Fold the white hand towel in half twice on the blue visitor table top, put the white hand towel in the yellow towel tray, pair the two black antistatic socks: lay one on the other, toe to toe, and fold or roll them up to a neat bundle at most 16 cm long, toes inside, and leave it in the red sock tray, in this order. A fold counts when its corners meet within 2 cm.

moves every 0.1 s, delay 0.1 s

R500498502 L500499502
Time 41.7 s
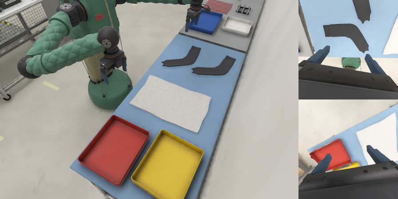C551 R461659414499600502565499576110e348655432 L578668547500600500436500423110e573662662

B501498501
B503491503
B505482506
B508473510
B511465513
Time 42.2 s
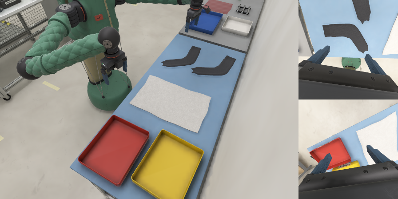C551 R463658410499600502563499577110e348655425 L577668545500600500438500422110e570663659

B513456516
B515450518
L498498500 B517445520
B518442521
B519439522
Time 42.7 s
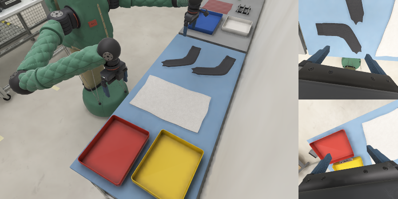C551 R466659390499600502558499581110e351655398 L571668532500600500443500418110e557662646

B520437523
B519439521
B518439521
B517444520
B516448519
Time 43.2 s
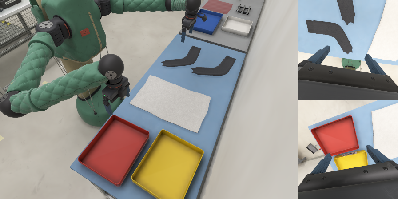C551 R471659367499600502552499586110e357655366 L565668516500600500449500414110e542662630

B514455516
B512462514
B509471510
B506480507
B503489504
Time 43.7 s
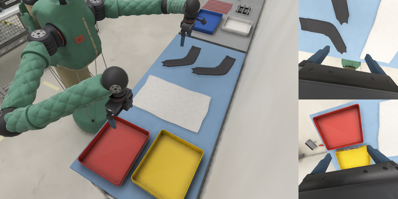C551 R476659354499600502548499588110e361655348 L563668507500600500453500412110e534663620

hold
hold
hold
hold
R499500499
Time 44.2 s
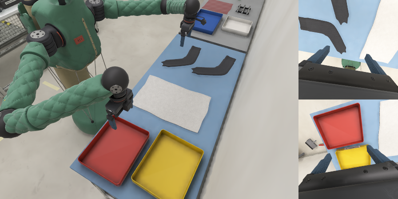C551 R476659354499600502547499588110e361655347 L563668507500600500454500411110e534662619

hold
hold
hold
R508502504500504500500e512496502 L503503496500496500500e502496492
R518508506500508500493e516490502 L507507489500492500493e503486490
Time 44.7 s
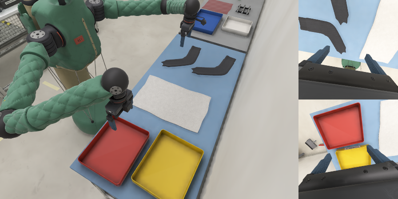C551 R477659354499600502549499587110e362655347 L563668506500600500455500411110e534662619

R527512508500512500500e522485503 L511512482500487500500e504481487
R532515510500515500488e526481505 L513514478499484500488e505478485
R536517512500517500500e529480506 L514517475499482500500e503477481
R539520513499518499495e536488508 L515517473499481499495e505484475
R539519513499518499500e540498509 L516517473500481499500
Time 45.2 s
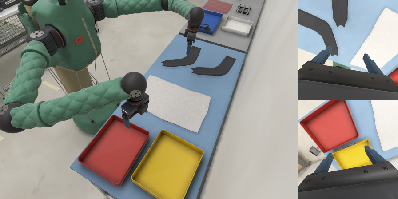C551 R494669358499600502570499571093e372646349 L570677494500600500482500402093e536650612

R538521513500518499495 L515518473500481500495
R540520514500518499500 L515519472499481500500
R538520514500518500495 L514516474499482499495
R538521516499518500500 L513516475500482499500
R537522516499518499495 L513517475500481499495
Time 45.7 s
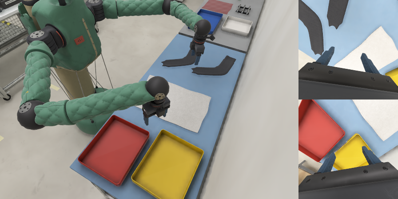C551 R514680365499600502589500545083e390648354 L578686480500600501515501401083e537653597

R540522517499518499500 L513518473499480500500
R540523515500518499495 L512517473499481500495
R540523514500518500500 L513517473500481499500
R539522512500518500495 L514517473500482499495
R539520512499518499500 L514517472500481499500
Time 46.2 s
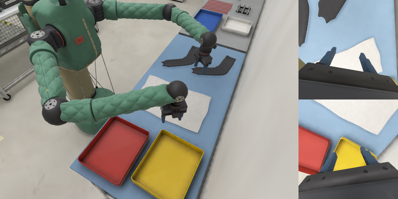C551 R535693372500600502599500513068e410653363 L585696466500600501548501412068e538657582

R538520511499518499495 L515517473499481499495
R537519512499518499500 L515517473499481499500
R538519514500518499495 L515518473499481500495
R538518512500518499500 L514518474500481500500
R539519511500518499494 L514518474500481499494
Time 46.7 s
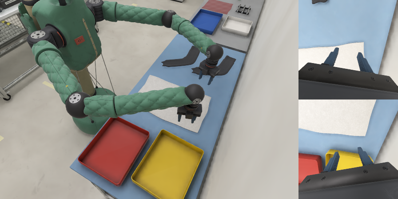C551 R555704378501600502598500481058e428657375 L592706452499600500575501434058e536660564

R538520511499517500500 L514516475500482499500
R535520511499516500500 L512514477500484499500
R527516510499513499500 L510511482499487499500
R519510508499509499500 L507508488499490499500
R508503505499505499500 L503503495
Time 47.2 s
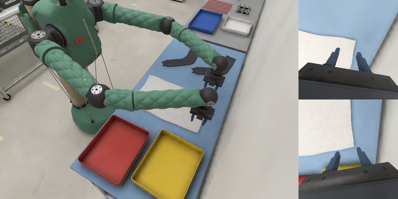C551 R571714383501600501590500457052e444660390 L598714441500600500590500456052e532662548

R502499503
L499498501
L499498501500500500500
hold
R499500501 L500500501
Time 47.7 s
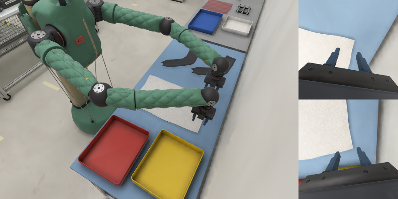C551 R572714384502600501590499456052e445660390 L599714440500600500590500457052e532662547

R499508501 L500507501
R500517502 L501516501
R501527501 L502526501
R501530501 L502529500
R500529501 L500527500
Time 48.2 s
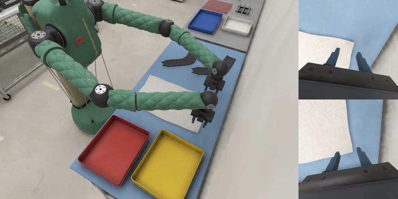C551 R573724383501600501590499456052e446665392 L600724440500600500590500457052e531667546

R499522502 L499521499
R497516501 L499515501
R496512502 L499512502
R495506503 L497506503
R494502504501500500487 L494502503500500500487
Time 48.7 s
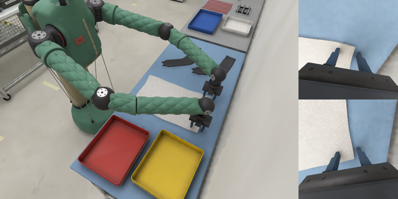C551 R572732384502600501590499456052e445669392 L600732440500600500590500457052e530671545

R493502504 L493502504
R492502504500500500474 L492502504500500500478
R492502504 L492501504
R492502504500500500461 L492501504500499499490
R493502504 L493501504500499499490
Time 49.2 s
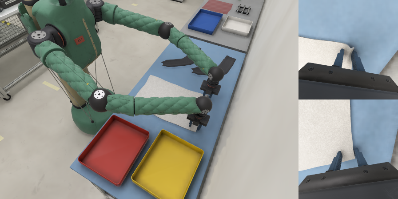C551 R569732386501600501590499456018e442670388 L596732442500600500590500457016e531671550

R494502503500500500491 L495501503500500500492
R495502503500500500494 L496501502500500500492
R495502502 L497501502500500500492
hold
R497500502 L498500502
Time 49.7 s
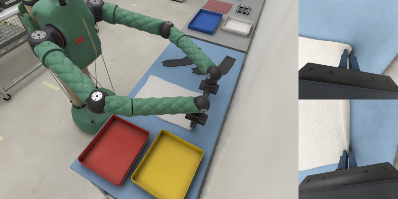C551 R567732387502600501590499456005e440670386 L595732442500600500590500457007e532672551

R493494503 L494492504
R488485505500500500490 L490483507
R484474508 L485472510
R482467511 L482467511500500500495
R483470511 L483471510
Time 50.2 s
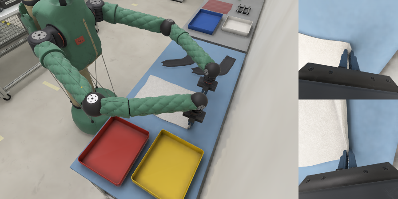C551 R561724389502600501590499456004e434666380 L590723446500600500590500457007e534668559

R487479508 L487480507
R493489504 L493489504
R497495501
hold
hold
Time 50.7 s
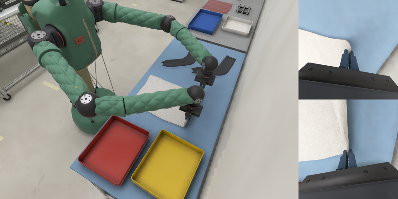C551 R558719391502600502590499456004e432664378 L587718447500600500590500457004e535666562

hold
hold
hold
hold
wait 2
L499497501
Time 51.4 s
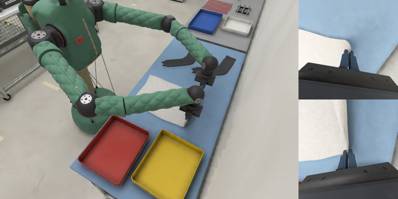C551 R558719391502600502590499456004e432664378 L586718447500600501590500457004e535666562

R498497501 L498497501
hold
hold
hold
R491492504499500499500 L491491504499500499500
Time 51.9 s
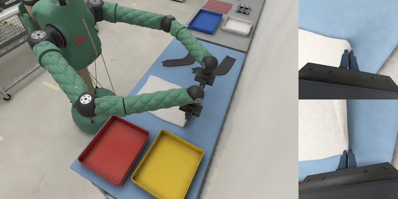C551 R558718391502600502590499456004e431664378 L586717447500600500590500457004e535666562

R483484508498500498500 L481483508498500497500
R472474512498500496500 L472474513497500496500
R465468516498500495500 L467471517497500495500
R461467517498500494500 L463469518497500495500
R462469518497500494500 L461469518497500494500
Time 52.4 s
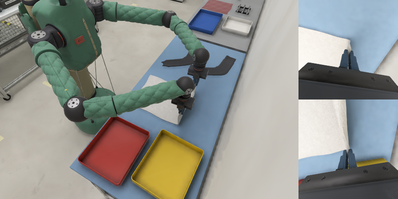C551 R544706397509600497589490456004e417660367 L572706453508600496590491457004e537662577

R461472519497500494500 L459471520497500494500
R458474521497500494500 L456474523497501494500
R455482521497500494500 L455482524497500494500
R452490522497500493500 L455490524497500493500
R452502522496500493500 L454502523497500493500
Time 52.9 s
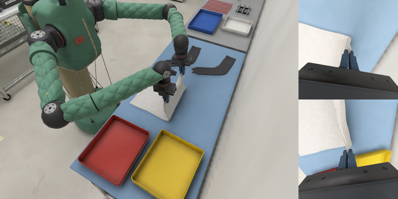C551 R522696407521597491587477457004e399657357 L550696464520597490588477458004e538659594

R454510523496500493500 L453512522497500494500
R457519523497500494500e474511491 L454521522497500494500
R460523523497500494500 L457525523497500494500
R462527522497500494500 L459528522497500494500
R462530521497500494500 L460532521497500494500
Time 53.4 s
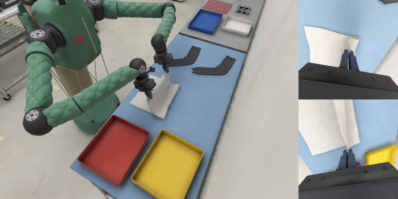C551 R500706419533593485584464459004e383662352 L528707475531594485585465460004e536665606

R464527518497500494500 L463529517497500494500
R467524517497500495500 L466527515497500495500
R473520514498500496500 L472521512498500496500
R481514510499500497500 L479515509499500497500
R490508506 L488507505499500498500
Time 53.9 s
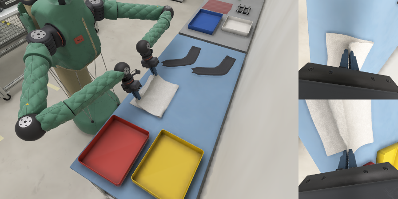C551 R486718426540590482580456460004e374669350 L512719482539590481581457461004e535673609

R496502503499500499500 L495502502
hold
hold
hold
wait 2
R497505503e502500500 L498502502
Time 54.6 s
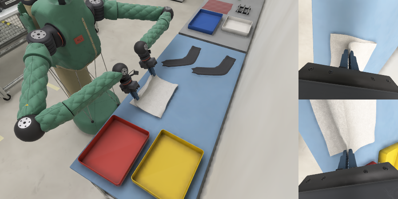C551 R485719426541589481580455461004e373670350 L511720482539590480581456462004e535673609

R494511505499500499500e500506500 L496506504499500499500
R492513505499500498500e497509500 L495510505499500498500
R491512505499500498500 L495511506499500498500
R492512505499500498500 L495510505499500498500
R494510505500500499526 L497508504499500499526e499503502
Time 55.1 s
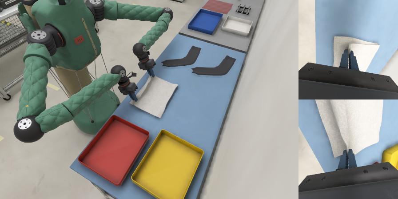C551 R481726429543588481579453461004e372672350 L509725484541589479580454462004e534677611

R496505504 L498504502
R498501502
L499499501
R498497502499500500508 L498498502500500500508
R490493506500500501500 L491494506501500501500
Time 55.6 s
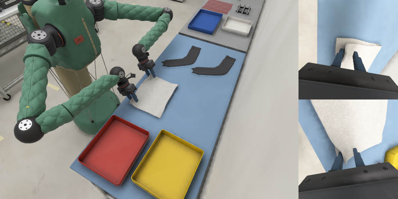C551 R480727429543588481579453461038e371673350 L508727485542588479580453462038e534676611

R481488511501500502509 L483489510502501502509
R479483515500496505500 L482483510504505503500
R484481519499492507500 L488479506506509503500
R495483519497488509500 L502481499507513503500
R503486517496485509500 L514485495508516502500
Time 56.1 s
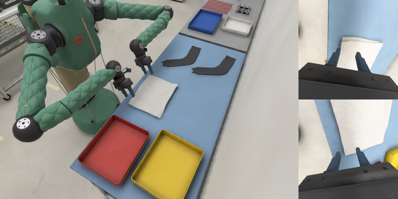C551 R473720436537592483587460470047e374669350 L503719487535592482577460449047e535671611

R508487515496483508500 L522488493508517502500
R509487514496483508504e525486505 L522488493508518502504
R510486514496483508500 L521487492507518502500
R510487513497484508500 L520487493507518502500
R509487514498483508500 L522486492506518502500e501487495
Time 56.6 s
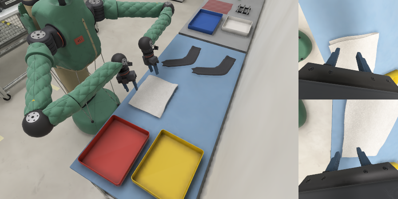C551 R478714443528595486596472500051e386662353 L515713483527595485558472423051e536664611

R508488514498483507500 L522487491506518502500e501487493
R509490514498484507500 L520488491506518502500
R511492516498483507505 L519490492506518502504
R513494519498483507500 L517494493505518502500
R514494522498483506500 L516495493504518502500
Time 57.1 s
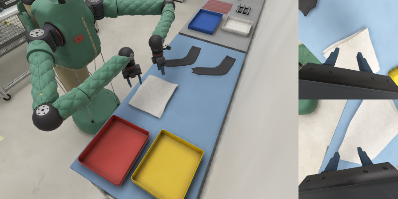C551 R483710450519598490594485530056e399657357 L526708479518598488530483406055e536658608

R516497526499483507500 L515498494504518502500
R517500529499483507500 L514499495504518502500
R520500531500482506500 L513500495504519503500
R521500532500482506508 L512500495504519503507
R520501531500483506500 L511501496504518503500
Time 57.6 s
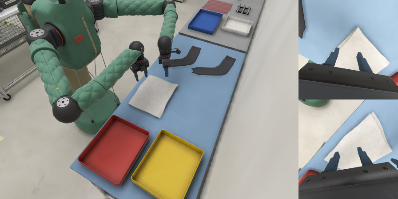C551 R493710465509599493581496558056e417656367 L534708476509599490498491400061e537658605

R520501532500483506500 L511501495503518503500
R521502532501482506500 L511501494503518503500
R521502530501482506500 L511500493503518502500
R519503527501484505500 L511501494502517502500
R517502525501485505500 L510501495502516503500
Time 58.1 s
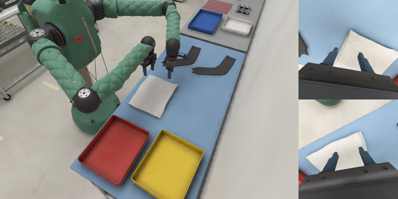C551 R505711481500600496559503580064e434657380 L542710473501600494466494406062e537658601

R513501520501488504500 L507501496501513502500
R510500515501491502500 L505500497501510502500
R505499507501495501500 L502499498
R501498502
L499498499500500499500
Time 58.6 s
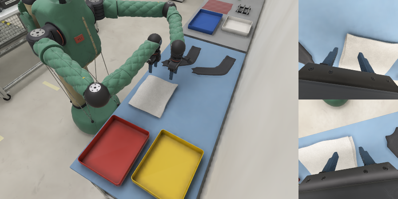C551 R510712487496600497547505588064e441657386 L545710471497600495453494412062e537659599

hold
hold
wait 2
R498499499 L498498499
hold
hold
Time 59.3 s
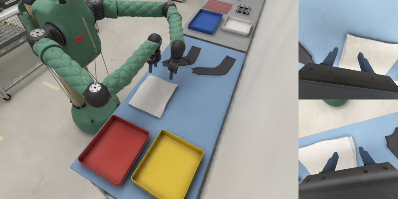C551 R510712487496600497548505588064e441657386 L545710471498600495453495412062e537659599

hold
R499507500 L499510499
R498518500 L499522499
R497528499500501500500 L500532498500501500500
R497530498 L501533496
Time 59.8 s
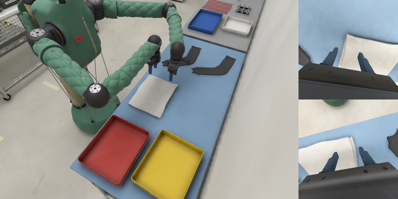C551 R509717487496600497548505588064e440661386 L545717471497600495453495412062e537663598

R495529498 L500531497
R495525499 L499526497
R496518501 L499518498
R498512501500500499500 L498513499
R497507498 L498506497
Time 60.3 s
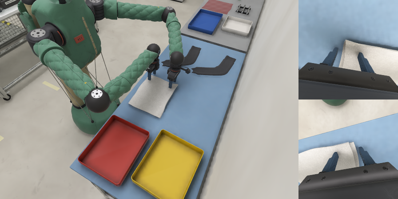C551 R508731487496600497548505587064e440668386 L545731469497600495453495412062e537669597

R496503495501500499487 L497502495501500499487
R495501493502500499500 L495501493502500499500
R495502492502500499474 L495501492502500499475
R496502492 L496502493502500499500
R497502494502500499490 L497503494502500499490
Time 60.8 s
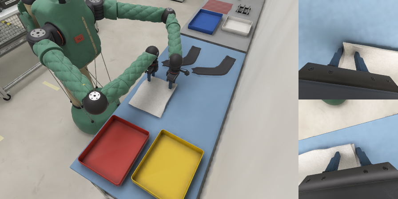C551 R506732484497600498548503588038e436669383 L544731467498600496453496412037e537669593

R496502494502500499490 L496503494502500499490
R495502494502500499490 L496503495502500499490
R495503494502500500490 L495503494502500499490
R496503495501500500490 L496503496502500499492
R497503496501500500491 L496503496501500499492
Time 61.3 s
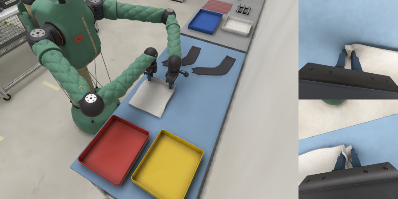C551 R505732481498600501548500588014e433669380 L542731464500600499452499412011e537668589

R497503497501500499493 L497503497501500500495
R497503498501501500494 L497504498501500500495
R497501497 L497502498
R496492494500500500500 L496492494
R494482489 L494481490
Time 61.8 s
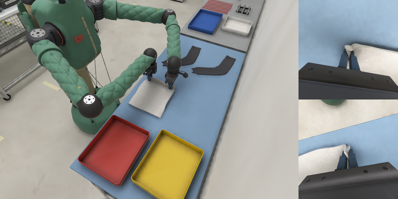C551 R504731480499600501549499587008e431669379 L542731463500600500453500412008e537668588

R492475488 L492474488
R492476490 L492474490
R495484495 L495483494
L498492498
L499498500
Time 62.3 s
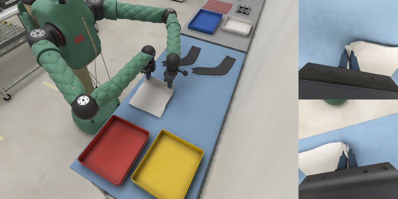C551 R502722476499600502548499588007e428664375 L539721458500600500453500412008e537664584

hold
hold
hold
R494493493502500499500 L495493492501499499500
R490487485504499498500 L491488483504499498500
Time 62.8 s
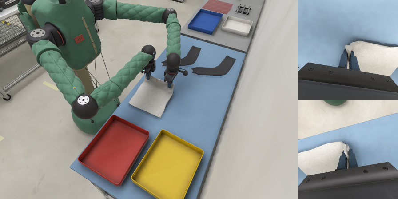C551 R502722476499600502548499588007e427664374 L539721458500600500453500412008e537663582

R486481474507499497500 L485482472506500496500
R484478468508499496500 L483479466508500495500
R481478464510500495500 L480479463510499494500
R479481463511499494500 L479483462511499494500
R479490462511499494500 L478491461511499493500
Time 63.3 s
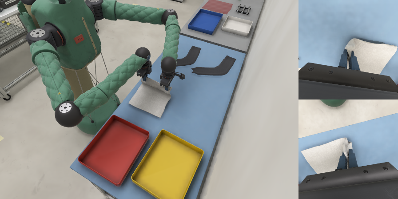C551 R495713461506599515547484587007e403665360 L532713443507599514454515412007e534655557

R480500462511499494500 L479501460511499493500e478481431
R481509464511500494500e440520480 L480508462511499494500e476477433
R483512467510500495500 L484511466510499494500e472478437
R487509476508499496500 L487508474507499495500e476487450
R490509485505499497500 L490508483505500497500e481500462
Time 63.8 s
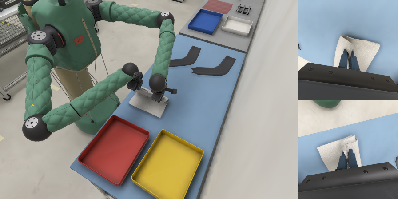C551 R485716442515593533543463583007e374672350 L522715422517593532459536417007e523644528

R495503494503500498500 L495503493
L498501499501500499500
R500499501
hold
hold
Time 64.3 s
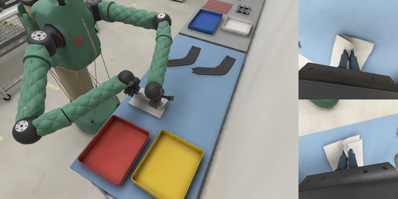C551 R484718439517591537542459581007e370673349 L520717419518592535459540418007e521643523

R497506496 L497506497
R495514492501499500500 L495513493501500499500
R495518491502499499500 L494517491502500499500
R496516493502500499523 L494514492502500499523
R497510496 L496508496
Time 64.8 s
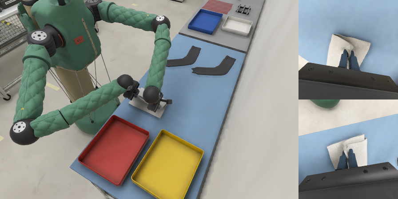C551 R482723435518591539541458581007e365676349 L518722416519591537460542418007e519647518

hold
hold
hold
hold
hold
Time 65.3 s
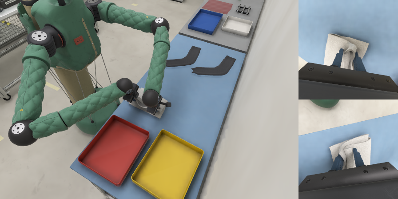C551 R482725434518590539541457580030e364676349 L518724415519591538460542419030e518648517

hold
hold
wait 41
R499497500500500500509 L499498500499500500508
R495493491499500500500 L495493492
R490487482498500501518 L492486486498500501516
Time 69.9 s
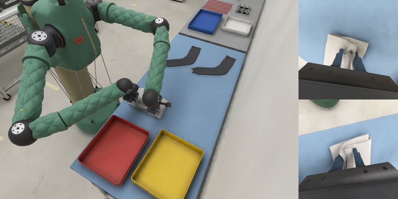C551 R481725434518590539541457580030e363676349 L517724414519591537460542418036e518648517

R489481477497504504500 L494478493496500502500
R492478481497509507500 L502475511494500503500
R500481491498513508500 L513476531494500503500
R505485498499515509506e514492501 L520480545495500503500
R507487501499515509500e517491501 L522483552496500502500
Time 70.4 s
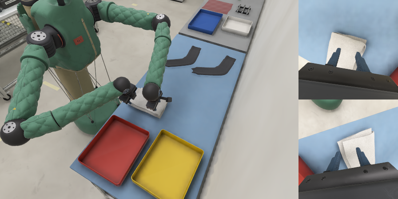C551 R478717425514593534555464575053e362670348 L519714419516594530458534416046e524642530

R507487500499516509500 L520484553496500502500
R506487499499516508500 L519482552496500502500
R506486499498516508505 L520480552496500503505
R506487500498516508500 L520480550497500503500
R507489501498516508500 L522481551497499503500
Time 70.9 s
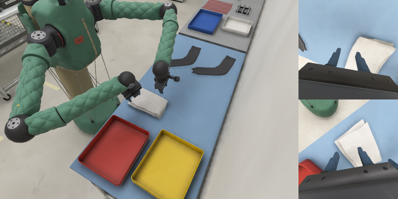C551 R482711424508596528579476556058e369665348 L529705445512597522457526414046e534639561

R511491500498516508500 L522484548496499502500
R515494499498517508506 L523486548496500502500
R519497499497518508500 L522491549496500502500
R522499499497518507500 L520495548496500502500e502504549
R524500498497518507500 L519496547497500502500
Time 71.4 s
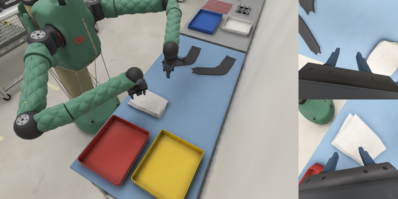C551 R489708424502597523595491530064e380663351 L541699470509598515457518412051e537639590

R525501497496519507506 L520494548497500502509
R525501496496519507500 L519494547496500503500
R526500496496518506500 L519494546496500503500
R526501496496518506500e533495512 L519495547496500502500e493506543
R526501498495518506509 L518496547497500502500e491505544
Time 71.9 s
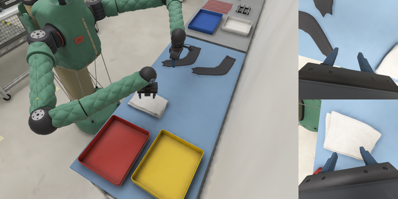C551 R502709422497598517600504497070e395660356 L551697494505600509456510411060e534640617

R524501497495518506500 L518496547497500502500e490508542
R524502497495519506500 L520497548496500502500e488509543
R523501497495518505500 L519498545496500502500
R522500498495517505500 L518497542497500502500
R517499498495513503500 L514496533498500501500
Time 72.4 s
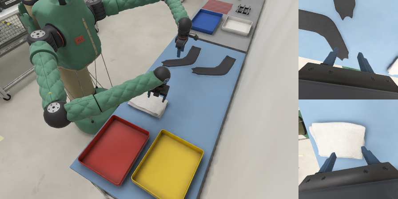C551 R515710421490599511593513465079e409657362 L561697518501600502455502411060e527643640

R512500498496509502500 L510496524
R506499498498505501500 L505497512499500500500
L501497504
hold
hold
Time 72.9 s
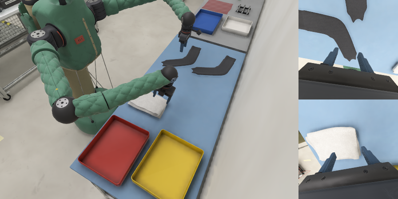C551 R520710421488599508587514454079e412657364 L565696526500600499455499410060e524645646

R500509500
R502520500500501500500
R503531499
R503534497500501499500
R502531497
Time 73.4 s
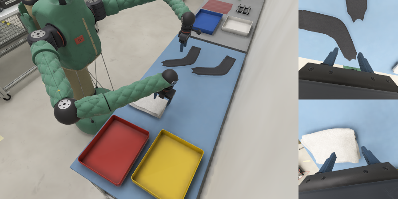C551 R522720420488599508587514453079e413662365 L565696527500600499456499410060e524645646

R500524499
R499518500
R498513500500500500500
R496507501501500501500
R494502502502500503487
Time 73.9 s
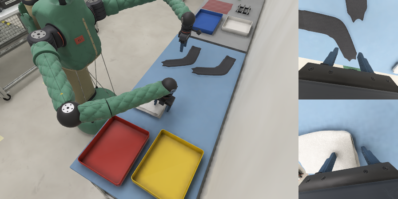C551 R522731420489599508587514452079e413667365 L565696526500600499455500410060e524644646

R492500503502500504500
R491500504502500504480
R491499504503501505500
R492498503504501506490
R492498504505500508490
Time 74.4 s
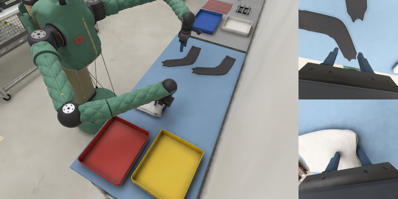C551 R519731421481597513585523453044e414668366 L565696526500600499455500410060e524645646

R491498504505500509490
R491498504503500506490
R492498503501500502493
R494498502
R496499500500500500492
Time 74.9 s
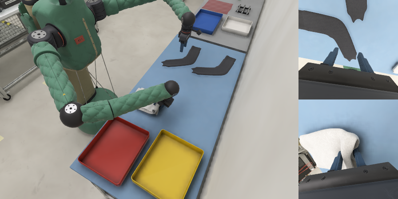C551 R515730423472594518583533454033e415669366 L565696526500600499455500410060e524645646

hold
R499500500500500500490
R499499500500500500490e506501504
R499500499500500500495e506501504
Re506502504
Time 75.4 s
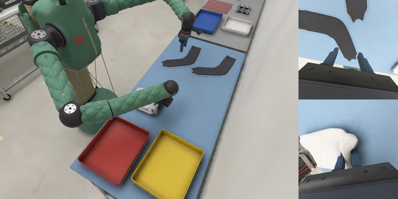C551 R515730423471594518582534454016e415668366 L565696526500600499455500410060e524644646

R499500500
hold
R499500500500500499492
R499500500500500499492
R499500499500500500493
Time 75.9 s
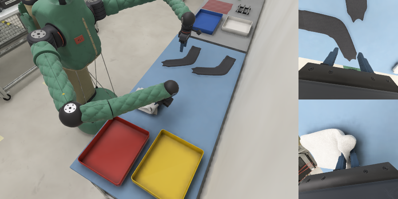C551 R515730423472594518582533454013e415668366 L565696526500600499455500410060e524644646

R499500499500500500493
R499498500500500500494
R498488500
R498476500
R499469500
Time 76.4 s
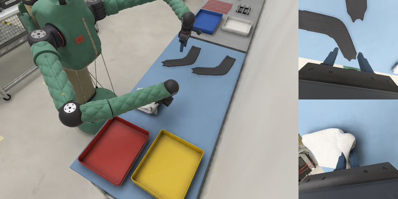C551 R515726423472594518582534454012e415666366 L565696526500600499455500410060e524644646

R499471500 L498498500
R498482500
R498492500
hold
hold
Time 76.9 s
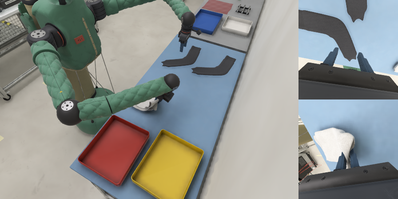C551 R515718423472594518582533454012e415663366 L565696526500600499455500410060e524644646

R510497494500500499500
R522496487499500497500
R534495480498500496500
R542494474497500495500
R546493473497500494500e532494522
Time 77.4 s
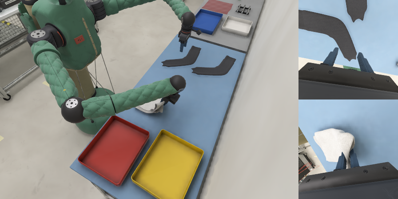C551 R528717416476596516584529454012e421662370 L565696526500600499455500410060e524644646

R549492472497500494500e533492525
R548493471496501494500
R547493469496502494500
R538494465496507494500
R528495462497513495500
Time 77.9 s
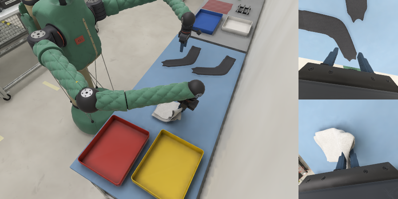C551 R552714401484598512584520449012e435657381 L566696526500600499455499410060e524645646

R517494462498518497500
R508493465499520499500
R503493468499520499500
R502493467500520500500
R501494468500520500500
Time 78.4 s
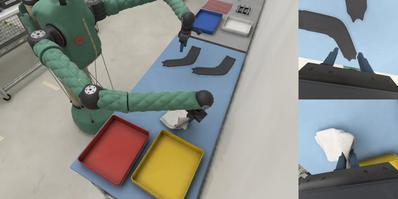C551 R558712383491598515563517425012e437656383 L565696526500600499455500410060e524645646

R499495467500521500500
R494496470500520500500
R488496470501521500500
R483496471501520500500
R481496470501520500500
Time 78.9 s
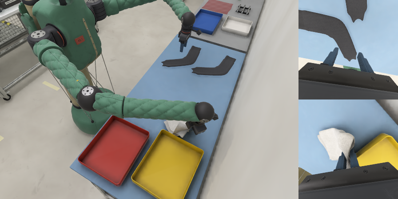C551 R555710368496598518533519407012e433656379 L565696526500600499455500410060e524645646

R481496470501521500500
R483496472501520500500
R482495471501520501500
R482495472502520500500
R480496472502521500500
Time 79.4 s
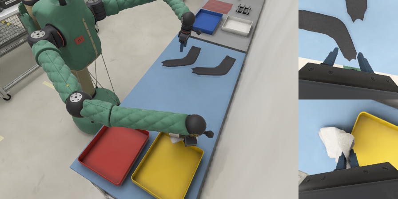C551 R547709353503598521499521402012e422656371 L565696526500600499455499410060e524645646

R478498473502520499500
R479499474502520499500
R479499474502520500500
R480499475502519500500
R480500473502519499500
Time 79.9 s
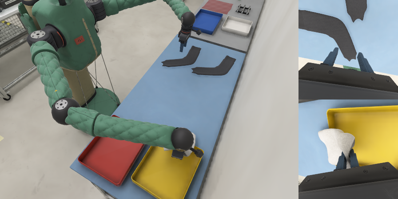C551 R538708339511597522466524409012e410658363 L565696526500600499455500410060e524645646

R478504470504517498500
R476509468506513498500
R477517470505508499500
R480523473
R484527479499501500500
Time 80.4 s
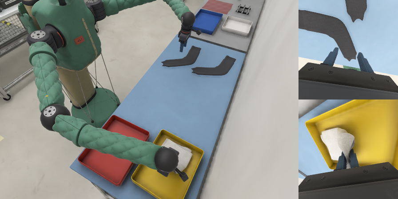C551 R527716324517595526450531419012e400663358 L565696526500600499456500410060e524645646

R487526482497501501500
R489524485496501502500
R490519488497500502500
R493511492
R497503498498501501500
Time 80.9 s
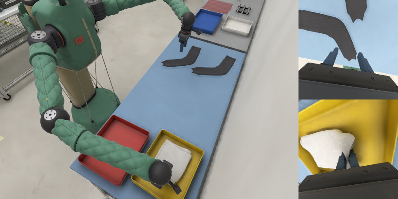C551 R522727316515596522450527418012e399667358 L565696526500600500455500410060e524645646

R499498501
hold
hold
hold
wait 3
R498498500498500501514
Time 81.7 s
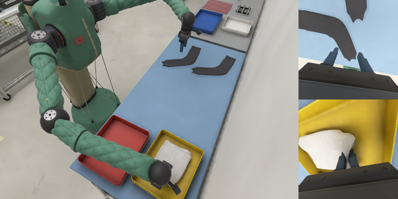C551 R522727316515597520449525418011e398667358 L565696526500600500455500410060e524645646

R497498497497500502518
R496498494495500503500
R495497493494500504516
R494497493493500504500
R494496493493500504515
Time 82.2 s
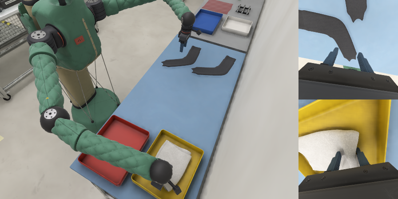C551 R520727313510599512448515416046e399664358 L565696526500600500455500410060e524645646

R494497493494500504500
R495495495495500503506
R497486497496500503500
R498474500496500502500e516487505
R499460505496501503500
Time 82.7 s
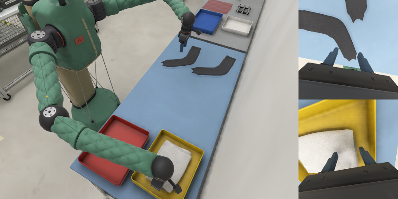C551 R519722310504600503448505415067e400660358 L565696526500600500455500410060e524645646

R499452509495502503500
R503458524497505502500
R507470539499508501496
R509476548500511501500 L501499498
R510479551500512500500 L503498496
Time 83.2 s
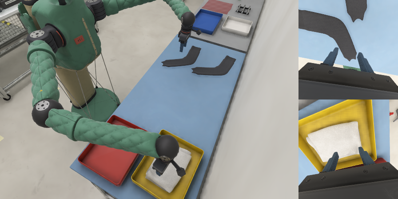C551 R522704324501600498439499421063e398650357 L565696526500600499456500410060e524644646

R509483555500512500500 L508499492
R509489557500512500494 L514500488500501500495
R509496556501512500500 L519502484500502500500
R509502554501512500500e516502507 L522504481500502500500e513501468
R507503553501511500500 L522505479500502500500e513501466
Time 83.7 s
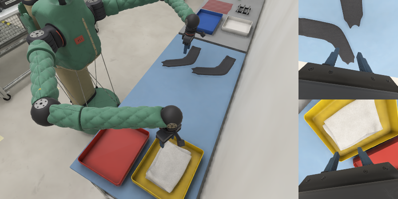C551 R527700352501600498423499436057e398649357 L574697519499600500454499411055e528645638

R507502555500511500495 L523504478500502499495e512500466
R507502555501512500500 L522504478500502499500e512503464
R510502557501512500500 L523503477500503499500
R511503556501512500500 L524504477
R511505557500512500495 L524504479500502499495
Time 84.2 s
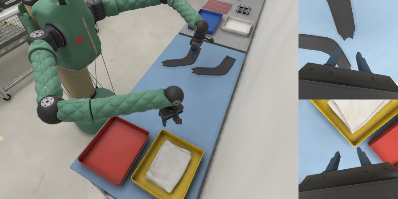C551 R532702380501600498411500454052e405649360 L586700508500600500450500413050e533645623

R511504556500512500500 L524504480500502499500
R511502555500512500500 L523504481500503499500
R510501554501512500500 L523504480
R510502553501512500494e531502519 L523503479500502500495
R510503554501512500500 L523503478500502500500e506506457
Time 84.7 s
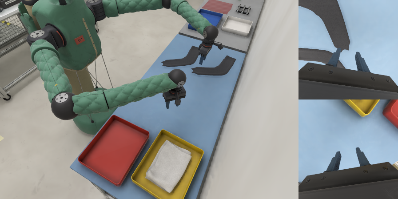C551 R538705409500600498403499474041e417649367 L599703497500600500447500415040e536647608

R509504552500511500494 L523503478499502499495e505503457
R509503554500511500500 L523502478499502499500e504505456
R508505552500512500500 L522504479500503499500e502510456
R509502550500511500500 L522503480e502507453
R508503548500510500500 L520504481500502499500e500508455
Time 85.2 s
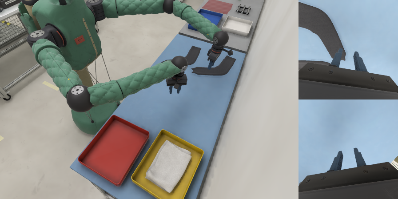C551 R543707436499600498400499495035e430649376 L612706486499600500443500418035e538647591

R506500539501509499500 L516503485
R504499528501506499500 L511502490500501499500
R501498514500503500500 L505499495
R499498506500501500500 L500498497
hold
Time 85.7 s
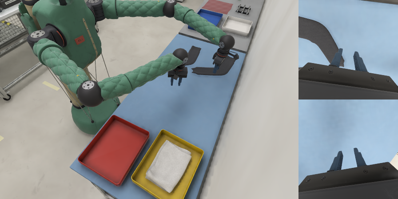C551 R546708448499600498400499504035e436649382 L618708482500600500442500419035e538648582

hold
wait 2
R499498499
R498498498
hold
hold
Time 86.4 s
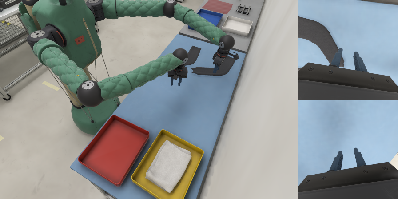C551 R546708448499600498400499504035e436649382 L618708481500600500442500419035e538648582

hold
R499499500
B501504500
B503512500
B504522499
B506530499
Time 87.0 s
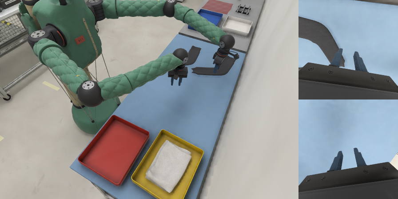C551 R547708449499600499400500504035e439649385 L619707483501600500442500419035e541648586

B508538499
B509545499
B510552499
B511557499
B511560499
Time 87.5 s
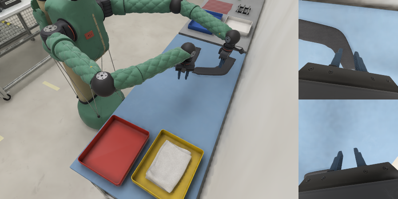C551 R562708467499600498400499504035e454649404 L634708500500600500442500419035e557648604

B512561499
B512561499
B512561499
B511558499
B510554499
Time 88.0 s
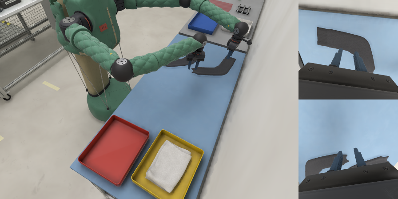C551 R582708490499600498400499505035e473649427 L654708523500600500441500419035e577648627

B509548499
B508540499
B507533500
B505524500
B503514500
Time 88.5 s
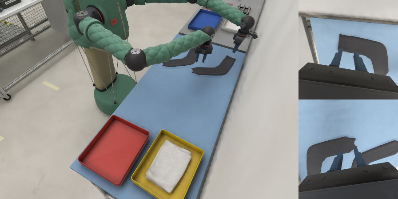C551 R596708506499600498400499505035e485649442 L668708539500600500441500419035e590648641

hold
hold
hold
hold
hold
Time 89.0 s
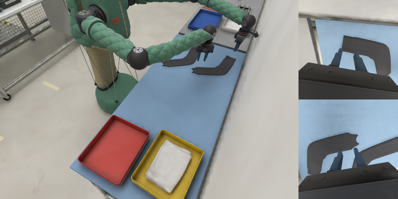C551 R597708508499600498400499505035e487649443 L669707541500600500441500419035e591648643

R497511499 L498510502
R494524496500499500500 L496522502
R492537496500498500500 L495535503
R492541497500498500500 L496540503500499500500
R493539498500498500500 L496539504
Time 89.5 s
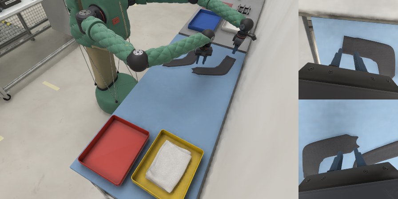C551 R595719507499600498400499503035e485656442 L669718542500600500441500419035e591655644

R495532498 L496531503
R497522499 L497522502
R498516500 L498515500
R501507499 L497507498
R502502499500500499490 L495501496500500500490
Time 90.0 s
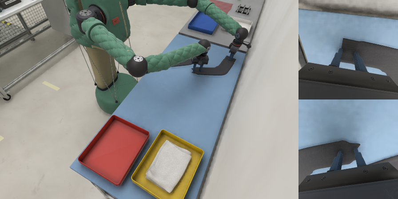C551 R594732506499600498400499502035e485662442 L668732543500600500442500419035e591660644

R504502500 L495501496
R504502500500500500490 L496501496500500500490
R504501500500500501490 L496501496
R504500499500500500490 L496500496500500500490
R504500499500500500490 L496500496500500500490
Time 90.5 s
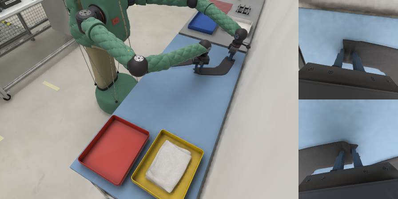C551 R596733506499600498400499502015e486662443 L666732541500600500442500419025e591660643

R502501499500500500493 L496501497500500500490
R501501499500500500493 L496501498500500500490
R501501499 L497501499500500500492
L498501499500500500494
R499499500 L498499500
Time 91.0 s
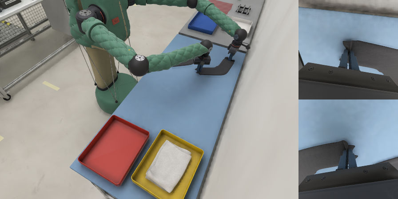C551 R598733506500600498400500502004e487662444 L666732540501600500442500419005e591660643

R496490500 L495490502
R493478501 L492479503
R491465503500499500500 L489465504500499500500
R489459504 L488458505
R490464504 L489462505500499500500
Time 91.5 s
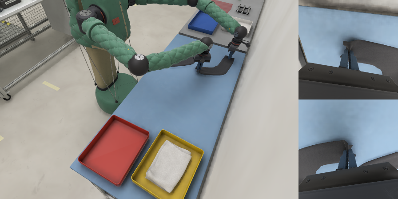C551 R596723507499600498400499501004e485657442 L663723541501600500443500418005e591654648

R492472502 L490472504
R496487501e503495503 L495486502
L498495500e500500488
R499498500500499500500
hold
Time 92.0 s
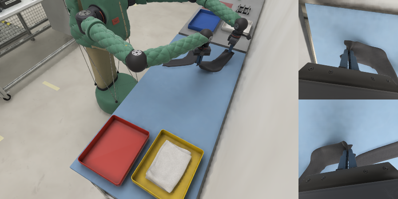C551 R594714508499600498400499501004e484652441 L660714543500600500443500418005e591650650

hold
hold
hold
R499499500 L499498501
R499499501 L499498501
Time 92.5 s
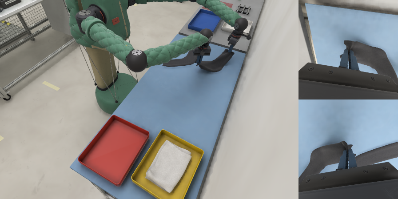C551 R593714508499600498400499500004e484652441 L660714543500600500443500418005e591650651

hold
hold
hold
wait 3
R492493502500499501500 L490492503501499499500
R483487504500498503500 L481484506503498499500
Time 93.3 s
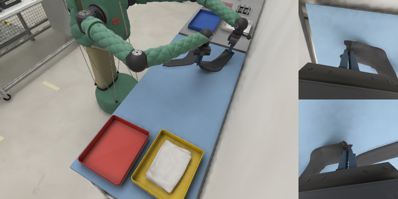C551 R593714508499600498400499500004e484651441 L659713543500600500443500418005e591650652

R473478505500498504500 L471476511504497498500
R465475506499497506500 L463473513505496498500
R459477507499496507500 L455477516507495497500
R456484509499495509500 L450485515508495496500
R457498507499495511500 L450499516509495495500
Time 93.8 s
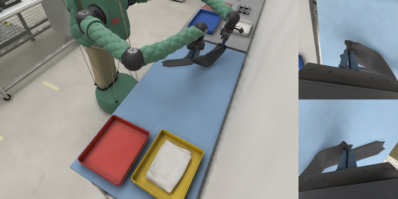C551 R575704512489599496401489494004e479646437 L640703550506599510450512414005e590643663

R460510508499495512500 L451509517510495495500
R463519508500495512500 L451518517510495495500e500500501
R465522509500496512500 L450522515510495495500
R467522509500497510500 L454522515509496496500
R468522512500497508500 L460522517507497497500
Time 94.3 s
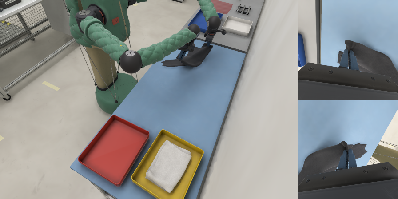C551 R557713516470595494406470486004e477650435 L616711559514595527459530414005e589641667

R472520514500498505500 L470520520504498498500
R475518517 L478519522
R477517518 L483519524501499500500
R479517517 L486518524
R482516514500500499500 L488515520499500501500
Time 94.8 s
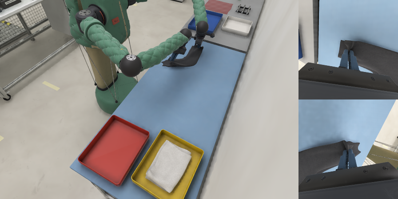C551 R544723525466594493407466485004e477656435 L605722570515594531461534414005e588646676

R485516512501500497500 L491514516497500502500
R492510507501500495500 L495510509496500502500
R496506502501500494500 L498507503495500502500
R500503500501500494500 L498503499495500503500e499504505
R500503500501500494500e496503497 L499503499494500503500
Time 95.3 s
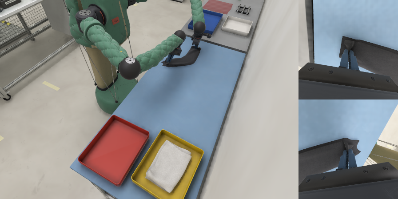C551 R541729528474596494405473484004e474660433 L603727574511596524460526412005e586649684

R500503500501500494500 L499503499494500503500
R500502499501500494500 L499503499494500502500
R500504500501500494500 L498504499494500502500
R500504499501500493500 L499504500495500503500
R500504500501500494500 L499504500495500503500
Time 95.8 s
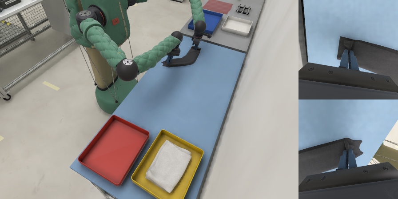C551 R542731528485599495403484484004e471660431 L603730574507599514459515410005e585652689

R499504500501500495500 L498503499495500502500
hold
R499500500501500498495 L498501500
hold
R499501499500500500500
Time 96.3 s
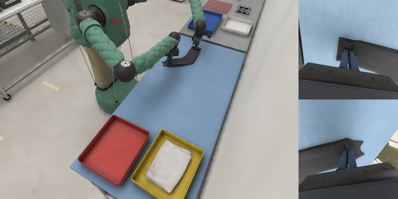C551 R542732528490599497402489484004e469661430 L603731574505599509459510410005e584653692

hold
hold
hold
R497501499501500494500 L500500502495500503500
R495501499502500490515 L501500503491500505505
R493500500501500491507 L501500505492500504500
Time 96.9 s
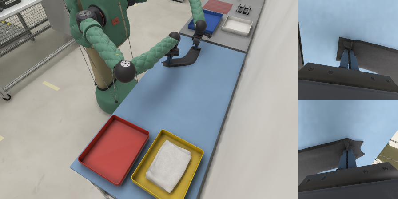C551 R541732528495600497401494484003e466662428 L603731575502600505459505409005e583655696

R494500500500500496516 L501500505497500501515
R494500500 L502500505
R494500499500500500519 L502500505500500500509
R493500498 L502500505
R493500498500500500510 L501499504500500500511
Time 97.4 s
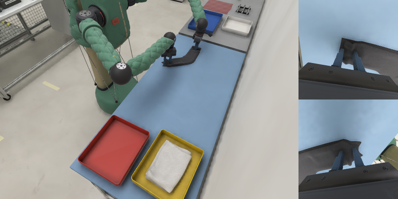C551 R539732528500600498401500484029e463662426 L604731577500600499458499409028e581656700

R495496498 L500496503
R498491498500500501505 L499491502501500500504
R497482498 L500482502
R496475499500500500505 L502473503
R495472501500500499500 L505465512
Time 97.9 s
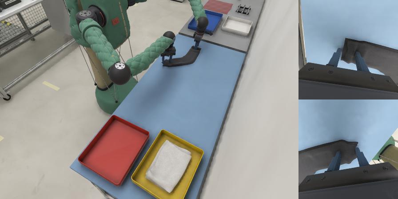C551 R537727527500600498401499484049e462659426 L605727578500600500458500409043e581654701

R497473502501500498504 L510460522500500499505e493486515
R498477501501500497500e497490499 L514460531e490487521
R499482500501500496500 L517462536e488490524
R500486499500500497500 L519469541e487494524
R500490499500500497507 L522475545500500500507e485498527
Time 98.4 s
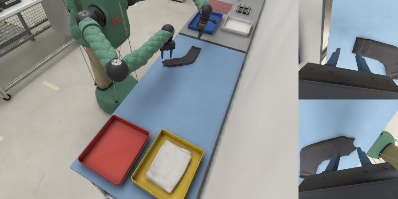C551 R537716527504600499401504484053e460654424 L612708592501600499458500409048e574647715

R500492499 L522483547e484500527
R499494500501500498500 L521486549
R498496500 L518488546
R498496499500500498500 L518487543
R498497499 L514491533
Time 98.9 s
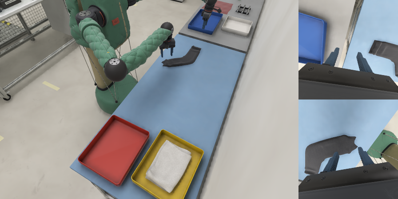C551 R537713527507600499402507484060e458653424 L623701617500600499458499409055e564648731

R498498499500500499500 L510495523501500500500
L506497512
R499499500
hold
hold
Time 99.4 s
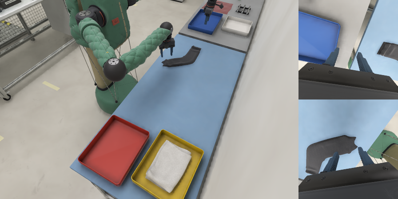C551 R537713527509600499402508484060e458653423 L627699625500600500458500409055e562649734

hold
hold
R499508500e503505501 Le504494495
R499519501500499500500e505509502
R499529501500498500500
R499533500
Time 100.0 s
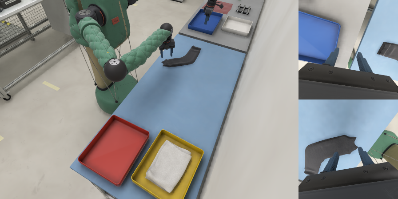C551 R537718528508600499402508483060e459656424 L627699625500600500458500409055e562647734

R499528498
R498522498500499499500
R497517499
R499512500
R502506500501500499500
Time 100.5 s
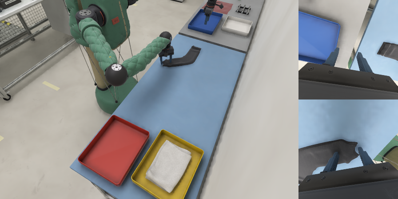C551 R537731527509600499402509481060e458663424 L627699625500600500458500409055e562647734

R505502500501500498488
R507500500501500496500
R508500501501500495475
R507500501501500494500
R507500501501500493490
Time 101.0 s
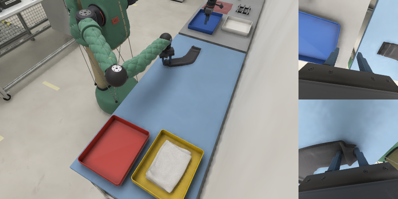C551 R540732528513599501403513481037e458664424 L627699625500600500458500409055e562647733

R507500501501500495490e501503501
R506500501500500497490e504502502
R505501501500500499490e506501503
R504501501500500499490
R504501501501501499500
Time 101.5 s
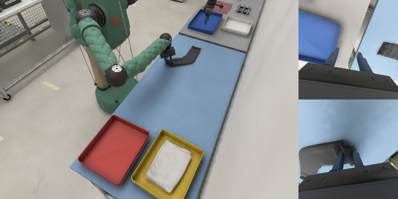C551 R543732528518598501403518481026e459664424 L627699625500600500458500409055e562647733

hold
R499500500500500500492
R498500500500500499492
R499500500500500499492
R499500500500500500495
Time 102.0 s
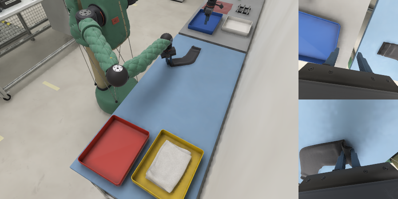C551 R544732528519598501403518482008e459665424 L627699625500600500458500409055e562647734

hold
R498500499
hold
hold
R499497501500499502500
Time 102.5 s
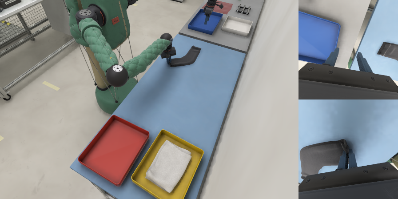C551 R544732528519598501403518482005e459665424 L627699625500600500458500409055e562647734

R502491502499498505500
R505484503498497508500
R507480504498497510500
R506480505498497510500
R505482504498497509500
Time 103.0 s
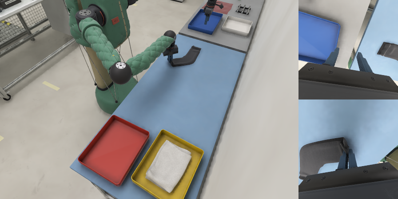C551 R546726530507600500403507478005e467659428 L627699625500600500458500409055e562647734

R502487503499498506500
R501493501499499503500
hold
hold
hold
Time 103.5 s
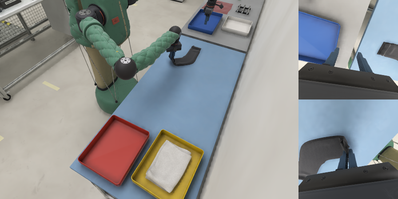C551 R548723531500600498403499475005e470657430 L627699625500600500458500409055e562647734

R506494504499497503500
R515489509497493506500e528491518
R523483513496489509500e539485528 Le504501495
R527480515495488511500
R531481516494487512500
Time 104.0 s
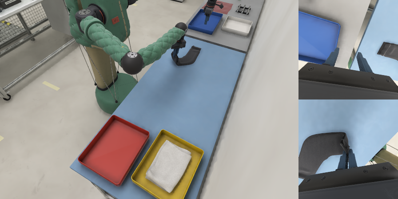C551 R556717536489599492408487463005e483651440 L627699625500600500458500409055e562647734

R533485518494486513500
R533494519494485512500e548489551
R534502519493485512500e548480557
R534510519492486511500e546474562
R534513518492486510500e543476565
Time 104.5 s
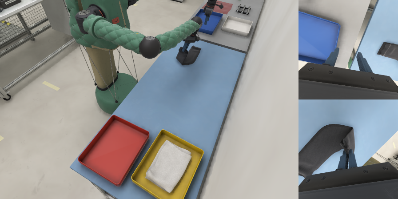C551 R574716545471592476426462445005e505641465 L627699625500600500458500409055e562647734

R529518516492487509500e537481564
R524519514494489508500e532495558
R519517510495491505500e524506545
R514515506496494504500
R507509502
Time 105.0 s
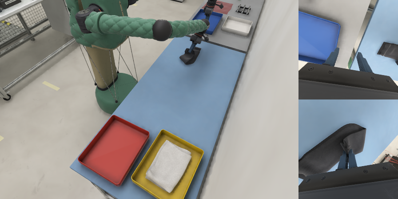C551 R586726552464585460442447438005e518637489 L627699625500600500458500409055e562647733

R501502501500499500500
hold
R498498500500499500500
hold
hold
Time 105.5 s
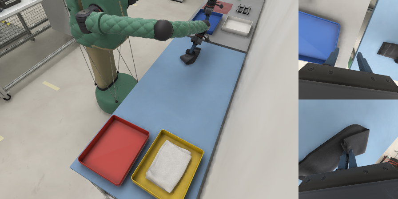C551 R587726552465584460443446438005e519637490 L627699625500600500458500409055e562647733

hold
R498499500500500500525
hold
hold
hold
R500498500500500500508
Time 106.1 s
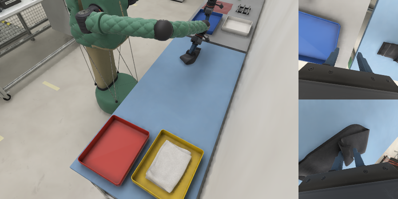C551 R587727552465584460443446438030e519637490 L627699625500600500458500409055e562647733

R505497506501500499500
R512494513502500498510
R514487513505500495500
R512480507509500491500
R502472490512500488500
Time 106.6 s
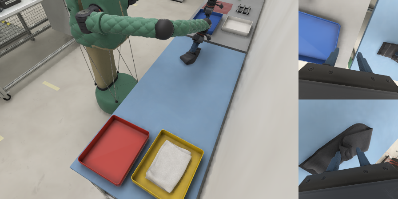C551 R592723557468588464441452435048e519636491 L627700625500600500458500409055e562647733

R490468473513500487505
R481468461513500488500 L497498496
R477471459512500489500 L496500494
R476478457509500492500 L493504487499500500500
R477484455507500495508 L490507480498500501500
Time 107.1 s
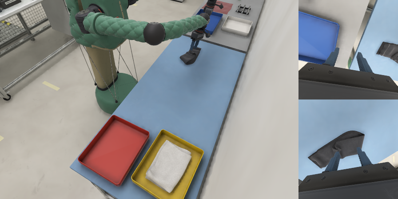C551 R586709542488598484434480428053e500629460 L626700623500600500458500409055e563647732

R477489452505501497500 L487508474
R476491448503501498500 L485508470499500501500
R473492448502500498500e461500464 L484507469498501501500e515500479
R471494451502500498507e461501467 L484506470e514499479
R470493452502500498500e460502469 L484506471498500500500
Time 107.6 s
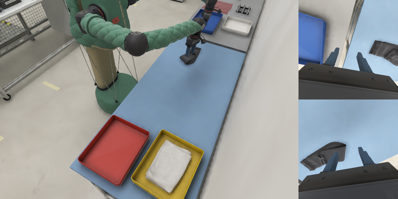C551 R574704517494599491433489427068e477628439 L620705609498600497458497409055e568647725

R472493452502500498500 L483506470498500501500
R474492450502500498500 L484507469498501501500
R473493449502500498507 L484508468498501501500
R473495449502500498500 L484507469
R474496449502500498505e458507479 L483506470498500501500e514502475
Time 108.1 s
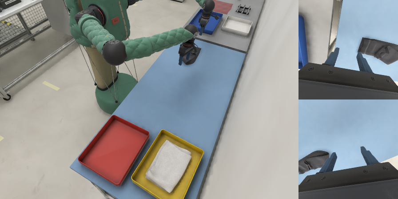C551 R560701491498600494432494427075e453631423 L612709593497600494457493410055e574649715

R475497452502500499500e462508483 L484505471e514501476
R477496455502500499500e464507485 L485505471498501501500e512502475
R481497464502500499500 L488504476
R485497472501500499500 L492503482
R490498484 L496501491499500500500
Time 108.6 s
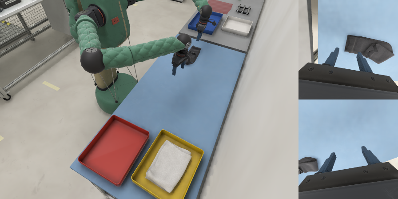C551 R550700469500600498432499426080e433633415 L605712580496600492456491410055e579649706

hold
hold
hold
hold
hold
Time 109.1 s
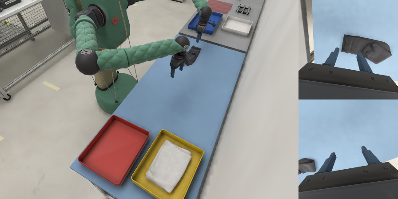C551 R548700466500600498432499426080e432633415 L605713578495599491456490411055e579649705

L498507500
L498518500
L499528501
L499532501
L499529501
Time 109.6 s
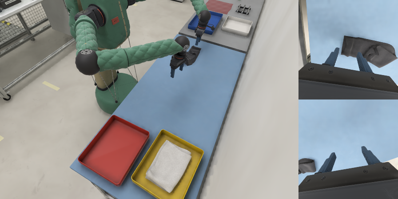C551 R548700466500600498432499426080e432633415 L605723578495599491456490411055e579654705

L499524502
L500516502e503505493
L498512501
L496505497499500500500
L495502494497500501487
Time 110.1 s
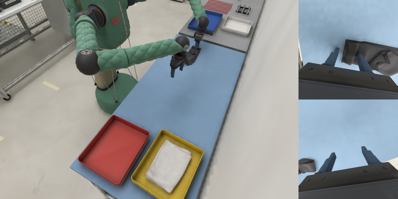C551 R548700466500600498432499426080e432633415 L605732578496599491456490411056e579656705

L494501492495500502500
L494502491494500503472
L494501491495500503500
L495501491496500502484
L495501492497500501500
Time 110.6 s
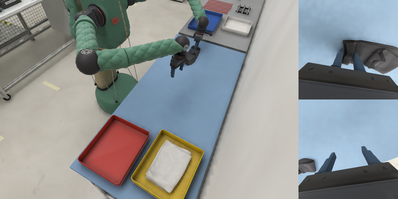C551 R548700466500600498432499426080e432633415 L603732575492598485457483411015e579658705

L496501494
L497501496499500500493
L498501498499500500492
hold
hold
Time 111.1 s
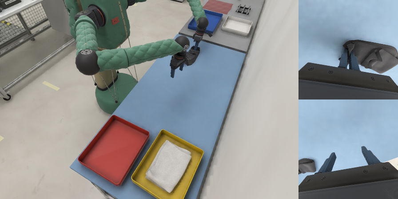C551 R548700466500600498432499426080e432633415 L602732573492598483457481412007e579658704

hold
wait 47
L499500500501500500500
L498495498503500499500
L496488496506500497500
L494481493509500495500
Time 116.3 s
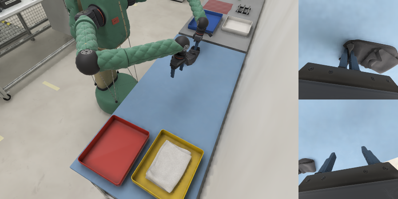C551 R548700466500600498432499426080e432633415 L602730572493599487457485411007e580657702

L494477492510501495500
L494478492509501495500
L495484495507500496500
L497491498
hold
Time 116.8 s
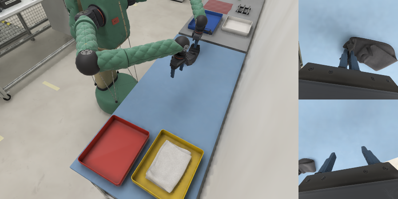C551 R548700466500600498432499426080e432633415 L599722569500600500456500410007e584651694

hold
hold
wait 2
L499499500
L499500500
hold
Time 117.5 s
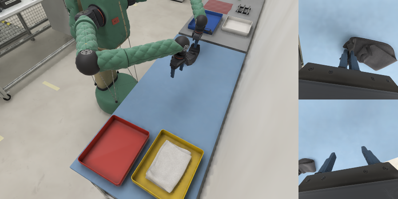C551 R548700466500600498432499426080e432633415 L599722569500600500456500410007e584651693

hold
hold
L496492493503501498500
L492485485506501497500e509489469
L487478476509502495500e511482456
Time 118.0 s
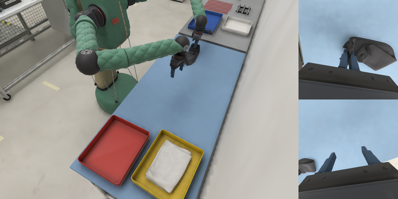C551 R548700466500600498432499426080e432633415 L598720566502600503455504411007e585649689

Re505501501 L483476470512502493500
L479478463514503492500
L477484460515503491500
L475499460516503491500
L476508461515503491500
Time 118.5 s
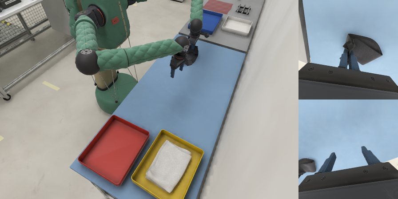C551 R548700466500600498432499426080e432633415 L588712548517595527454532417006e590638656

L479517465513502493500e498498426
L483519472510502494500e494490436
L488517480507502495500e493491450
L491513487504501497500
L495509495
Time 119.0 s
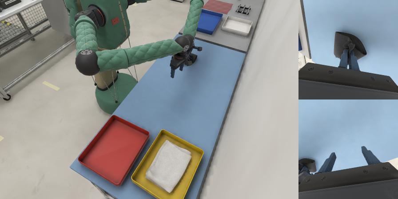C551 R548700466500600498432499426080e432633415 L580720533527587542455550426006e588634628

L498503499
L500499501
hold
hold
hold
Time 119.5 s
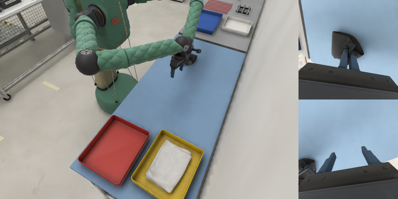C551 R548700466500600498432499426080e432633415 L580722533527587542455550426006e588635627

hold
L500498502
hold
hold
hold
L500499502500500499524
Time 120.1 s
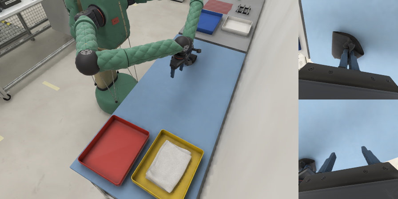C551 R548700466500600498432499426080e432633415 L580721533527587542455550426006e588635627

hold
L499499501500500500500
hold
L499498500500500500507
L494497494499500501500
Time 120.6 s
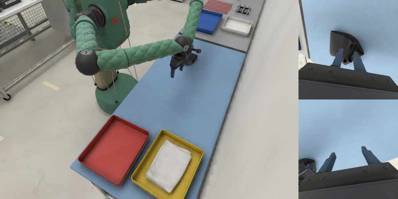C551 R548700466500600498432499426080e432633415 L580721533527586542455550426037e588635627

L487496485498500501509
L485489485494500503500
L489480491490500506500
L502471509487500508500
L516467527486500509500
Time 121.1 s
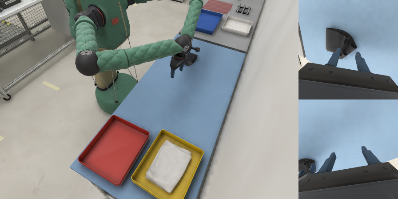C551 R548700466500600498432499426080e432633415 L576715528520593531452537421046e588634632

R501498505500498500500 L523467539486500509500
R503499508500496500500 L525469541487500509500e502502570
R506501514500491500500 L522477539490500507500e499504559
R509502521500485499505 L519486537494500504500e497505548
R511503526500481500500 L517493535497500502500e496506539
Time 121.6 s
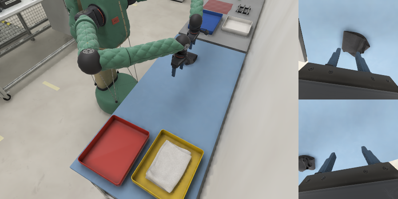C551 R550701471501600499442499418080e436633416 L587702548508599512448515416046e588634666

R512502528500480500500 L517495533498500501500e496506533
R512501529500480500500 L516496532498500501500e496507531
R512500530500480499505 L515498533499500501504e495506530
R512501530500480500500 L514500533499500501500
R512501529500481500500 L514499531499500501500
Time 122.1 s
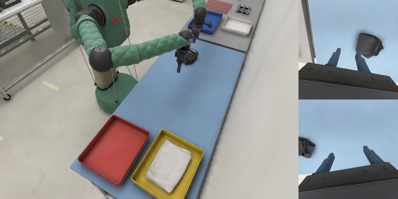C551 R557702486501600499475499403090e448633421 L596702565506599509448511415051e585636685

R512501528500480500500 L516498530499500501500
R512502528500480499505 L517497531499500501500
R512501528500480499500 L517497531
R513501529500480500500 L516497531499500500506e492505523
R513501529500480500500 L516497531498500501500e491503523
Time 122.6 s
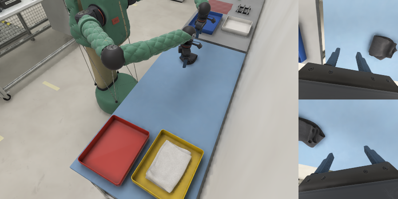C551 R563704501502600499510499401095e461634427 L605701581505600507448508415056e580639701

R512502528500480500505 L516497531
R511502528501480500500 L517497532499500501500
R510501527501480500500e526505516 L516496532499500500500
R510501527500481499500e526504517 L516496532499500500500
R510501527500481499504e525504517 L516497531499500501500
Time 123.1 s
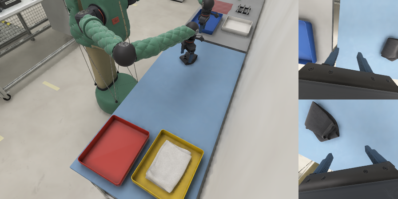C551 R569705515502600500545499410100e473635434 L614700597503600504448505415056e573641715

R511502526500480500500 L517498531499500501500
R512501525500480500506 L517498530499500501500
R512500526500480500500 L516497531499500501500
R511500527500480499500 L516497532e490502516
R511501527500481499500 L515496532498499500500
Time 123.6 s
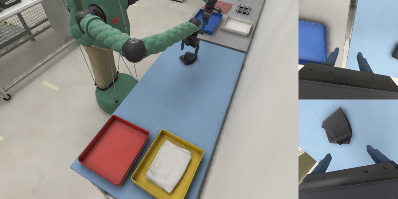C551 R576706529502600500573499432110e484636443 L623700614501600502447502415056e566643726

R511501525501482500500 L514496529
R509500520501486500500 L511497523499500500500
R506500515500489500500 L508498516
R502500507500494499500 L504498509
R499499503 L500497503500500500500
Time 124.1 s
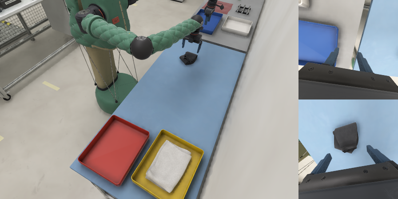C551 R580707538501600501587499451110e491638449 L629700625501600500448500415056e562645733

hold
R499498500500500500500
hold
hold
hold
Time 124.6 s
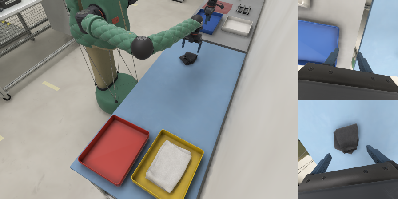C551 R580707538502600501587499451110e491638449 L629699625500600500448500415056e562645733

L498498499
hold
hold
hold
R499508503500504500500
R499520506500509500500
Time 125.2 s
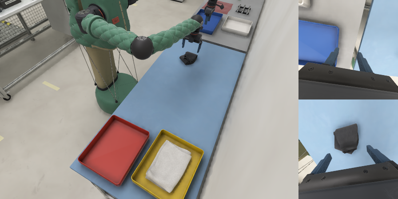C551 R580707538502600501587499450110e492639449 L629699625501600500448500415056e562645733

R500533507500512500500 L499499499
R501539507500513500500e512520510
R501537506500510500500e511522509
R500529504500506500500e509519508
R499524501 L498497500e505499493
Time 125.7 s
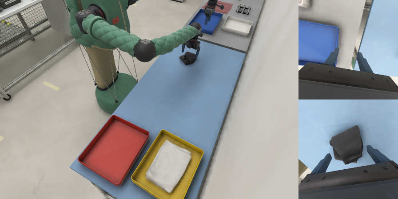C551 R581725542501600501576500435110e495647452 L629700625500600500448500415056e562645733

R498520499
R499509498500500499500 L499496499500500500500
R498504499
hold
R499498500500500500460
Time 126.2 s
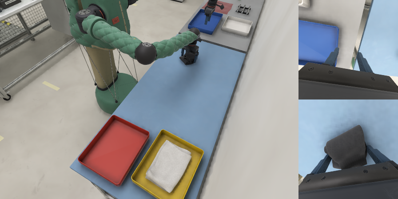C551 R581732542502600501575499434110e496650452 L629699625500600500448500415056e562644733

R499498500500500500460
R499498500500500500460
hold
hold
R499499499500500500490
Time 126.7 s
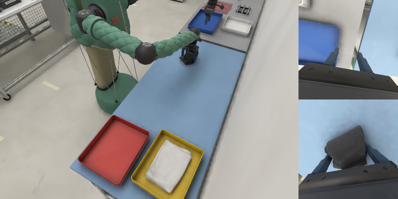C551 R581732542502600501575499434085e496649452 L629699625500600500448500415056e562644733

R499499499500500500490
R499499500500500499490
R499498500500500499490
R498498500500500500490
R498498500500500500490
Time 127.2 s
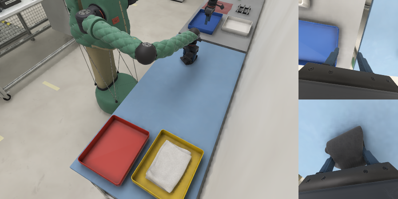C551 R581732542502600501575499434075e496649452 L629699625500600500448500415056e562644733

R499499500500500500490
R499499499500500500490
R499499499500500500490
R499498500500500500490
R499498500500500500490
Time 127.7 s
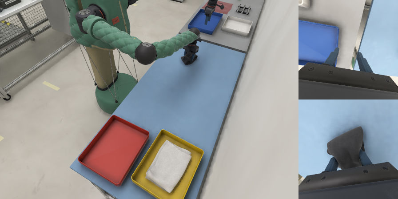C551 R581732542502600501575499434046e496650452 L629699625500600500448500415056e562644733

R498498500500500500490
R498499499500500500490
R499499500500500500490
R499499500500500499490
R499499500500500499497
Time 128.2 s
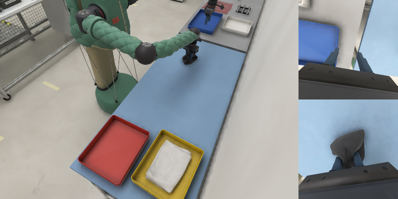C551 R581732542501600501575499434026e496650452 L629699625500600500448500415056e562644733

hold
R499497500
R498487500
R498475500
R499463500 L498498500
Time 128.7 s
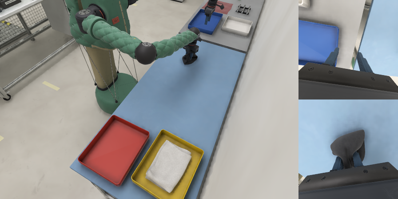C551 R581729542502600501575499434025e495647452 L629700625500600500448500415056e562644733

R498458501
R499462501
R499471501
R499484500
R499493500
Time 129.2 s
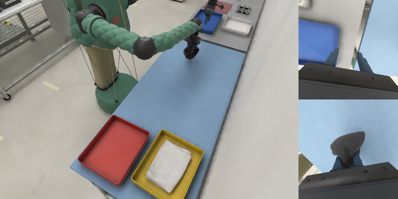C551 R581712542502600501575499434025e494639452 L629699625500600500448500415056e562644733

hold
hold
hold
R491495489
R484491477
R478486465
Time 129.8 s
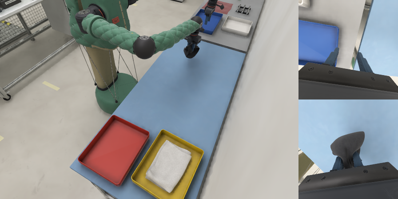C551 R579711540502600500575499434025e490639448 L629700625500600500448500415056e562644733

R475484461
R472484457e467496473
R469486453500500501500e462496471
R468490450e459498471
R468494448
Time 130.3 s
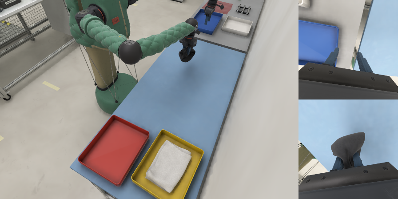C551 R566704518502600501575499434025e470636432 L629699625500600500448500415056e562644733

R468496448
R468497449
R469498450e456505478
R469500450e457505481
R467499452500500500500e454504482
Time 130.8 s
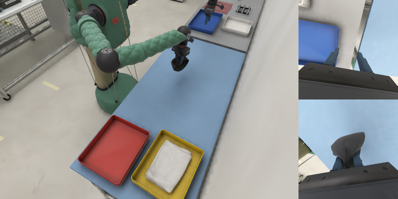C551 R550703492502600501575499434025e445637419 L629699625500600500448500415056e562644733

R464499453
R465499455
R466500455
R466499452e454505490
R466497450
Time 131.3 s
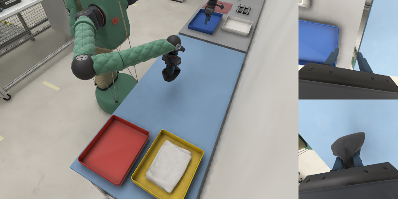C551 R534704468502600501575499434025e418640411 L629699625500600500448500415056e562645733

R465497451
R465499452
R467501453
R468503450e461507499
R468501449e465504501
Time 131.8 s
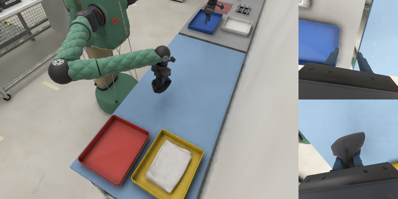C551 R517704443502600501575499434025e393644409 L629699625500600500448500415056e562644733

R468498449e467504502
R467497450
R467498452
R468499452
R468499451
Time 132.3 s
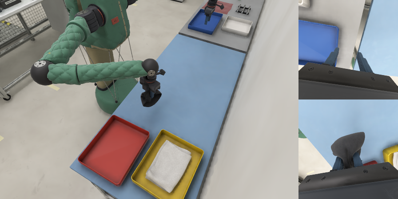C551 R500704417502600501575499434025e373647411 L629699624500600500448500415056e562644733

R467499452
R467499454e478502505
R468500455
R470499455
R470500453
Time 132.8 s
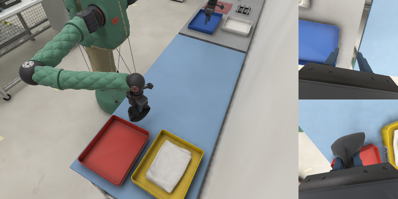C551 R484704392502600501575499434025e359650414 L628699624500600500448500415056e562644733

R469499450
R470499452
R468500451
R468503454
R471507459
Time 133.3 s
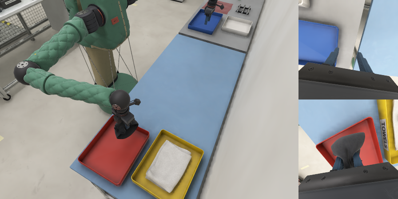C551 R468705366502600501575500434025e352652416 L628699624500600500448500415056e562644733

R476514465
R482520473
R490525485e506500498
R494528494
R497530500
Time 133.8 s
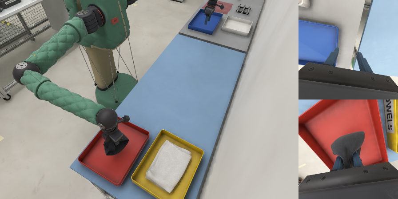C551 R459715352502600501575500434025e351653416 L629699624500600500448500415056e562644733

R499531502
R500527502
R499522501
R498512501
hold
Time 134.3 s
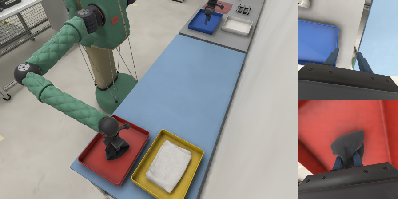C551 R458730352502600501575500434025e352655416 L628699624500600500448500415056e562644733

hold
R500498502
hold
R501498502
R501498502
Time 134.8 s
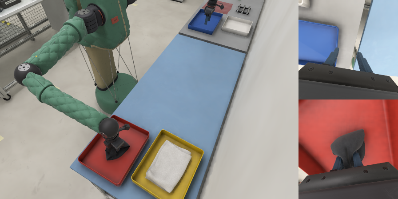C551 R459730352502600501575499434025e352655416 L628699624500600500448500415056e562644733

R501498503
hold
hold
R500498501
R500498501500500500535
R500497501
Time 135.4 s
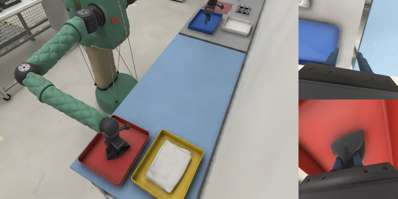C551 R459730352502600501575499434025e352655416 L628699624500600500448500415056e562644733

R500496501500500500540
R500496502500500500540
R500495502500500500540
R499494501500500500528
R500490500
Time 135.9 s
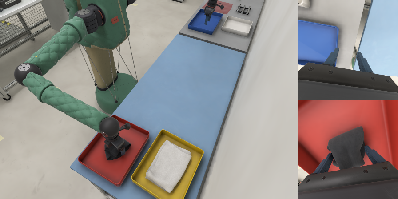C551 R459729353502600501575500434105e352655416 L628699624500600500448500415056e562644733

R500482500
R500470501
R498457502
R497449505
R495448514
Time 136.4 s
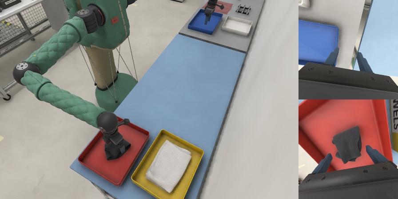C551 R459714353502600501575499434105e350653417 L628699624500600500448500415056e562644733

R494450525
R493456535
R493462540
R494468542
R494473540
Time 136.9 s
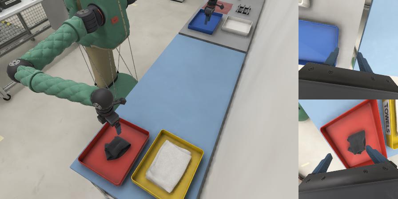C551 R455692369502600501575499434105e341652420 L628699624500600500448500415056e562644733

R495477533
R496483523
R498491512
R499497505
hold
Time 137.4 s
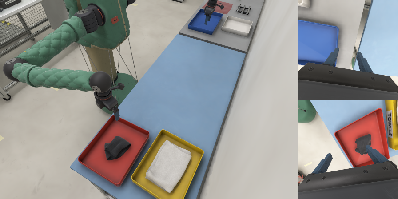C551 R454686379502600501575499434105e338652422 L628699624500600500448500415056e562644733

hold
hold
hold
hold
R499498501
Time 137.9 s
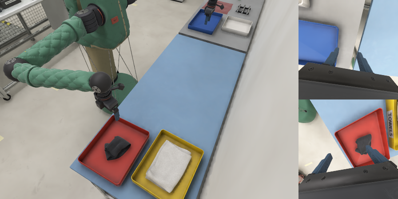C551 R454686379502600501575500434105e338652422 L628699624500600500448500415056e562644733

hold
hold
hold
hold
hold
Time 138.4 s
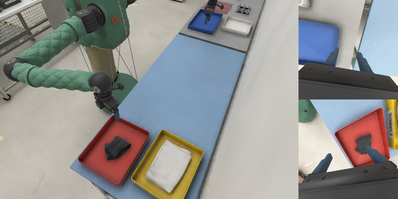C551 R454686379502600501575500434105e337652422 L628699624500600500448500415056e562644733

done
